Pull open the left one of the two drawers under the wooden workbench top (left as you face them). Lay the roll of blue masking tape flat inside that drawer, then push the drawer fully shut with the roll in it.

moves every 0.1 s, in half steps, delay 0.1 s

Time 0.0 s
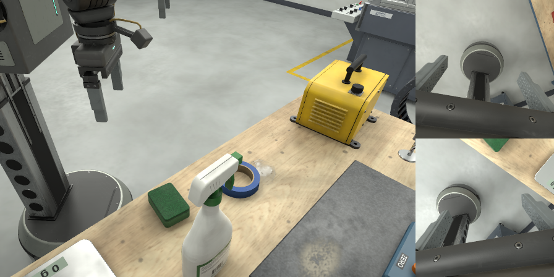C539 R456579377500600500499500400110e396492361 L469569507500600500499500400110e419478549

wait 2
R500502494500498497500
R499504484500496494500
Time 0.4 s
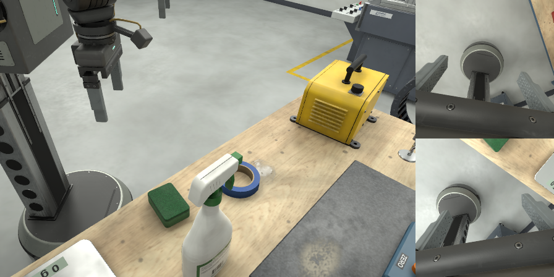C539 R456579377501600500499500400110e396492361 L470569507500600500499500400110e419478549

R497508475501494490500
R497512466503490486500
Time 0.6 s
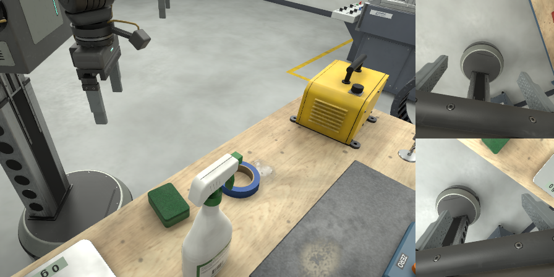C539 R455580374504600500501500400110e394493358 L470569507500600500499500400110e419478549

R496516459504486482500e456540448
R496522456503484480500e450552439
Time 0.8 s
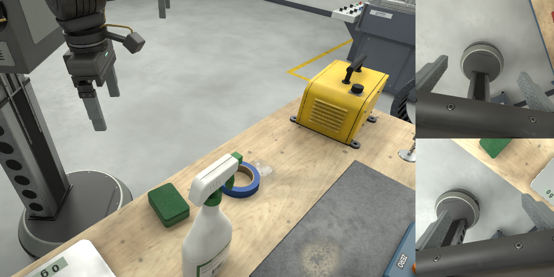C539 R455582370510600502506502400110e389497353 L470569507500600500499500400110e419478549

R496528456503482477500e445564437
R497536458501480473500e442574437
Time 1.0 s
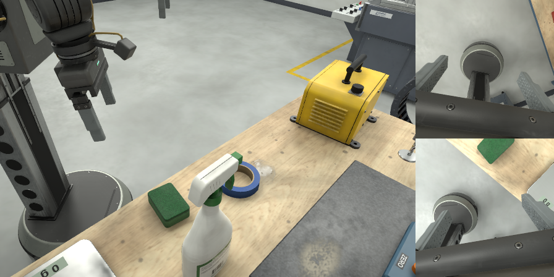C539 R455584366517598504512502401110e384503347 L469569507500600500499500400110e419478549

R498544462500478472500e439588437
R503546472498478470500e443600441
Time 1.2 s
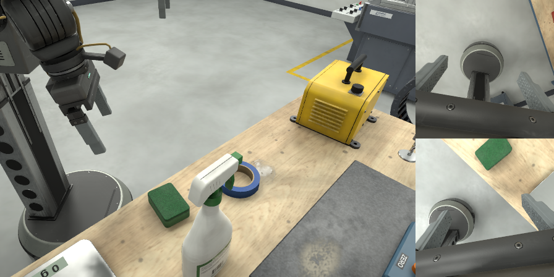C539 R455589362527596506520501402110e377512340 L470569507500600500499500400110e419478549

R507552482497476469500
R514554494496476467500
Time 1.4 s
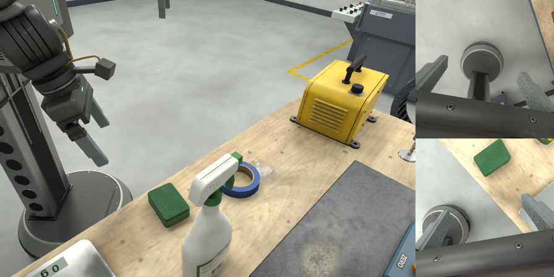C539 R455594359537593508528497404110e372524334 L469569507500600500499500400110e419478549

R520554508494474466500
R527550524491474466500
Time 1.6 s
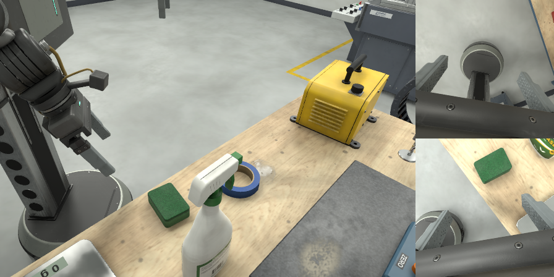C539 R457600360547588511536492407110e368536331 L469569507500600500499500400110e419478549

R533546535491476466500
R537540545490478468500e500638497
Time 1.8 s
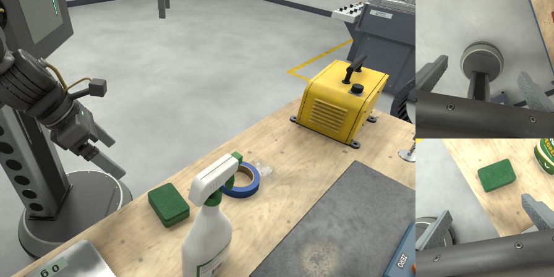C539 R460605363556582512543484411110e367550329 L469569507500600500499500400110e419478549

R538532555491478469500e507636507
R540520559490480470500e516620516
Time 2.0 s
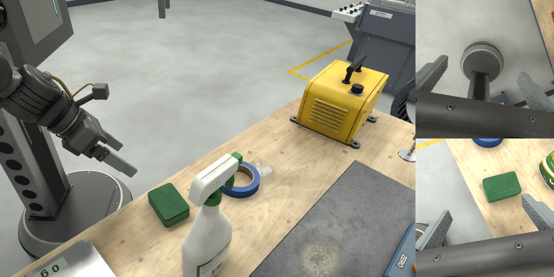C539 R464608369564576515548476416110e367564330 L469569507500600500499500400110e419478549

R540514562491482472500e523606523
R537508565490484473500e526594525
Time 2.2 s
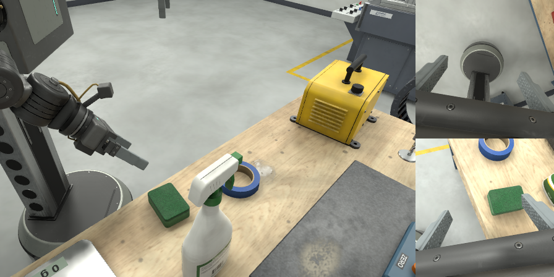C539 R469610375570569517551468420110e370576332 L469569507500600500499500400110e419478549

R531502556491486477500e524578527
R526496551493488482500e526564525
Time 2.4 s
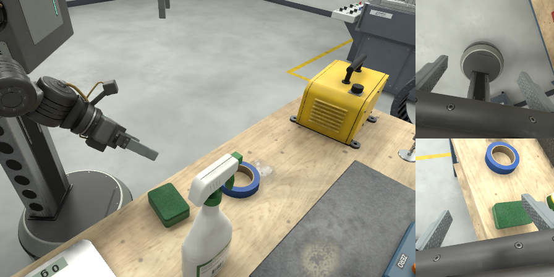C539 R472610381575564518552461424110e372584335 L470569507500600500499500400110e419478549

R521494541493492484500e523550523
R516496532494494489500e517536517
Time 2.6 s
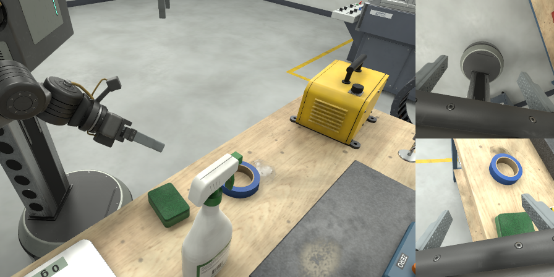C539 R474610385577561519552458426110e374587336 L469569507500600500499500400110e419478549

R509498520499496493500e509522511
R504498510
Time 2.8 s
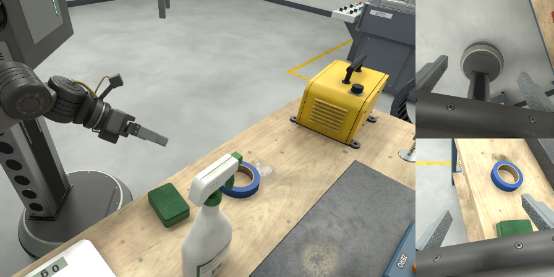C539 R475610388579558520552454428110e376592338 L470569507500600500499500400110e419478549

hold
hold
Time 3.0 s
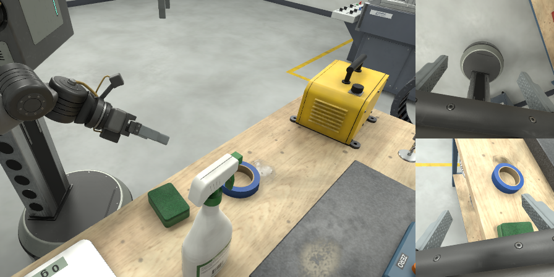C539 R476609388579558520552454428110e376592338 L469569507500600500499500400110e419478549

hold
R504508510494502497460
R509520523490502496460
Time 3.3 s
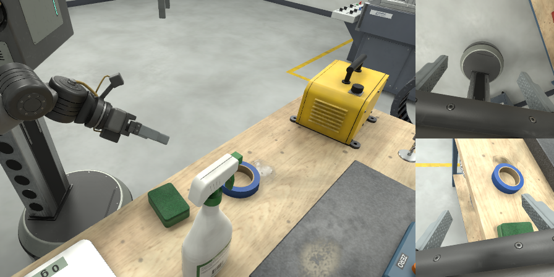C539 R476609388579558520552454428110e377593339 L469569507500600500499500400110e419478549

R517534540483504492460
R526546554477506489460
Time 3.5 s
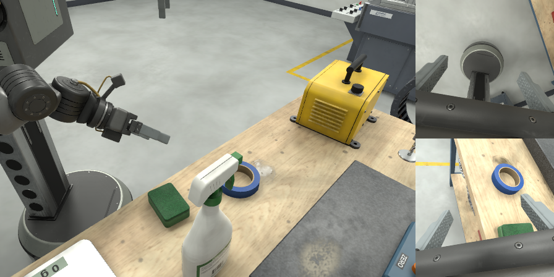C539 R477612391580557517550450430093e380598342 L469569507500600500499500400110e419478549

R533554564475506486469
R537558565472506486500e512628605
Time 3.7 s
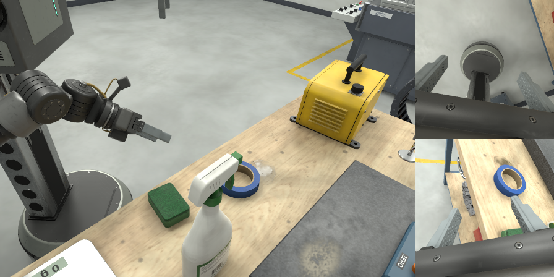C539 R480617397583554510546442433064e384608350 L469569507500600500499500400110e419478549

R530550552476508490500e489612599
R521536535482508493500e473588584
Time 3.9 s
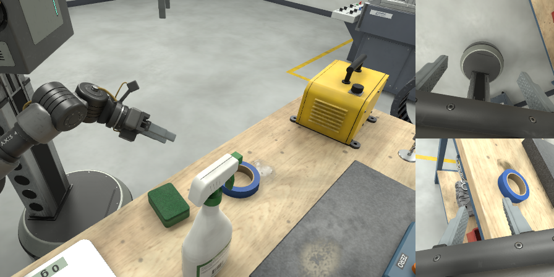C539 R484623403586551503542433439055e384620360 L470569507500600500499500400110e419478549

R518526527486506494500e466580582
R517526525486504494500e464582599
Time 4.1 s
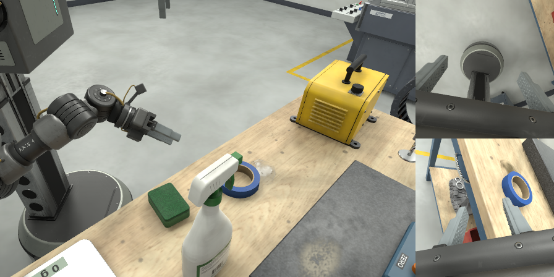C539 R486626407587550498539429441055e381628368 L470569507500600500499500400110e419478549

R520526523487504493500e469578616
R520530520486506494500e483568625
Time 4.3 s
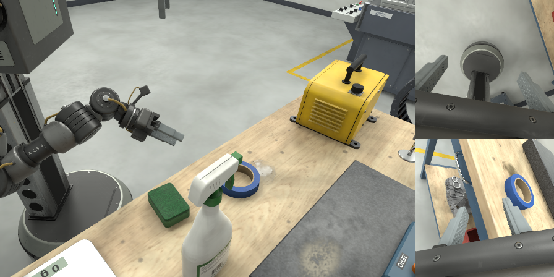C539 R488629410588548496538426444055e378635379 L469569507500600500499500400110e419478549

R523534520484508493500e500552622
R524536521482508493500e513534600
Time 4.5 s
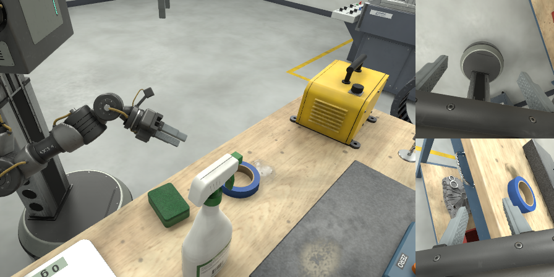C539 R490632412588546492536423447055e378641391 L469569507500600500499500400110e419478549

R528540525479510493500e523520585
R538552532475512492500e531514588
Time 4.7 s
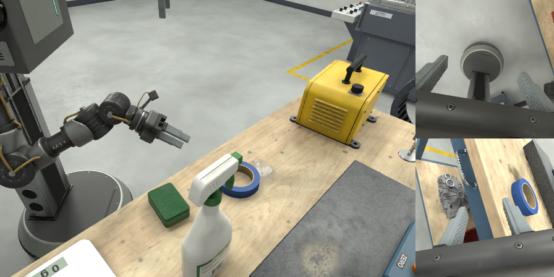C539 R493636415589544488533419451055e380643400 L469569507500600500499500400110e419478549

R548562542470514490500
R555566547467516490500
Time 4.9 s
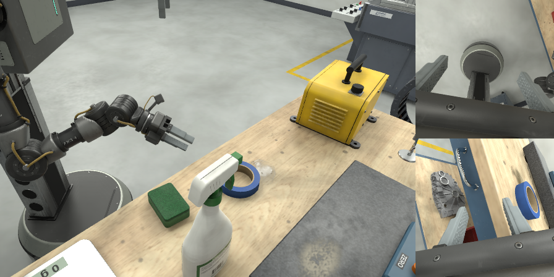C539 R497642419590540481529414458055e383644409 L469569507500600500499500400110e419478549

R558566546469516492500
R555564541470514493500
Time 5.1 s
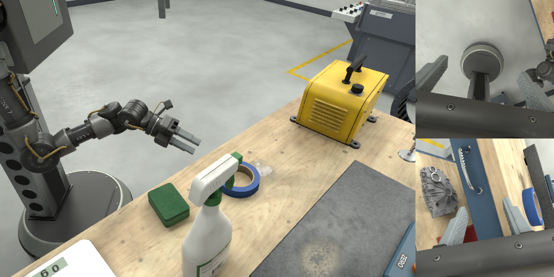C539 R503649424590535472524409466055e389644418 L469569507500600500499500400110e419478549

R547556535472512494500
R534540525479510496500
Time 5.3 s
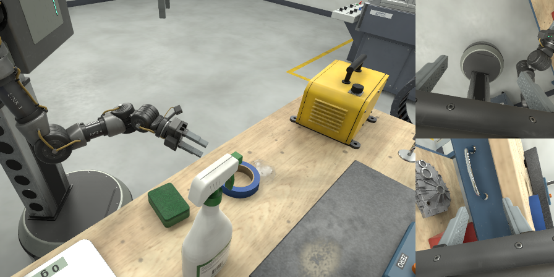C539 R509655429589529465521406474055e394642426 L470569507500600500499500400110e419478549

R523526517487506496500
R511512506494504497500
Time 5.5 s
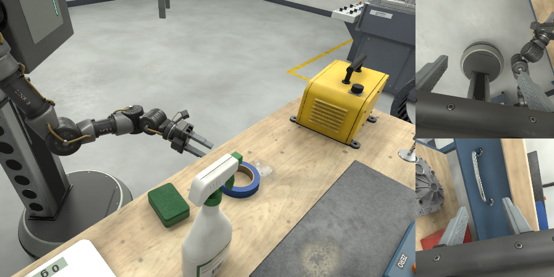C539 R511658431588526461519404479055e396641429 L470569507500600500499500400110e419478549

hold
hold
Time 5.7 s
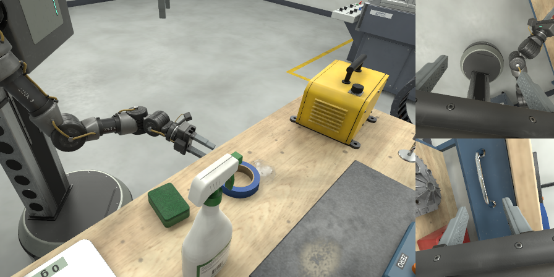C539 R513660432588524459518403482055e398640431 L470569507500600500499500400110e419478549

hold
R503502500499500501491
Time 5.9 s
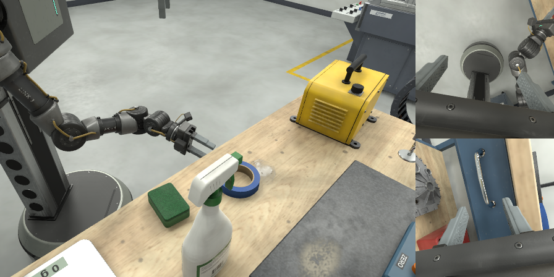C539 R513660432588524459518403481055e398640431 L469569507500600500499500400110e419478549

R517504500
R535506498500500500500
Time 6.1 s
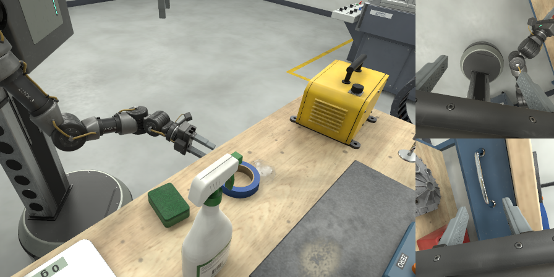C539 R513660432588524458518403482046e399640432 L469569507500600500499500400110e419478549

R558512496
R576516494
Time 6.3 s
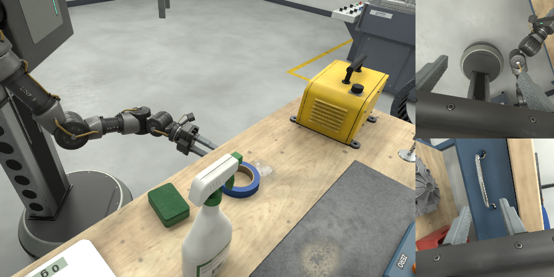C539 R518661431588524458518403482046e404637433 L469569507500600500499500400110e419478549

R581518490
R571518486
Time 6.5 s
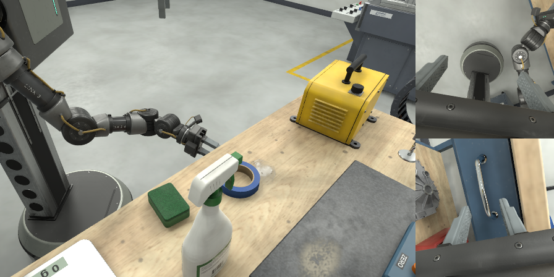C539 R524662431588524458518403482046e408635435 L469569507500600500499500400110e419478549

R554514483
R538510484501498501486
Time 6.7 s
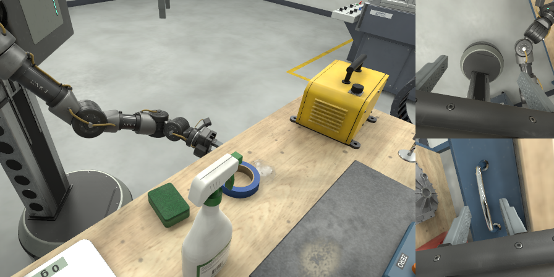C539 R533665429588524458518403482046e418627438 L470569507500600500499500400110e419478549

R523506489
R510502496501500501460
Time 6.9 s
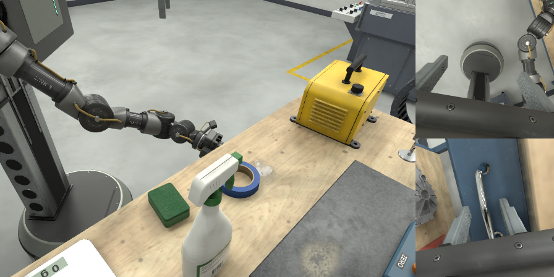C539 R536666427588524459518403482046e421625438 L470569507500600500499500400110e419478549

R503500500500500500460
R503500500500500500471
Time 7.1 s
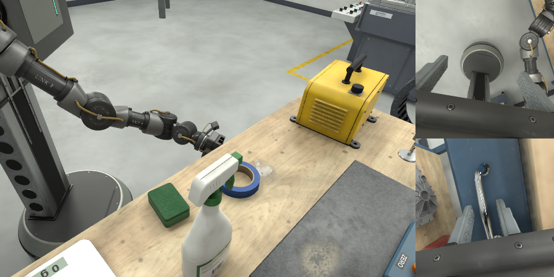C539 R537666427588525459518403481021e422624439 L469569507500600500499500400110e419478549

hold
hold
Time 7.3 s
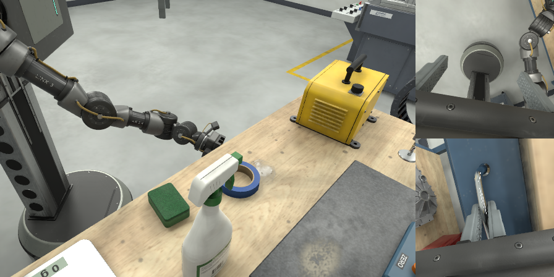C539 R537666427588524459518403481011e422624439 L469569507500600500499500400110e419478549

hold
hold
Re508496486
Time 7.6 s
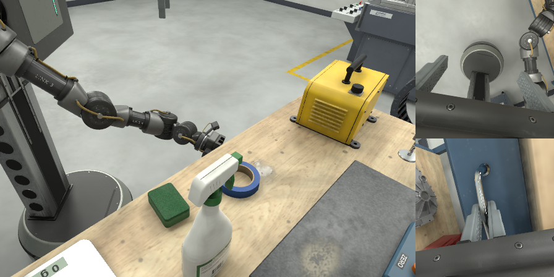C539 R537666427588524459518403481011e422624439 L469569507500600500499500400110e419478549

Re513494476
Re513494473
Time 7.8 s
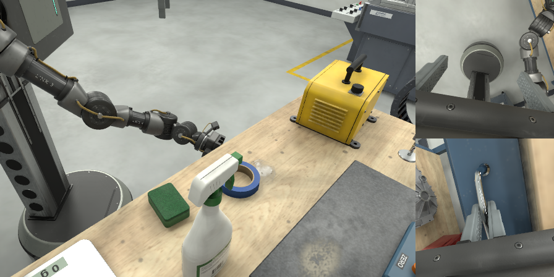C539 R537666427588524459518403481011e423624436 L469569507500600500499500400110e419478549

Re513494473
Re511494472
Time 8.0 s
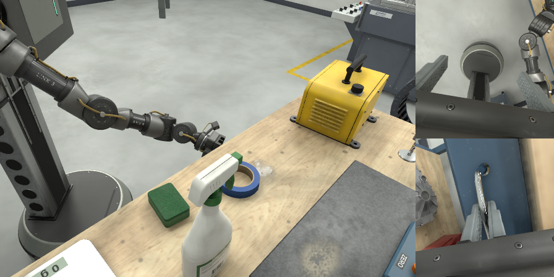C539 R537666427588525459518404481011e424623434 L469569507500600500499500400110e419478549

Re513492470
Re513490470
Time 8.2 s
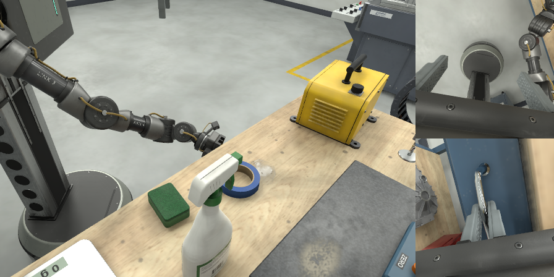C539 R537666427588525458518404481011e425623431 L469569507500600500499500400110e419478549

Re514490469
Re514488466
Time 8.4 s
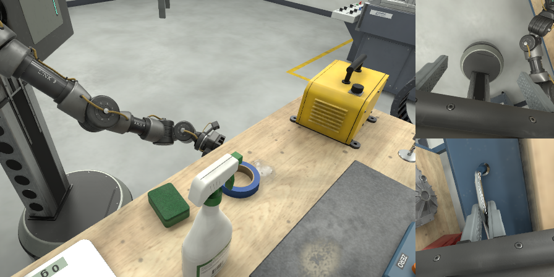C539 R537666427587525458518404481011e426622428 L469569507500600500499500400110e419478549

Re515486465
Re518482465
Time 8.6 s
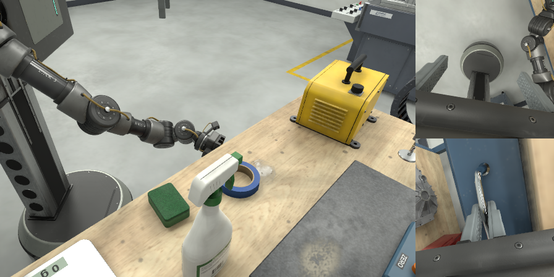C539 R537666427587525458518404481011e428620425 L469569507500600500499500400110e419478549

Re520478466
Re521476467
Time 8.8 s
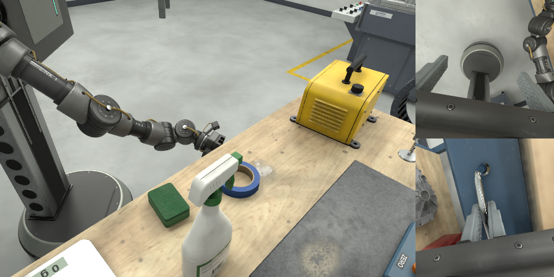C539 R537666427587525458518404481011e430618422 L469569507500600500499500400110e419478549

Re523472469
Re524470470
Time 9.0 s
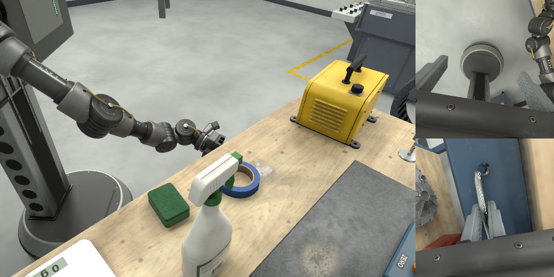C539 R537666427587525458518403481011e432616419 L469569507500600500499500400110e419478549

Re524468476
Re525466480
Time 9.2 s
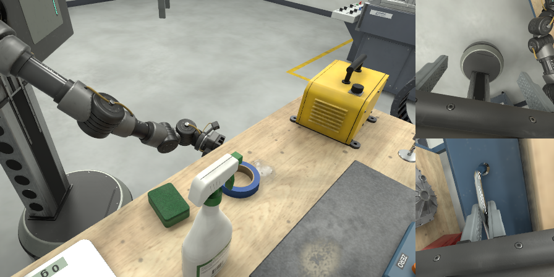C539 R537666427587524458518403481011e434613417 L469569507500600500499500400110e419478549

Re524466484
Re525466489
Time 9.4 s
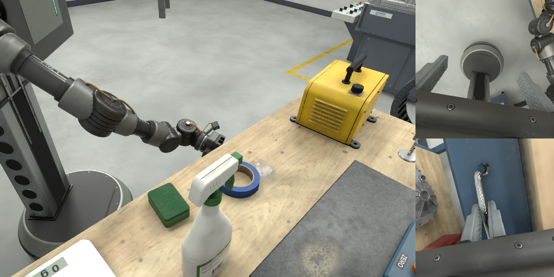C539 R537666427588524458518403481011e435611416 L469569507500600500499500400110e419478549

Re524466493
Re524466499
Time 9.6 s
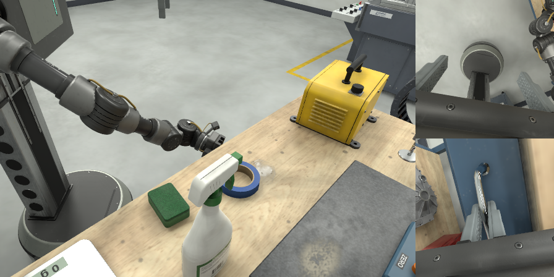C539 R537666427588524458518403481011e439606414 L469569507500600500499500400110e419478549

Re521466504
Re520468508
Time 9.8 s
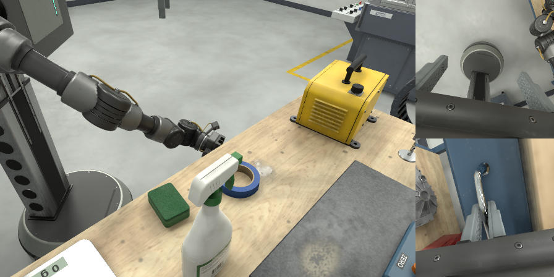C539 R537666427588524458518403481011e441603414 L469569507500600500499500400110e419478549

R500500503e518472513
R493500510e513480507
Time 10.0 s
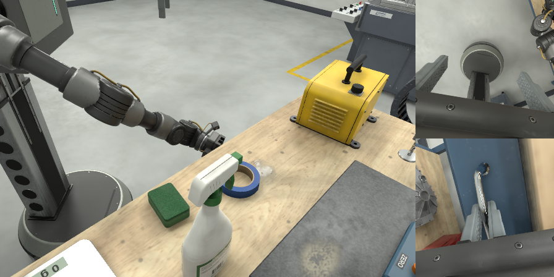C539 R537666427588524458518403481011e443600416 L469569507500600500499500400110e419478549

R480500523
R461500545
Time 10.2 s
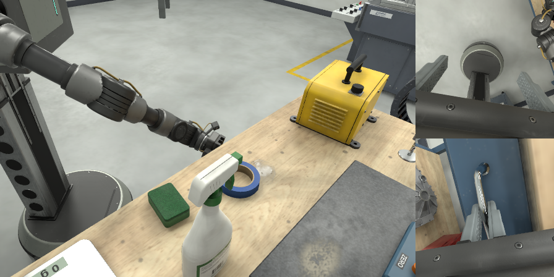C539 R537666427588524458518403481011e443599415 L470569507500600500499500400110e419478549

R439500567
R421500585
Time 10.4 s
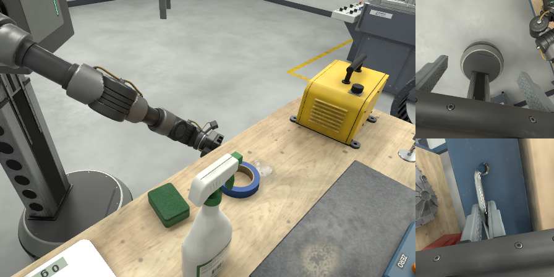C539 R534666431588524458518403481011e444598415 L470569506500600500498500400110e419478549

R420500586
R425500581
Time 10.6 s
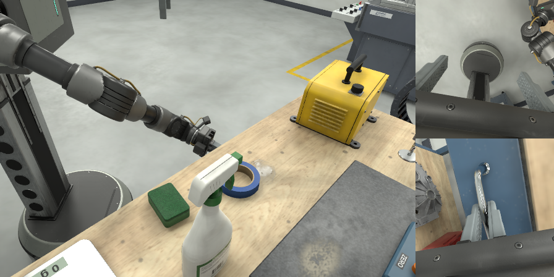C539 R525666440588524458518403481011e443599417 L470569507500600500499500400110e419478549

R428500578
R427500579
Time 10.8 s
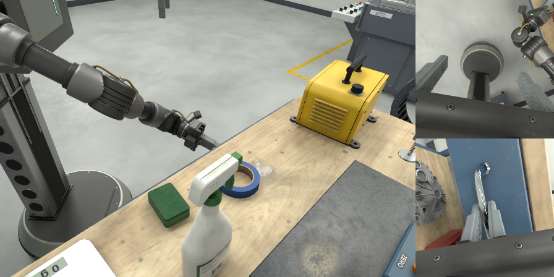C539 R517666447588524458518403481011e443600419 L470569507500600500499500400110e419478549

R425502581
R422502584 L496498504
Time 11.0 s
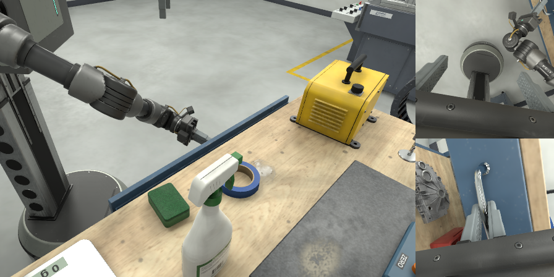C539 R510666455588524458518403481011e442602423 L470569506500600500498500400110e419478549

R422502584
R427502579
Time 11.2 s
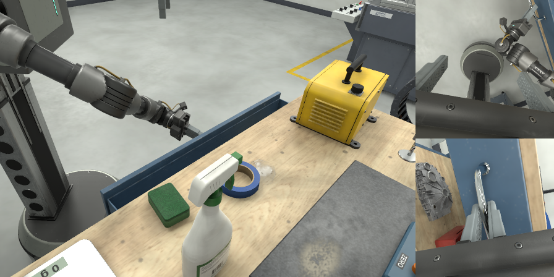C539 R503666463588524458518403481011e440604428 L470569507500600500498500400110e419478549

R435502568
R451502552 L500500500
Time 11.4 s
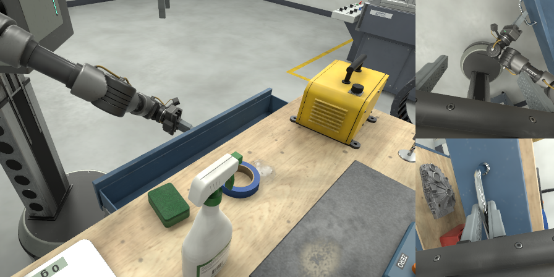C539 R495666470588524458518403481011e439606432 L469569507500600500499500400110e419478549

R466502537
R483502520
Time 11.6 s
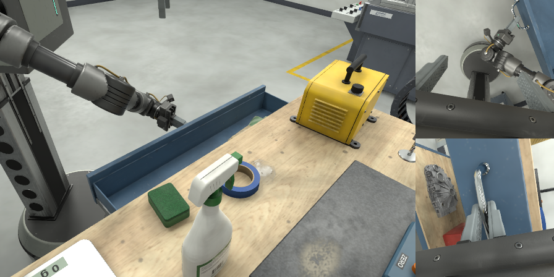C539 R491666475588524458518403481011e438607435 L469569507500600500499500400110e419478549

hold
hold
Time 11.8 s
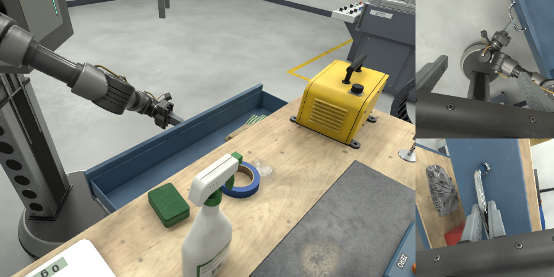C539 R490666476588524458518403481011e437608436 L469569507500600500499500400110e419478549

hold
R499502504499498501535
hold
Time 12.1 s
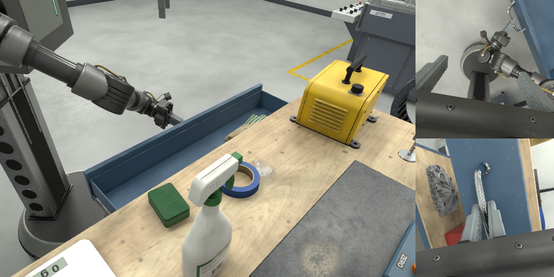C539 R490666476588524458518403481011e437608436 L469569507500600500499500400110e419478549

R496500504
R494500506500498500535
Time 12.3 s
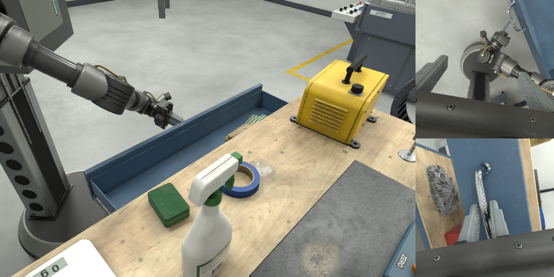C539 R489666477588524458518403482031e437608436 L469569507500600500499500400110e419478549

R486496509500494500500
R473490516500486500500
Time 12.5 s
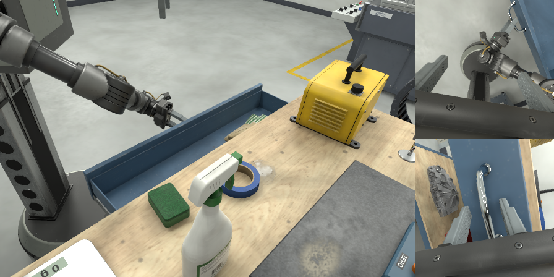C539 R488666478588524460518403482052e438607436 L470569507500600500499500400110e419478549

R459474524500476500500
R455456528501470501500
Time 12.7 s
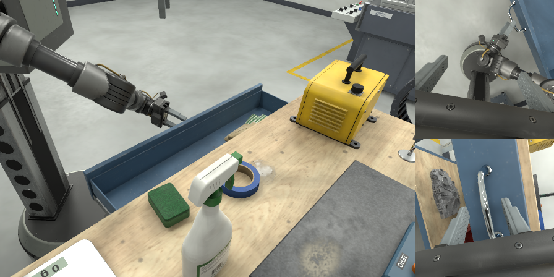C539 R484663480591524467520403483052e439605435 L469569507500600500499500400110e419478549

R475430517506470500500
R500408497513476496500
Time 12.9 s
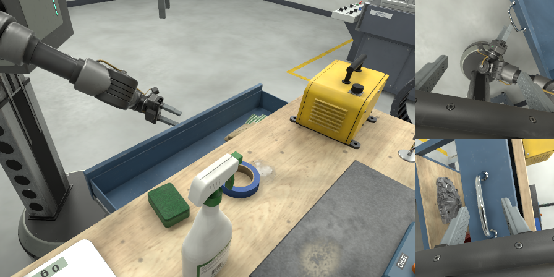C539 R480657482594525478522404484052e443599432 L469569507500600500499500400110e419478549

R520402469524490493500
R530408448534504494500
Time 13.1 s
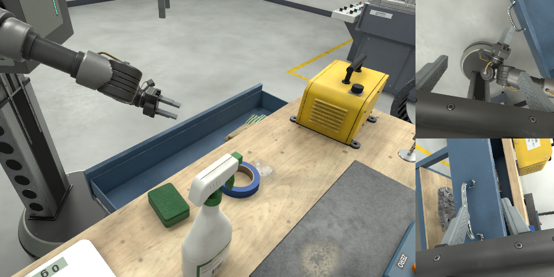C539 R482647480596525485521405478052e448590426 L469569507500600500499500400110e419478549

R535418428540510494500
R534428418540510494500
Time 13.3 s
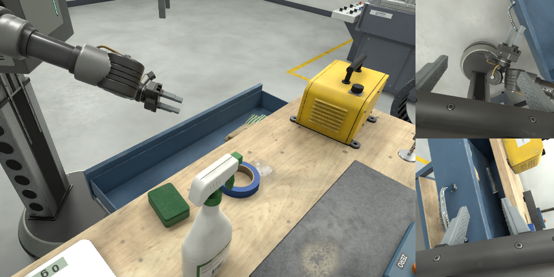C539 R485640475596525485519407468052e449586422 L469569507500600500499500400110e419478549

R532440408537508494500
R534448401537506500500
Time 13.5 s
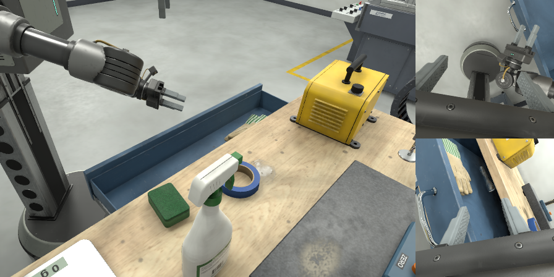C539 R489632464596525486516414452052e452575408 L469569507500600500499500400110e419478549

R532460399531498511500
R527470405527490521500
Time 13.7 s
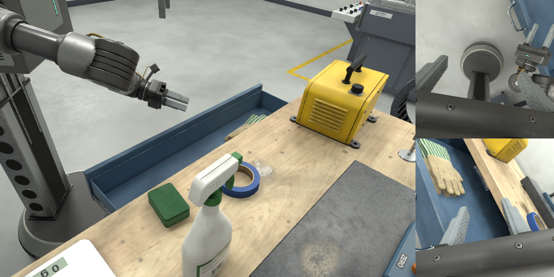C539 R492628453595530489518421442052e450567396 L470569507500600500499500400110e419478549

R520478424520490520500
R514486443514492517500
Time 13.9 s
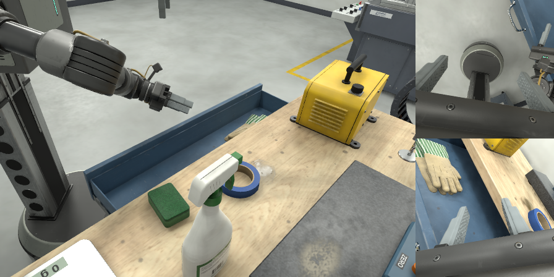C539 R495625445592538495526427437052e444564381 L469569507500600500499500400110e419478549

R510492459511492514500
R510492462511492511500e422566411
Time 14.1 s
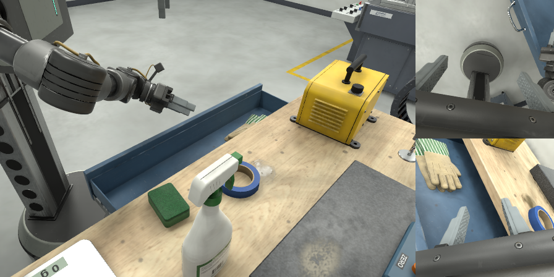C539 R495624440590543499532432434052e436571369 L469569507500600500499500400110e419478549

R513488456511492511500e425560431
R517486441513492516500e426544438
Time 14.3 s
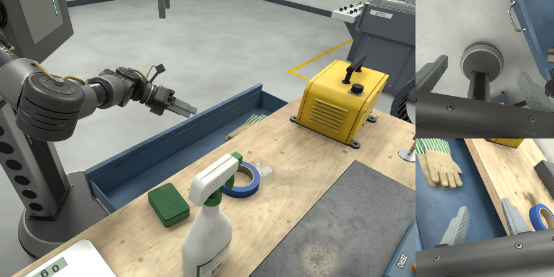C539 R497623436589546504537436433052e429577362 L469569507500600500499500400110e419478549

R518490425514490520500e433508439
R518490417517490523500
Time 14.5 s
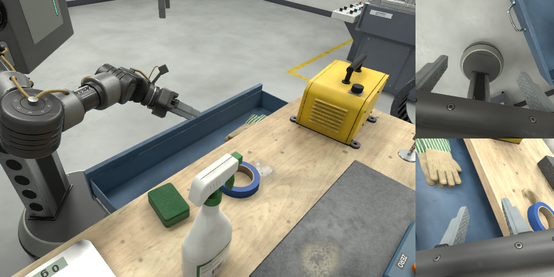C539 R499622429585552509543442431052e421579356 L469569507500600500499500400110e419478549

R520492407520488528500
R520492401521488532500
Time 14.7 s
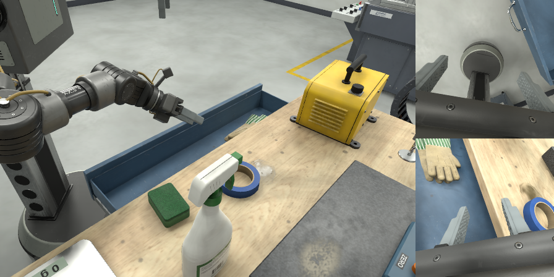C539 R501621419579559516551451429052e416574350 L469569507500600500499500400110e419478549

R518492397523488534500
R519492395523488534500
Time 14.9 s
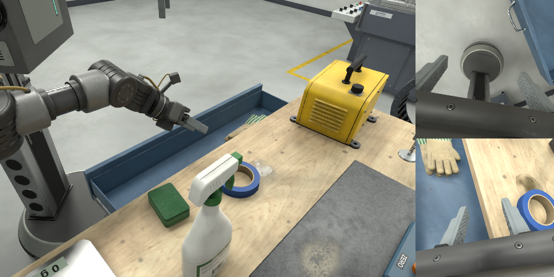C539 R503621408571566524559463428052e411570345 L469569507500600500499500400110e419478549

R518496397520488534500
R518496397520490534500
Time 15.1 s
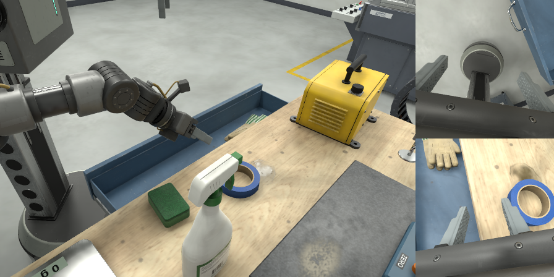C539 R505620397561572532565476428052e409566343 L469569507500600500499500400110e419478549

R517498404518490532500e523470511
R514496421514492528500e535470521
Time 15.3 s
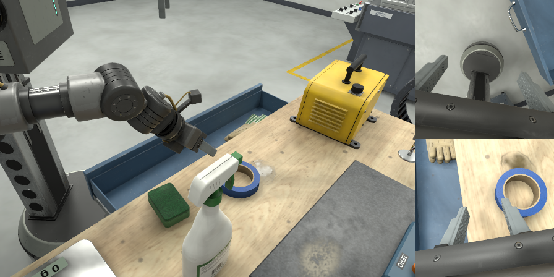C539 R506620387551576539570489429052e411564344 L469569507500600500499500400110e419478549

R510496442510494521500e535476524
R504498467506498511500e525486514
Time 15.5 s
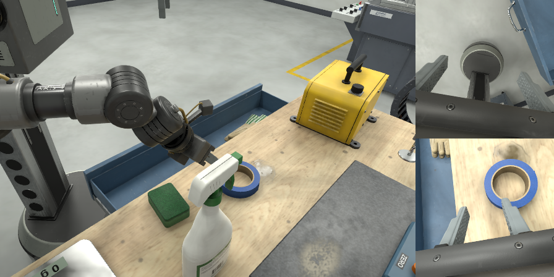C539 R508620380544578544572498431052e415561346 L470569507500600500499500400110e419478549

R503498486501500504500
R500500497
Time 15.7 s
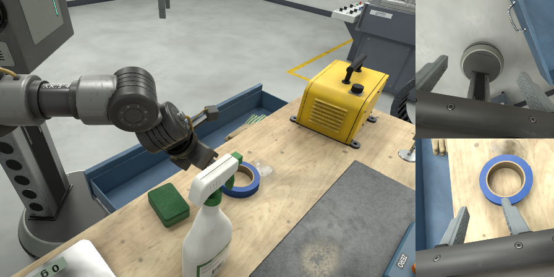C539 R508619378543579545572500431052e416560347 L470569507500600500499500400110e419477549

hold
hold
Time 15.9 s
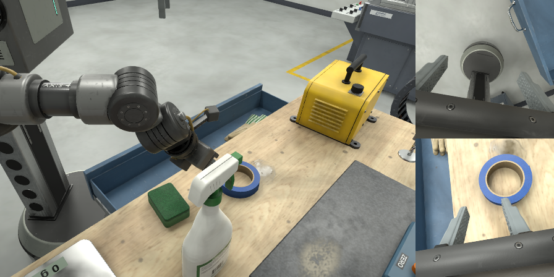C539 R508620378543579544572500431052e416560347 L469569507500600500499500400110e419477549

R511508511
R521518524
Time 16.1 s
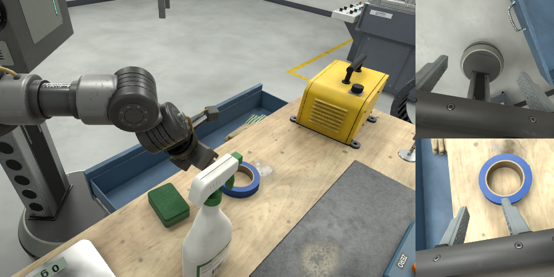C539 R508620379543579544572500431052e417560348 L469569507500600500499500400110e419477549

R538532541
R548542551
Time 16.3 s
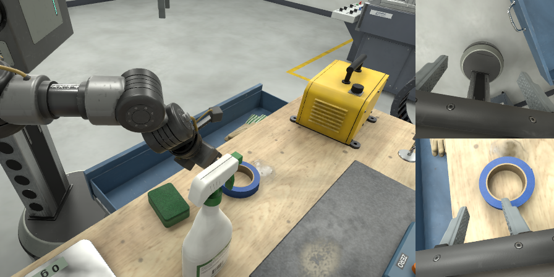C539 R512623382543579544572500431052e421562351 L469569507500600500499500400110e419477549

R544550547
R533552532
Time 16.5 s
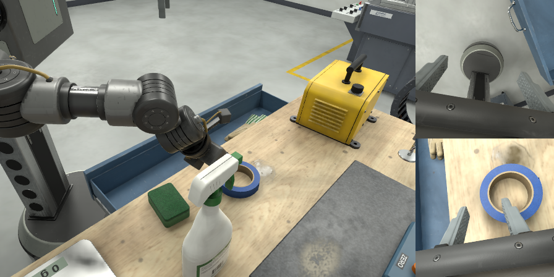C539 R517628388542579544572500431052e426565356 L470569507500600500499500400110e419477549

R518546518
R511536511500500500486
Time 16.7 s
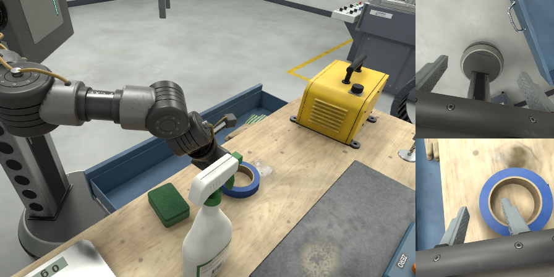C539 R519632390542579544572500431052e427566358 L470569507500600500499500400110e419477549

R506522506
R503510503500500500460
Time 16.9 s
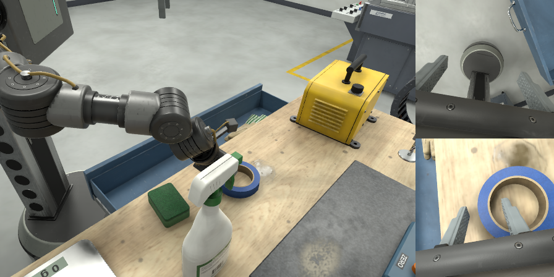C539 R520636391542579544572500431043e429569361 L469569507500600500499500400110e419477549

R501502501500502500460
R499502501500500500471
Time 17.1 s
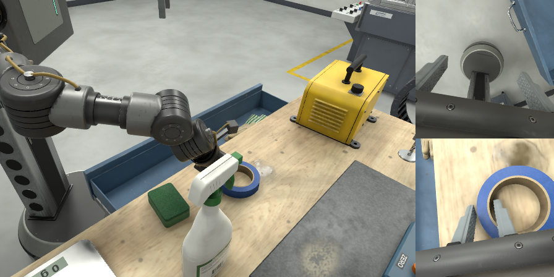C539 R520636391542579544572500431019e429569361 L470569507500600500499500400110e419477549

hold
hold
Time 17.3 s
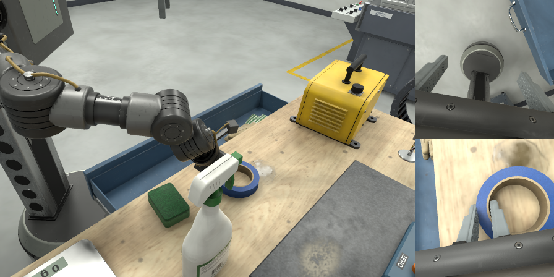C539 R520637391542579544572500431018e429569361 L469569507500600500499500400110e419477549

hold
R500498500
R500490500
R500476500
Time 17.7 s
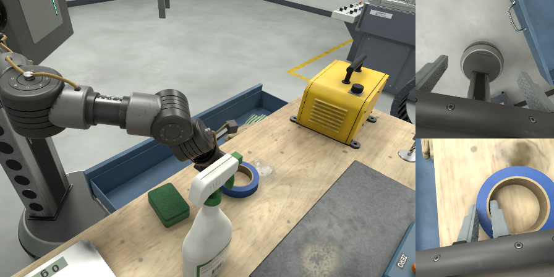C539 R520636391542579544572500431018e429569360 L469569507500600500499500400110e419477549

R500460500
R500450500
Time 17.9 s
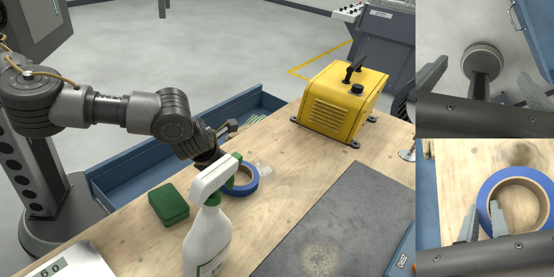C539 R520634391542579544572500431018e429567360 L470569507500600500499500400110e419477549

R499456501
R501466501
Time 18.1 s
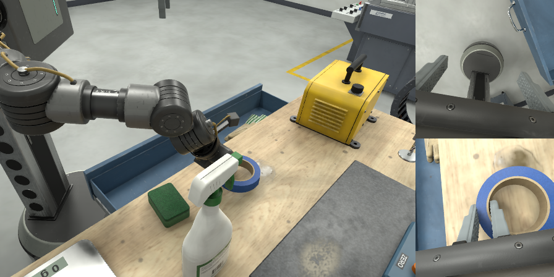C539 R520628391542579544572500431018e429565359 L469569507500600500499500400110e419477549

R500482500
hold
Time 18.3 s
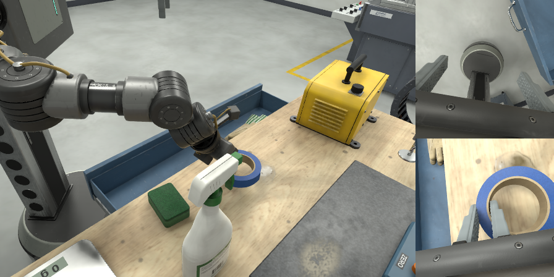C539 R520626391542579544572500431018e429564359 L469569507500600500499500400110e419477549

hold
hold
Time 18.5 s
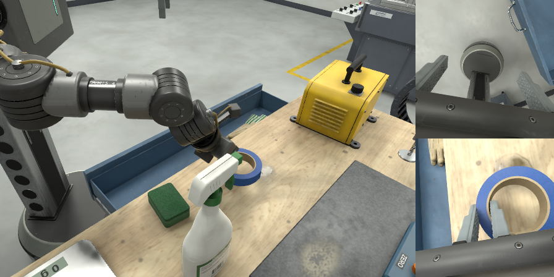C539 R520625391542579544572500431018e429563359 L470569507500600500499500400110e419477549

R490498513
R476500527
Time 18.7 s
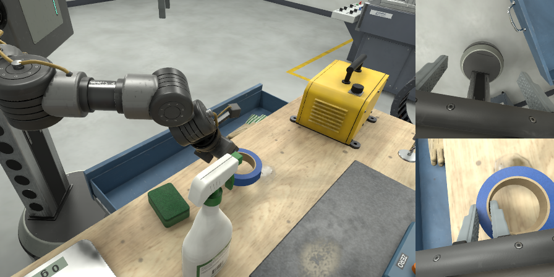C539 R519625391542579544572500431018e428564359 L470569507500600500499500400110e419477549

R455500545
R438498562e456510462
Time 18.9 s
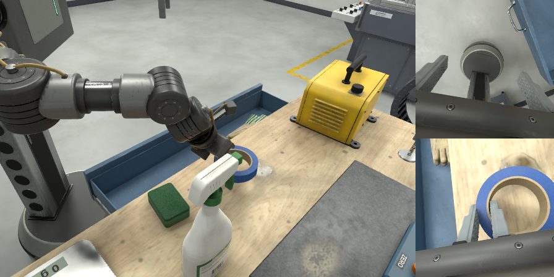C539 R515626396542579544572500431018e425565355 L470569507500600500499500400110e419477549

R427498574
R421500579
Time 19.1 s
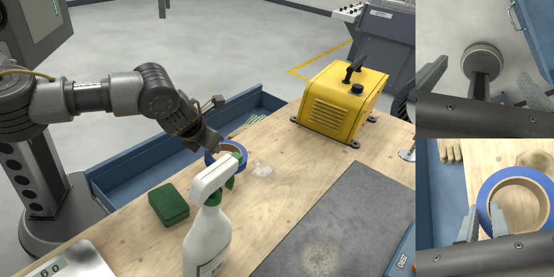C539 R508625403543579544572500431018e421566352 L469569507500600500499500400110e419478549

R421500582
R424502582
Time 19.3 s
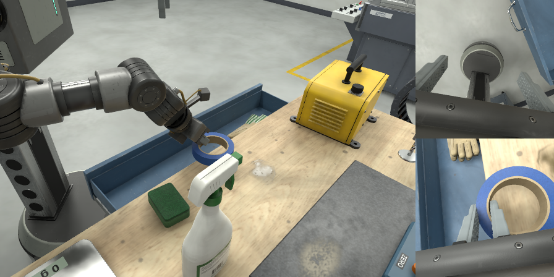C539 R500625412543579544572500431018e418568349 L469569507500600500499500400110e419478549

R425518578
R428540575
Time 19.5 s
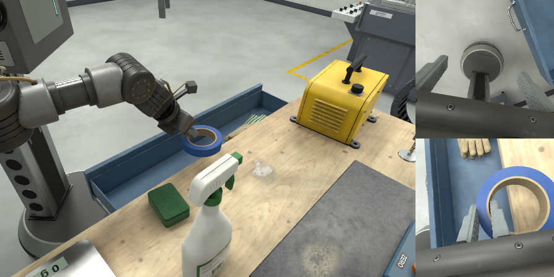C539 R492627419542579544572500431018e416569349 L469569507500600500499500400110e419478549

R445566558
R462588538e493546507
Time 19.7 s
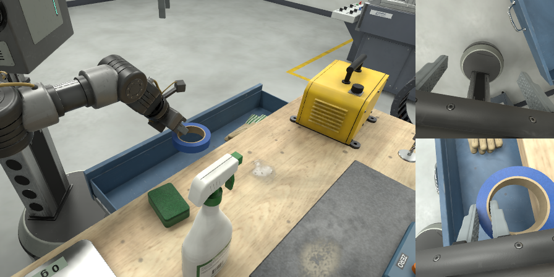C539 R486633426542579544572500431018e416574349 L469569507500600500499500400110e419478549

R480606520e492550509
R493610507
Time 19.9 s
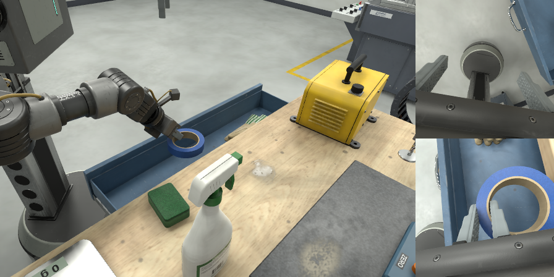C539 R484641428542579544572500431018e416576350 L469569507500600500499500400110e419478549

R497614500
R499610499
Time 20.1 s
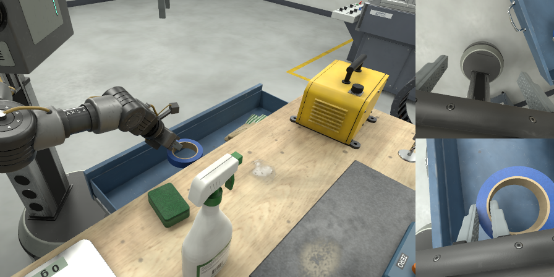C539 R484655429542579545572501431018e415585352 L470569507500600500499500400110e419478549

R500598497
R500580500
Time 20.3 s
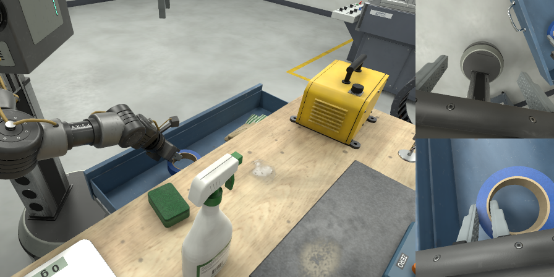C539 R483663429542579545572501431018e414588353 L469569507500600500499500400110e419478549

R500558497
R499540499
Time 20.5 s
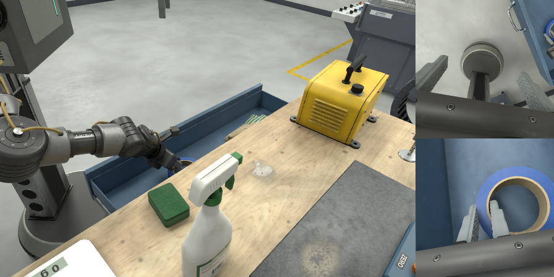C539 R483672429542579545572501431018e413594356 L470569507500600500499500400110e419478549

R499520499
R500506500
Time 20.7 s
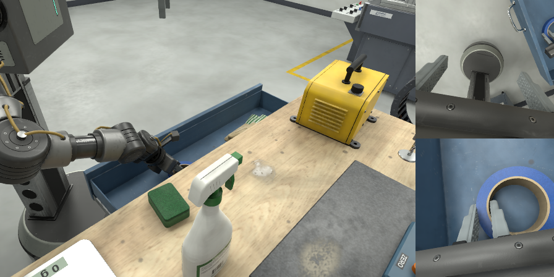C539 R483675428542579544572500431018e413595357 L469569507500600500499500400110e419478549

hold
hold
R500500500500500500528
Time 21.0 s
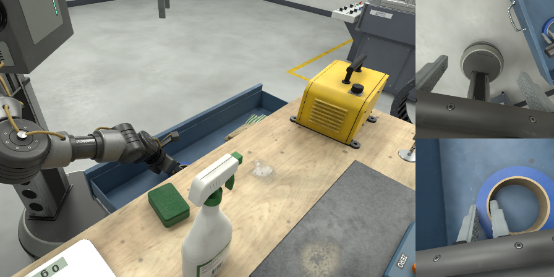C539 R483675428542579544572500431018e413595357 L469569507500600500499500400110e419478549

R500498500
hold
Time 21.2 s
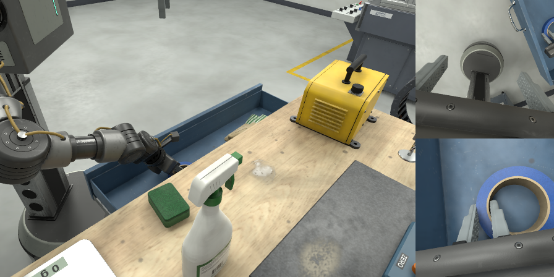C539 R483675428542579544572500431031e413595357 L469569507500600500499500400110e419478549

R501494501
R500480500
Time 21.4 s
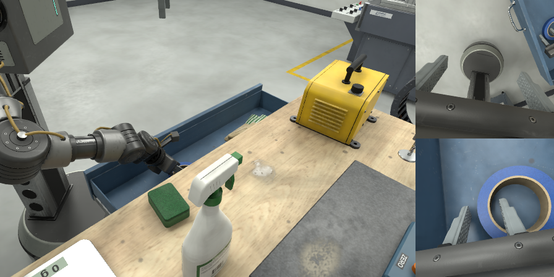C539 R483674428542579544572500431046e413595357 L469569507500600500499500400110e419478549

R500460500
R501432499500502497500e503460480
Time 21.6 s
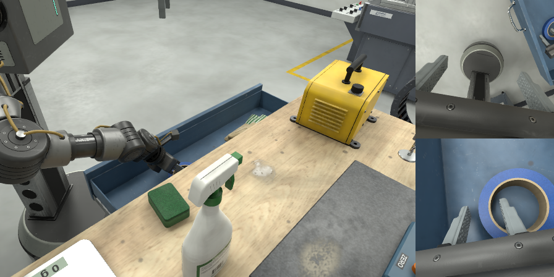C539 R483671428542579544572500431046e413593356 L470569507500600500499500400110e419478549

R501406501501504496500
R501390501503506494500
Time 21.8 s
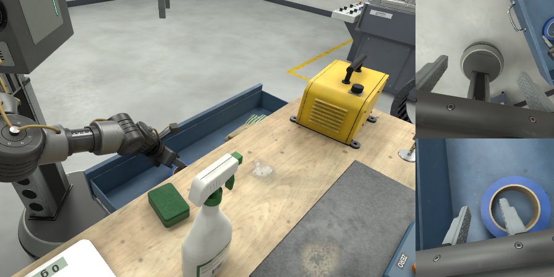C539 R484662428544578544571499430046e413588353 L470569507500600500499500400110e419478549

R497384506503510492460
R482398518506516486460
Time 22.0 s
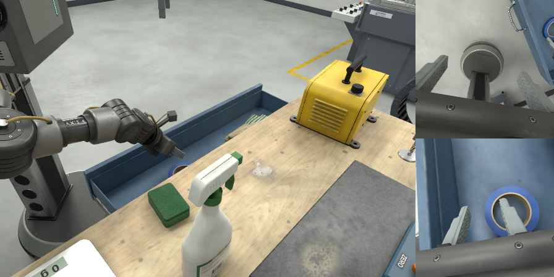C539 R483650429548577543569498427046e412584350 L469569507500600500499500400110e419478549

R462420535507522482460
R444454548508526477464
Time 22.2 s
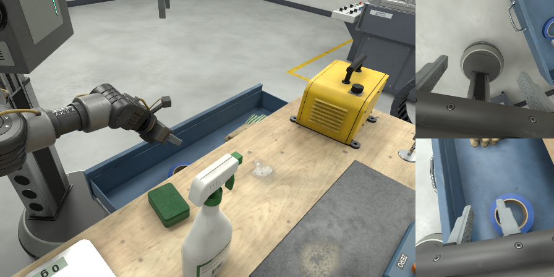C539 R480641432556572541563496422022e410582348 L469569507500600500499500400110e419478549

R438478554511528475500
R444494548510524479500
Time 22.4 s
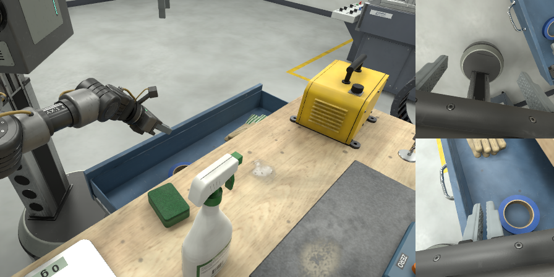C539 R473638437566565538554493416000e407587349 L469569507500600500499500400110e419478549

R456496538507520484500
R463496534506516486500
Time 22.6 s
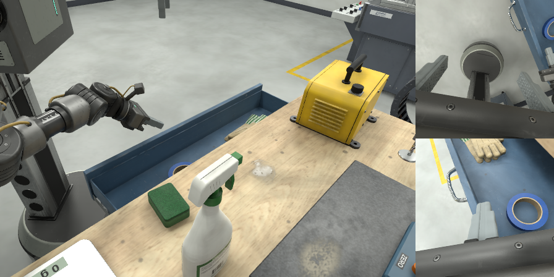C539 R469637442572560534548493412000e405595350 L469569507500600500499500400110e419478549

R466498534506514486500
R469500528506514486500e394656572
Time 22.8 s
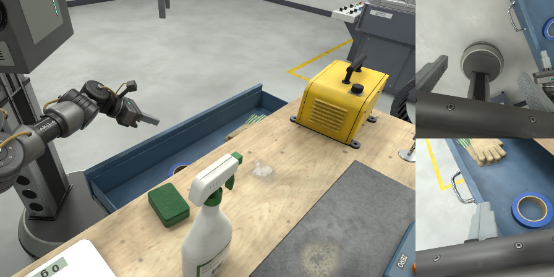C539 R465637445576556532543492410000e398606354 L470569507500600500499500400110e419478549

R475502520504514487500e373666605
R477508511503514489500e356658633
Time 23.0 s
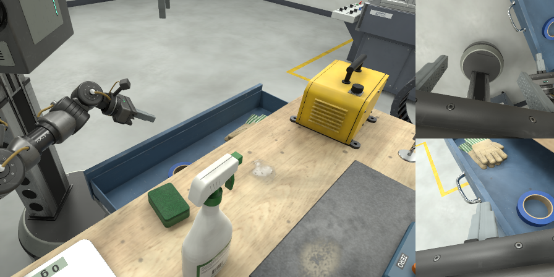C539 R462637448580552530539493408000e387621363 L469569507500600500499500400110e419478549

R479512510503516489500e353636650
R480522506503518486500e356604653
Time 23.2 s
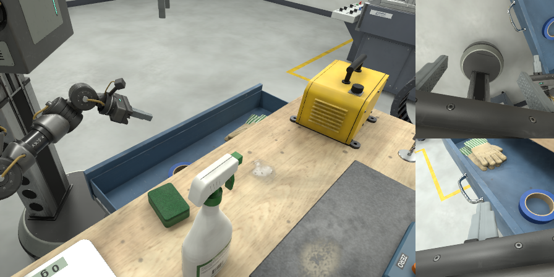C539 R460637449582549527535493407000e373635377 L469569507500600500499500400110e419478549

R484546501506526480500e362568636
R490572499507532476500
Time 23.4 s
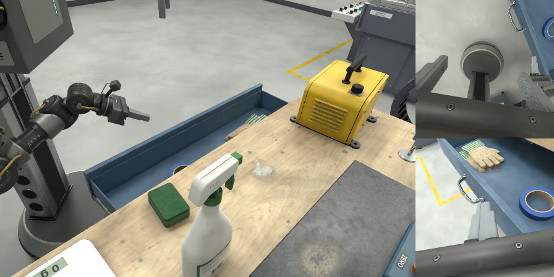C539 R458641450587544522528493404000e360642390 L469569507500600500499500400110e419478549

R494590494507534473500
R500598492507532473500
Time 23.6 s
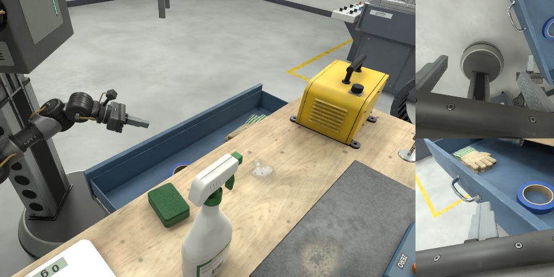C539 R458649450593535513516494401000e351644397 L469569507500600500499500400110e419478549

R501600490508530475500
R501588490508526477500
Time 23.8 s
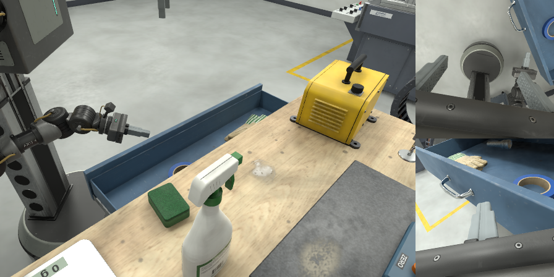C539 R458660448596526504505497400000e347645402 L469569507500600500499500400110e419478549

R500566494506520483500
R500544497503514489500
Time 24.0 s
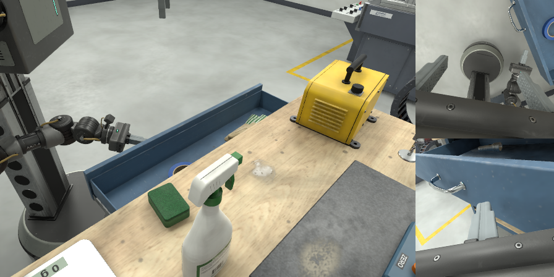C539 R458667448598520497497499400000e346646407 L469569507500600500499500400110e419478549

R499520499
R499508499
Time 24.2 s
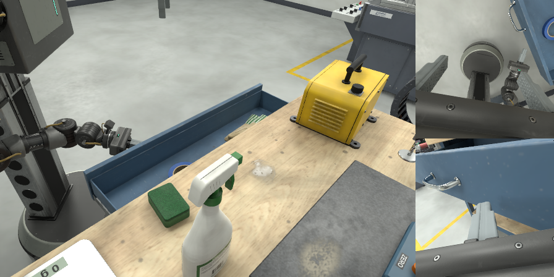C539 R458669448598517494494500400000e346646410 L469569507500600500499500400110e419478549

hold
hold
R507500493500500500500
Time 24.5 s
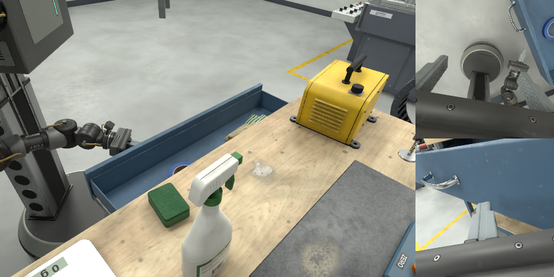C539 R458670447598518494494500400000e346646410 L469569507500600500499500400110e419478549

R514500486
R518500482
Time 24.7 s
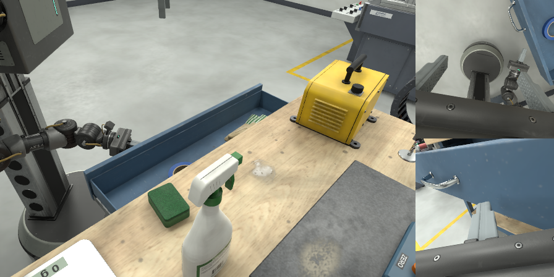C539 R459670447598518494494500400000e347646409 L469569507500600500499500400110e419478549

R520500480
R523500477
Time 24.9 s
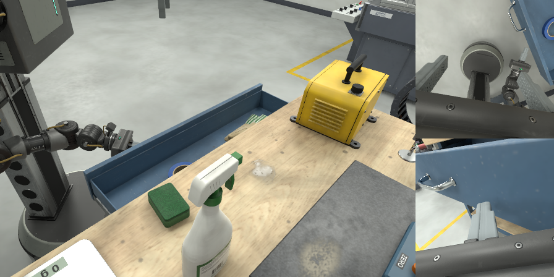C539 R461670445598518494494500400000e347646408 L469569507500600500499500400110e419478549

R527500473
R541500459
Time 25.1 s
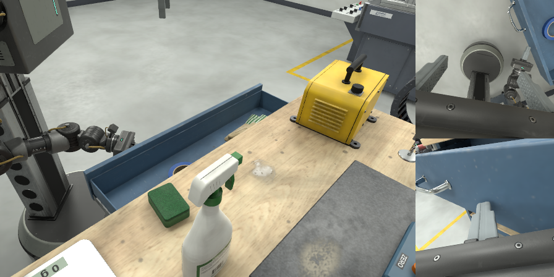C539 R463670443598518494494500400000e350646406 L469569507500600500499500400110e419478549

R556500443e544494459
R571500429e554492452
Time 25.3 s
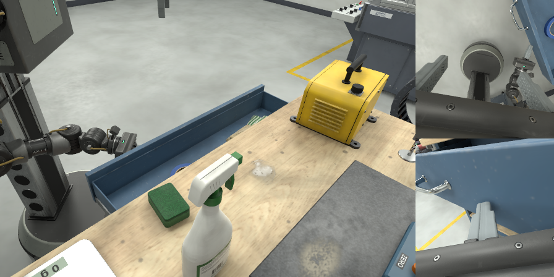C539 R467670439598518495494500400000e353646402 L469569507500600500499500400110e419478549

R578500422e556488449
R580500419
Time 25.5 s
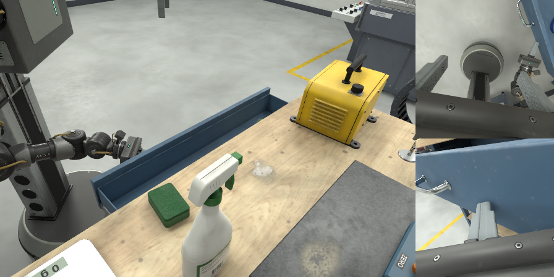C539 R474670432598518494494500400000e359645397 L469569507500600500499500400110e419478549

R579500421
R576500421
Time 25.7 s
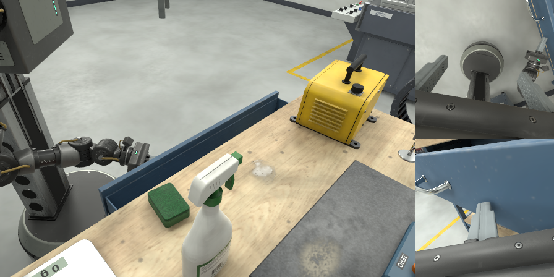C539 R482670424598518494494500400000e365643392 L469569507500600500499500400110e419478549

R575500422
R576500421
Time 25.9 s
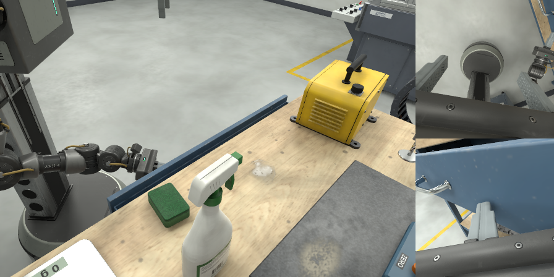C539 R489670416598518495494500400000e370641389 L469569507500600500499500400110e419478549

R576500421
R572500428
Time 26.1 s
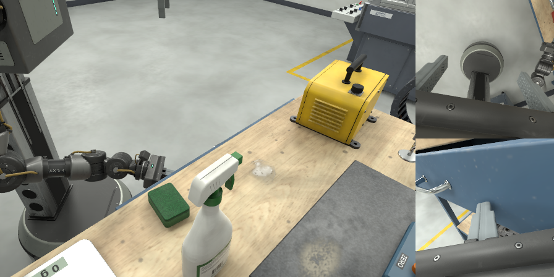C539 R497670408598518495495500400000e376639386 L469569507500600500499500400110e419478549

R561500439
R547500453
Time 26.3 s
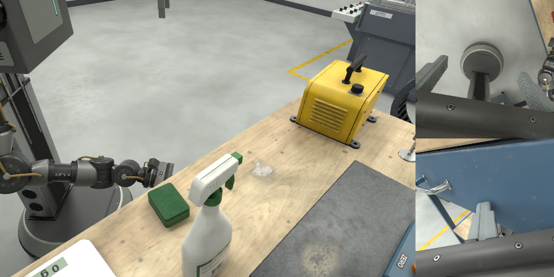C539 R504670401598518494494500400000e381637384 L469569507500600500499500400110e419478549

R532498465
R521498476
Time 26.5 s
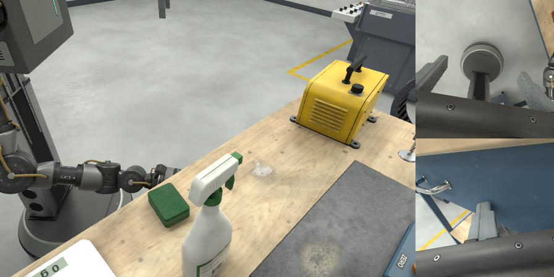C539 R509670396598517494494500400000e384636383 L469569507500600500499500400110e419478549

R514498486
R510500490
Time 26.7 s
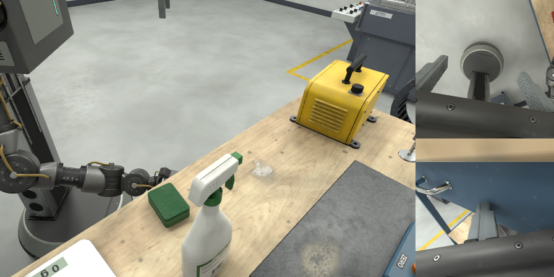C539 R510670395598517495494500400000e385636383 L469569507500600500499500400110e419478549

hold
hold
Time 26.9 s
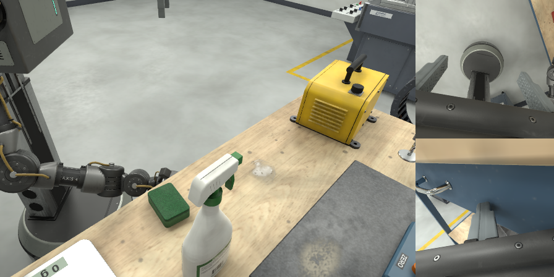C539 R510670395598518495495500400000e385636383 L469569507500600500499500400110e419478549

hold
hold
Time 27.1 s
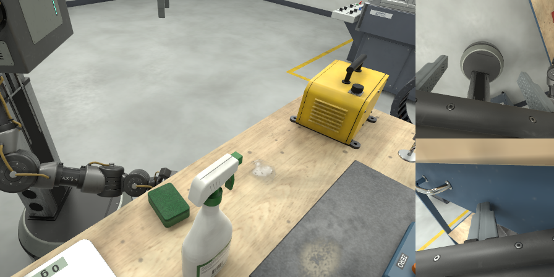C539 R510670395598517495495500400000e385636383 L469569507500600500499500400110e419478549

R501500499
R490500510
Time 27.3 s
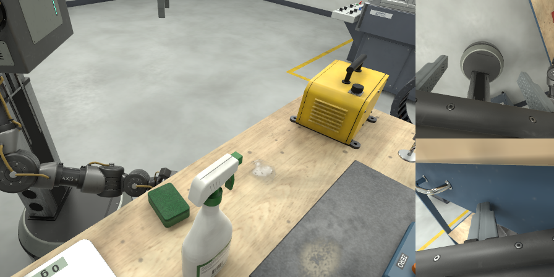C539 R510670395598518495495500400000e385636383 L469569507500600500499500400110e419478549

R472500528
R453502550500500500540e465512507
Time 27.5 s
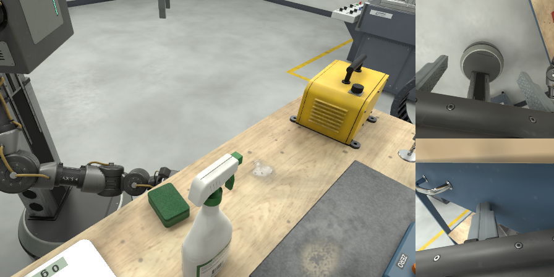C539 R508670397598518494494500400000e383637384 L470569507500600500499500400110e419478549

R441496562500500500540
R437494567500500500540
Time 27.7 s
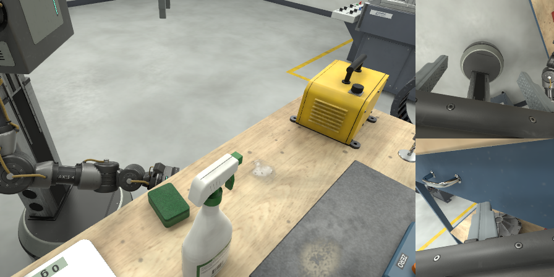C539 R502669403598518494494500400005e379638384 L469569507500600500499500400110e419478549

R438496562500500500540
R448496552
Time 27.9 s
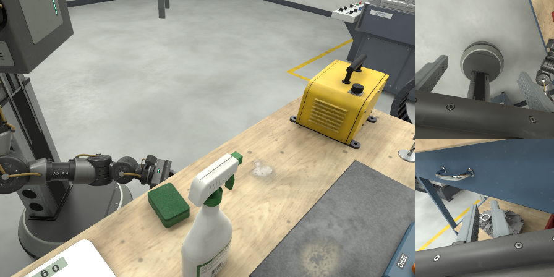C539 R496669410598518494494500400033e373640386 L469569507500600500499500400110e419478549

R462496538
R473498527
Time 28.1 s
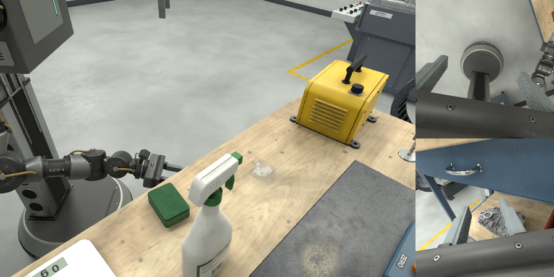C539 R491669414598518494494500400045e370641388 L469569507500600500499500400110e419478549

R486498514
hold
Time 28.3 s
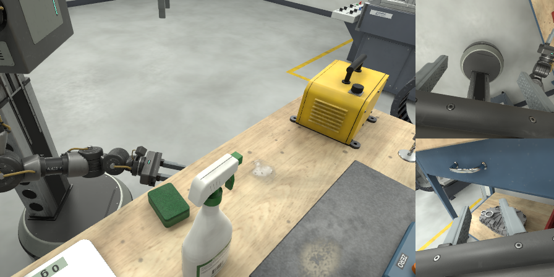C539 R489668416598518494494500400045e369641389 L469569507500600500499500400110e419478549

hold
hold
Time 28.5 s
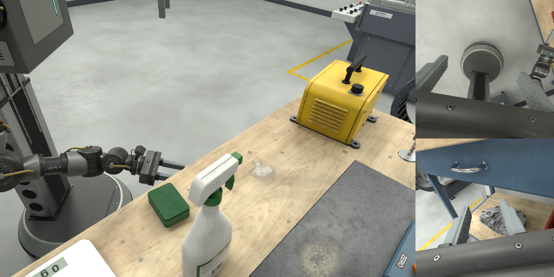C539 R489668416598518494494500400045e369641389 L469569507500600500499500400110e419478549

hold
hold
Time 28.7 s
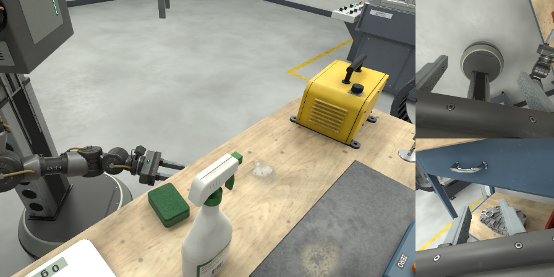C539 R490668416598518494494500400045e369641389 L469569507500600500499500400110e419478549

hold
hold
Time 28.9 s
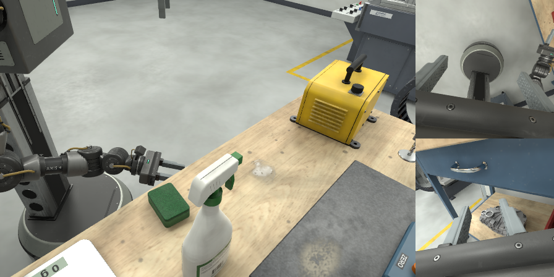C539 R489668416598518494494500400045e369641389 L469569507500600500499500400110e419478549

hold
hold
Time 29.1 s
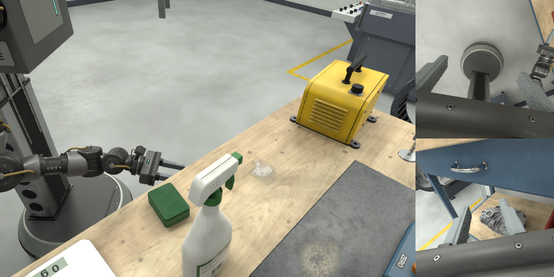C539 R490668416598518494494500400045e369641389 L469569507500600500499500400110e419478549

done
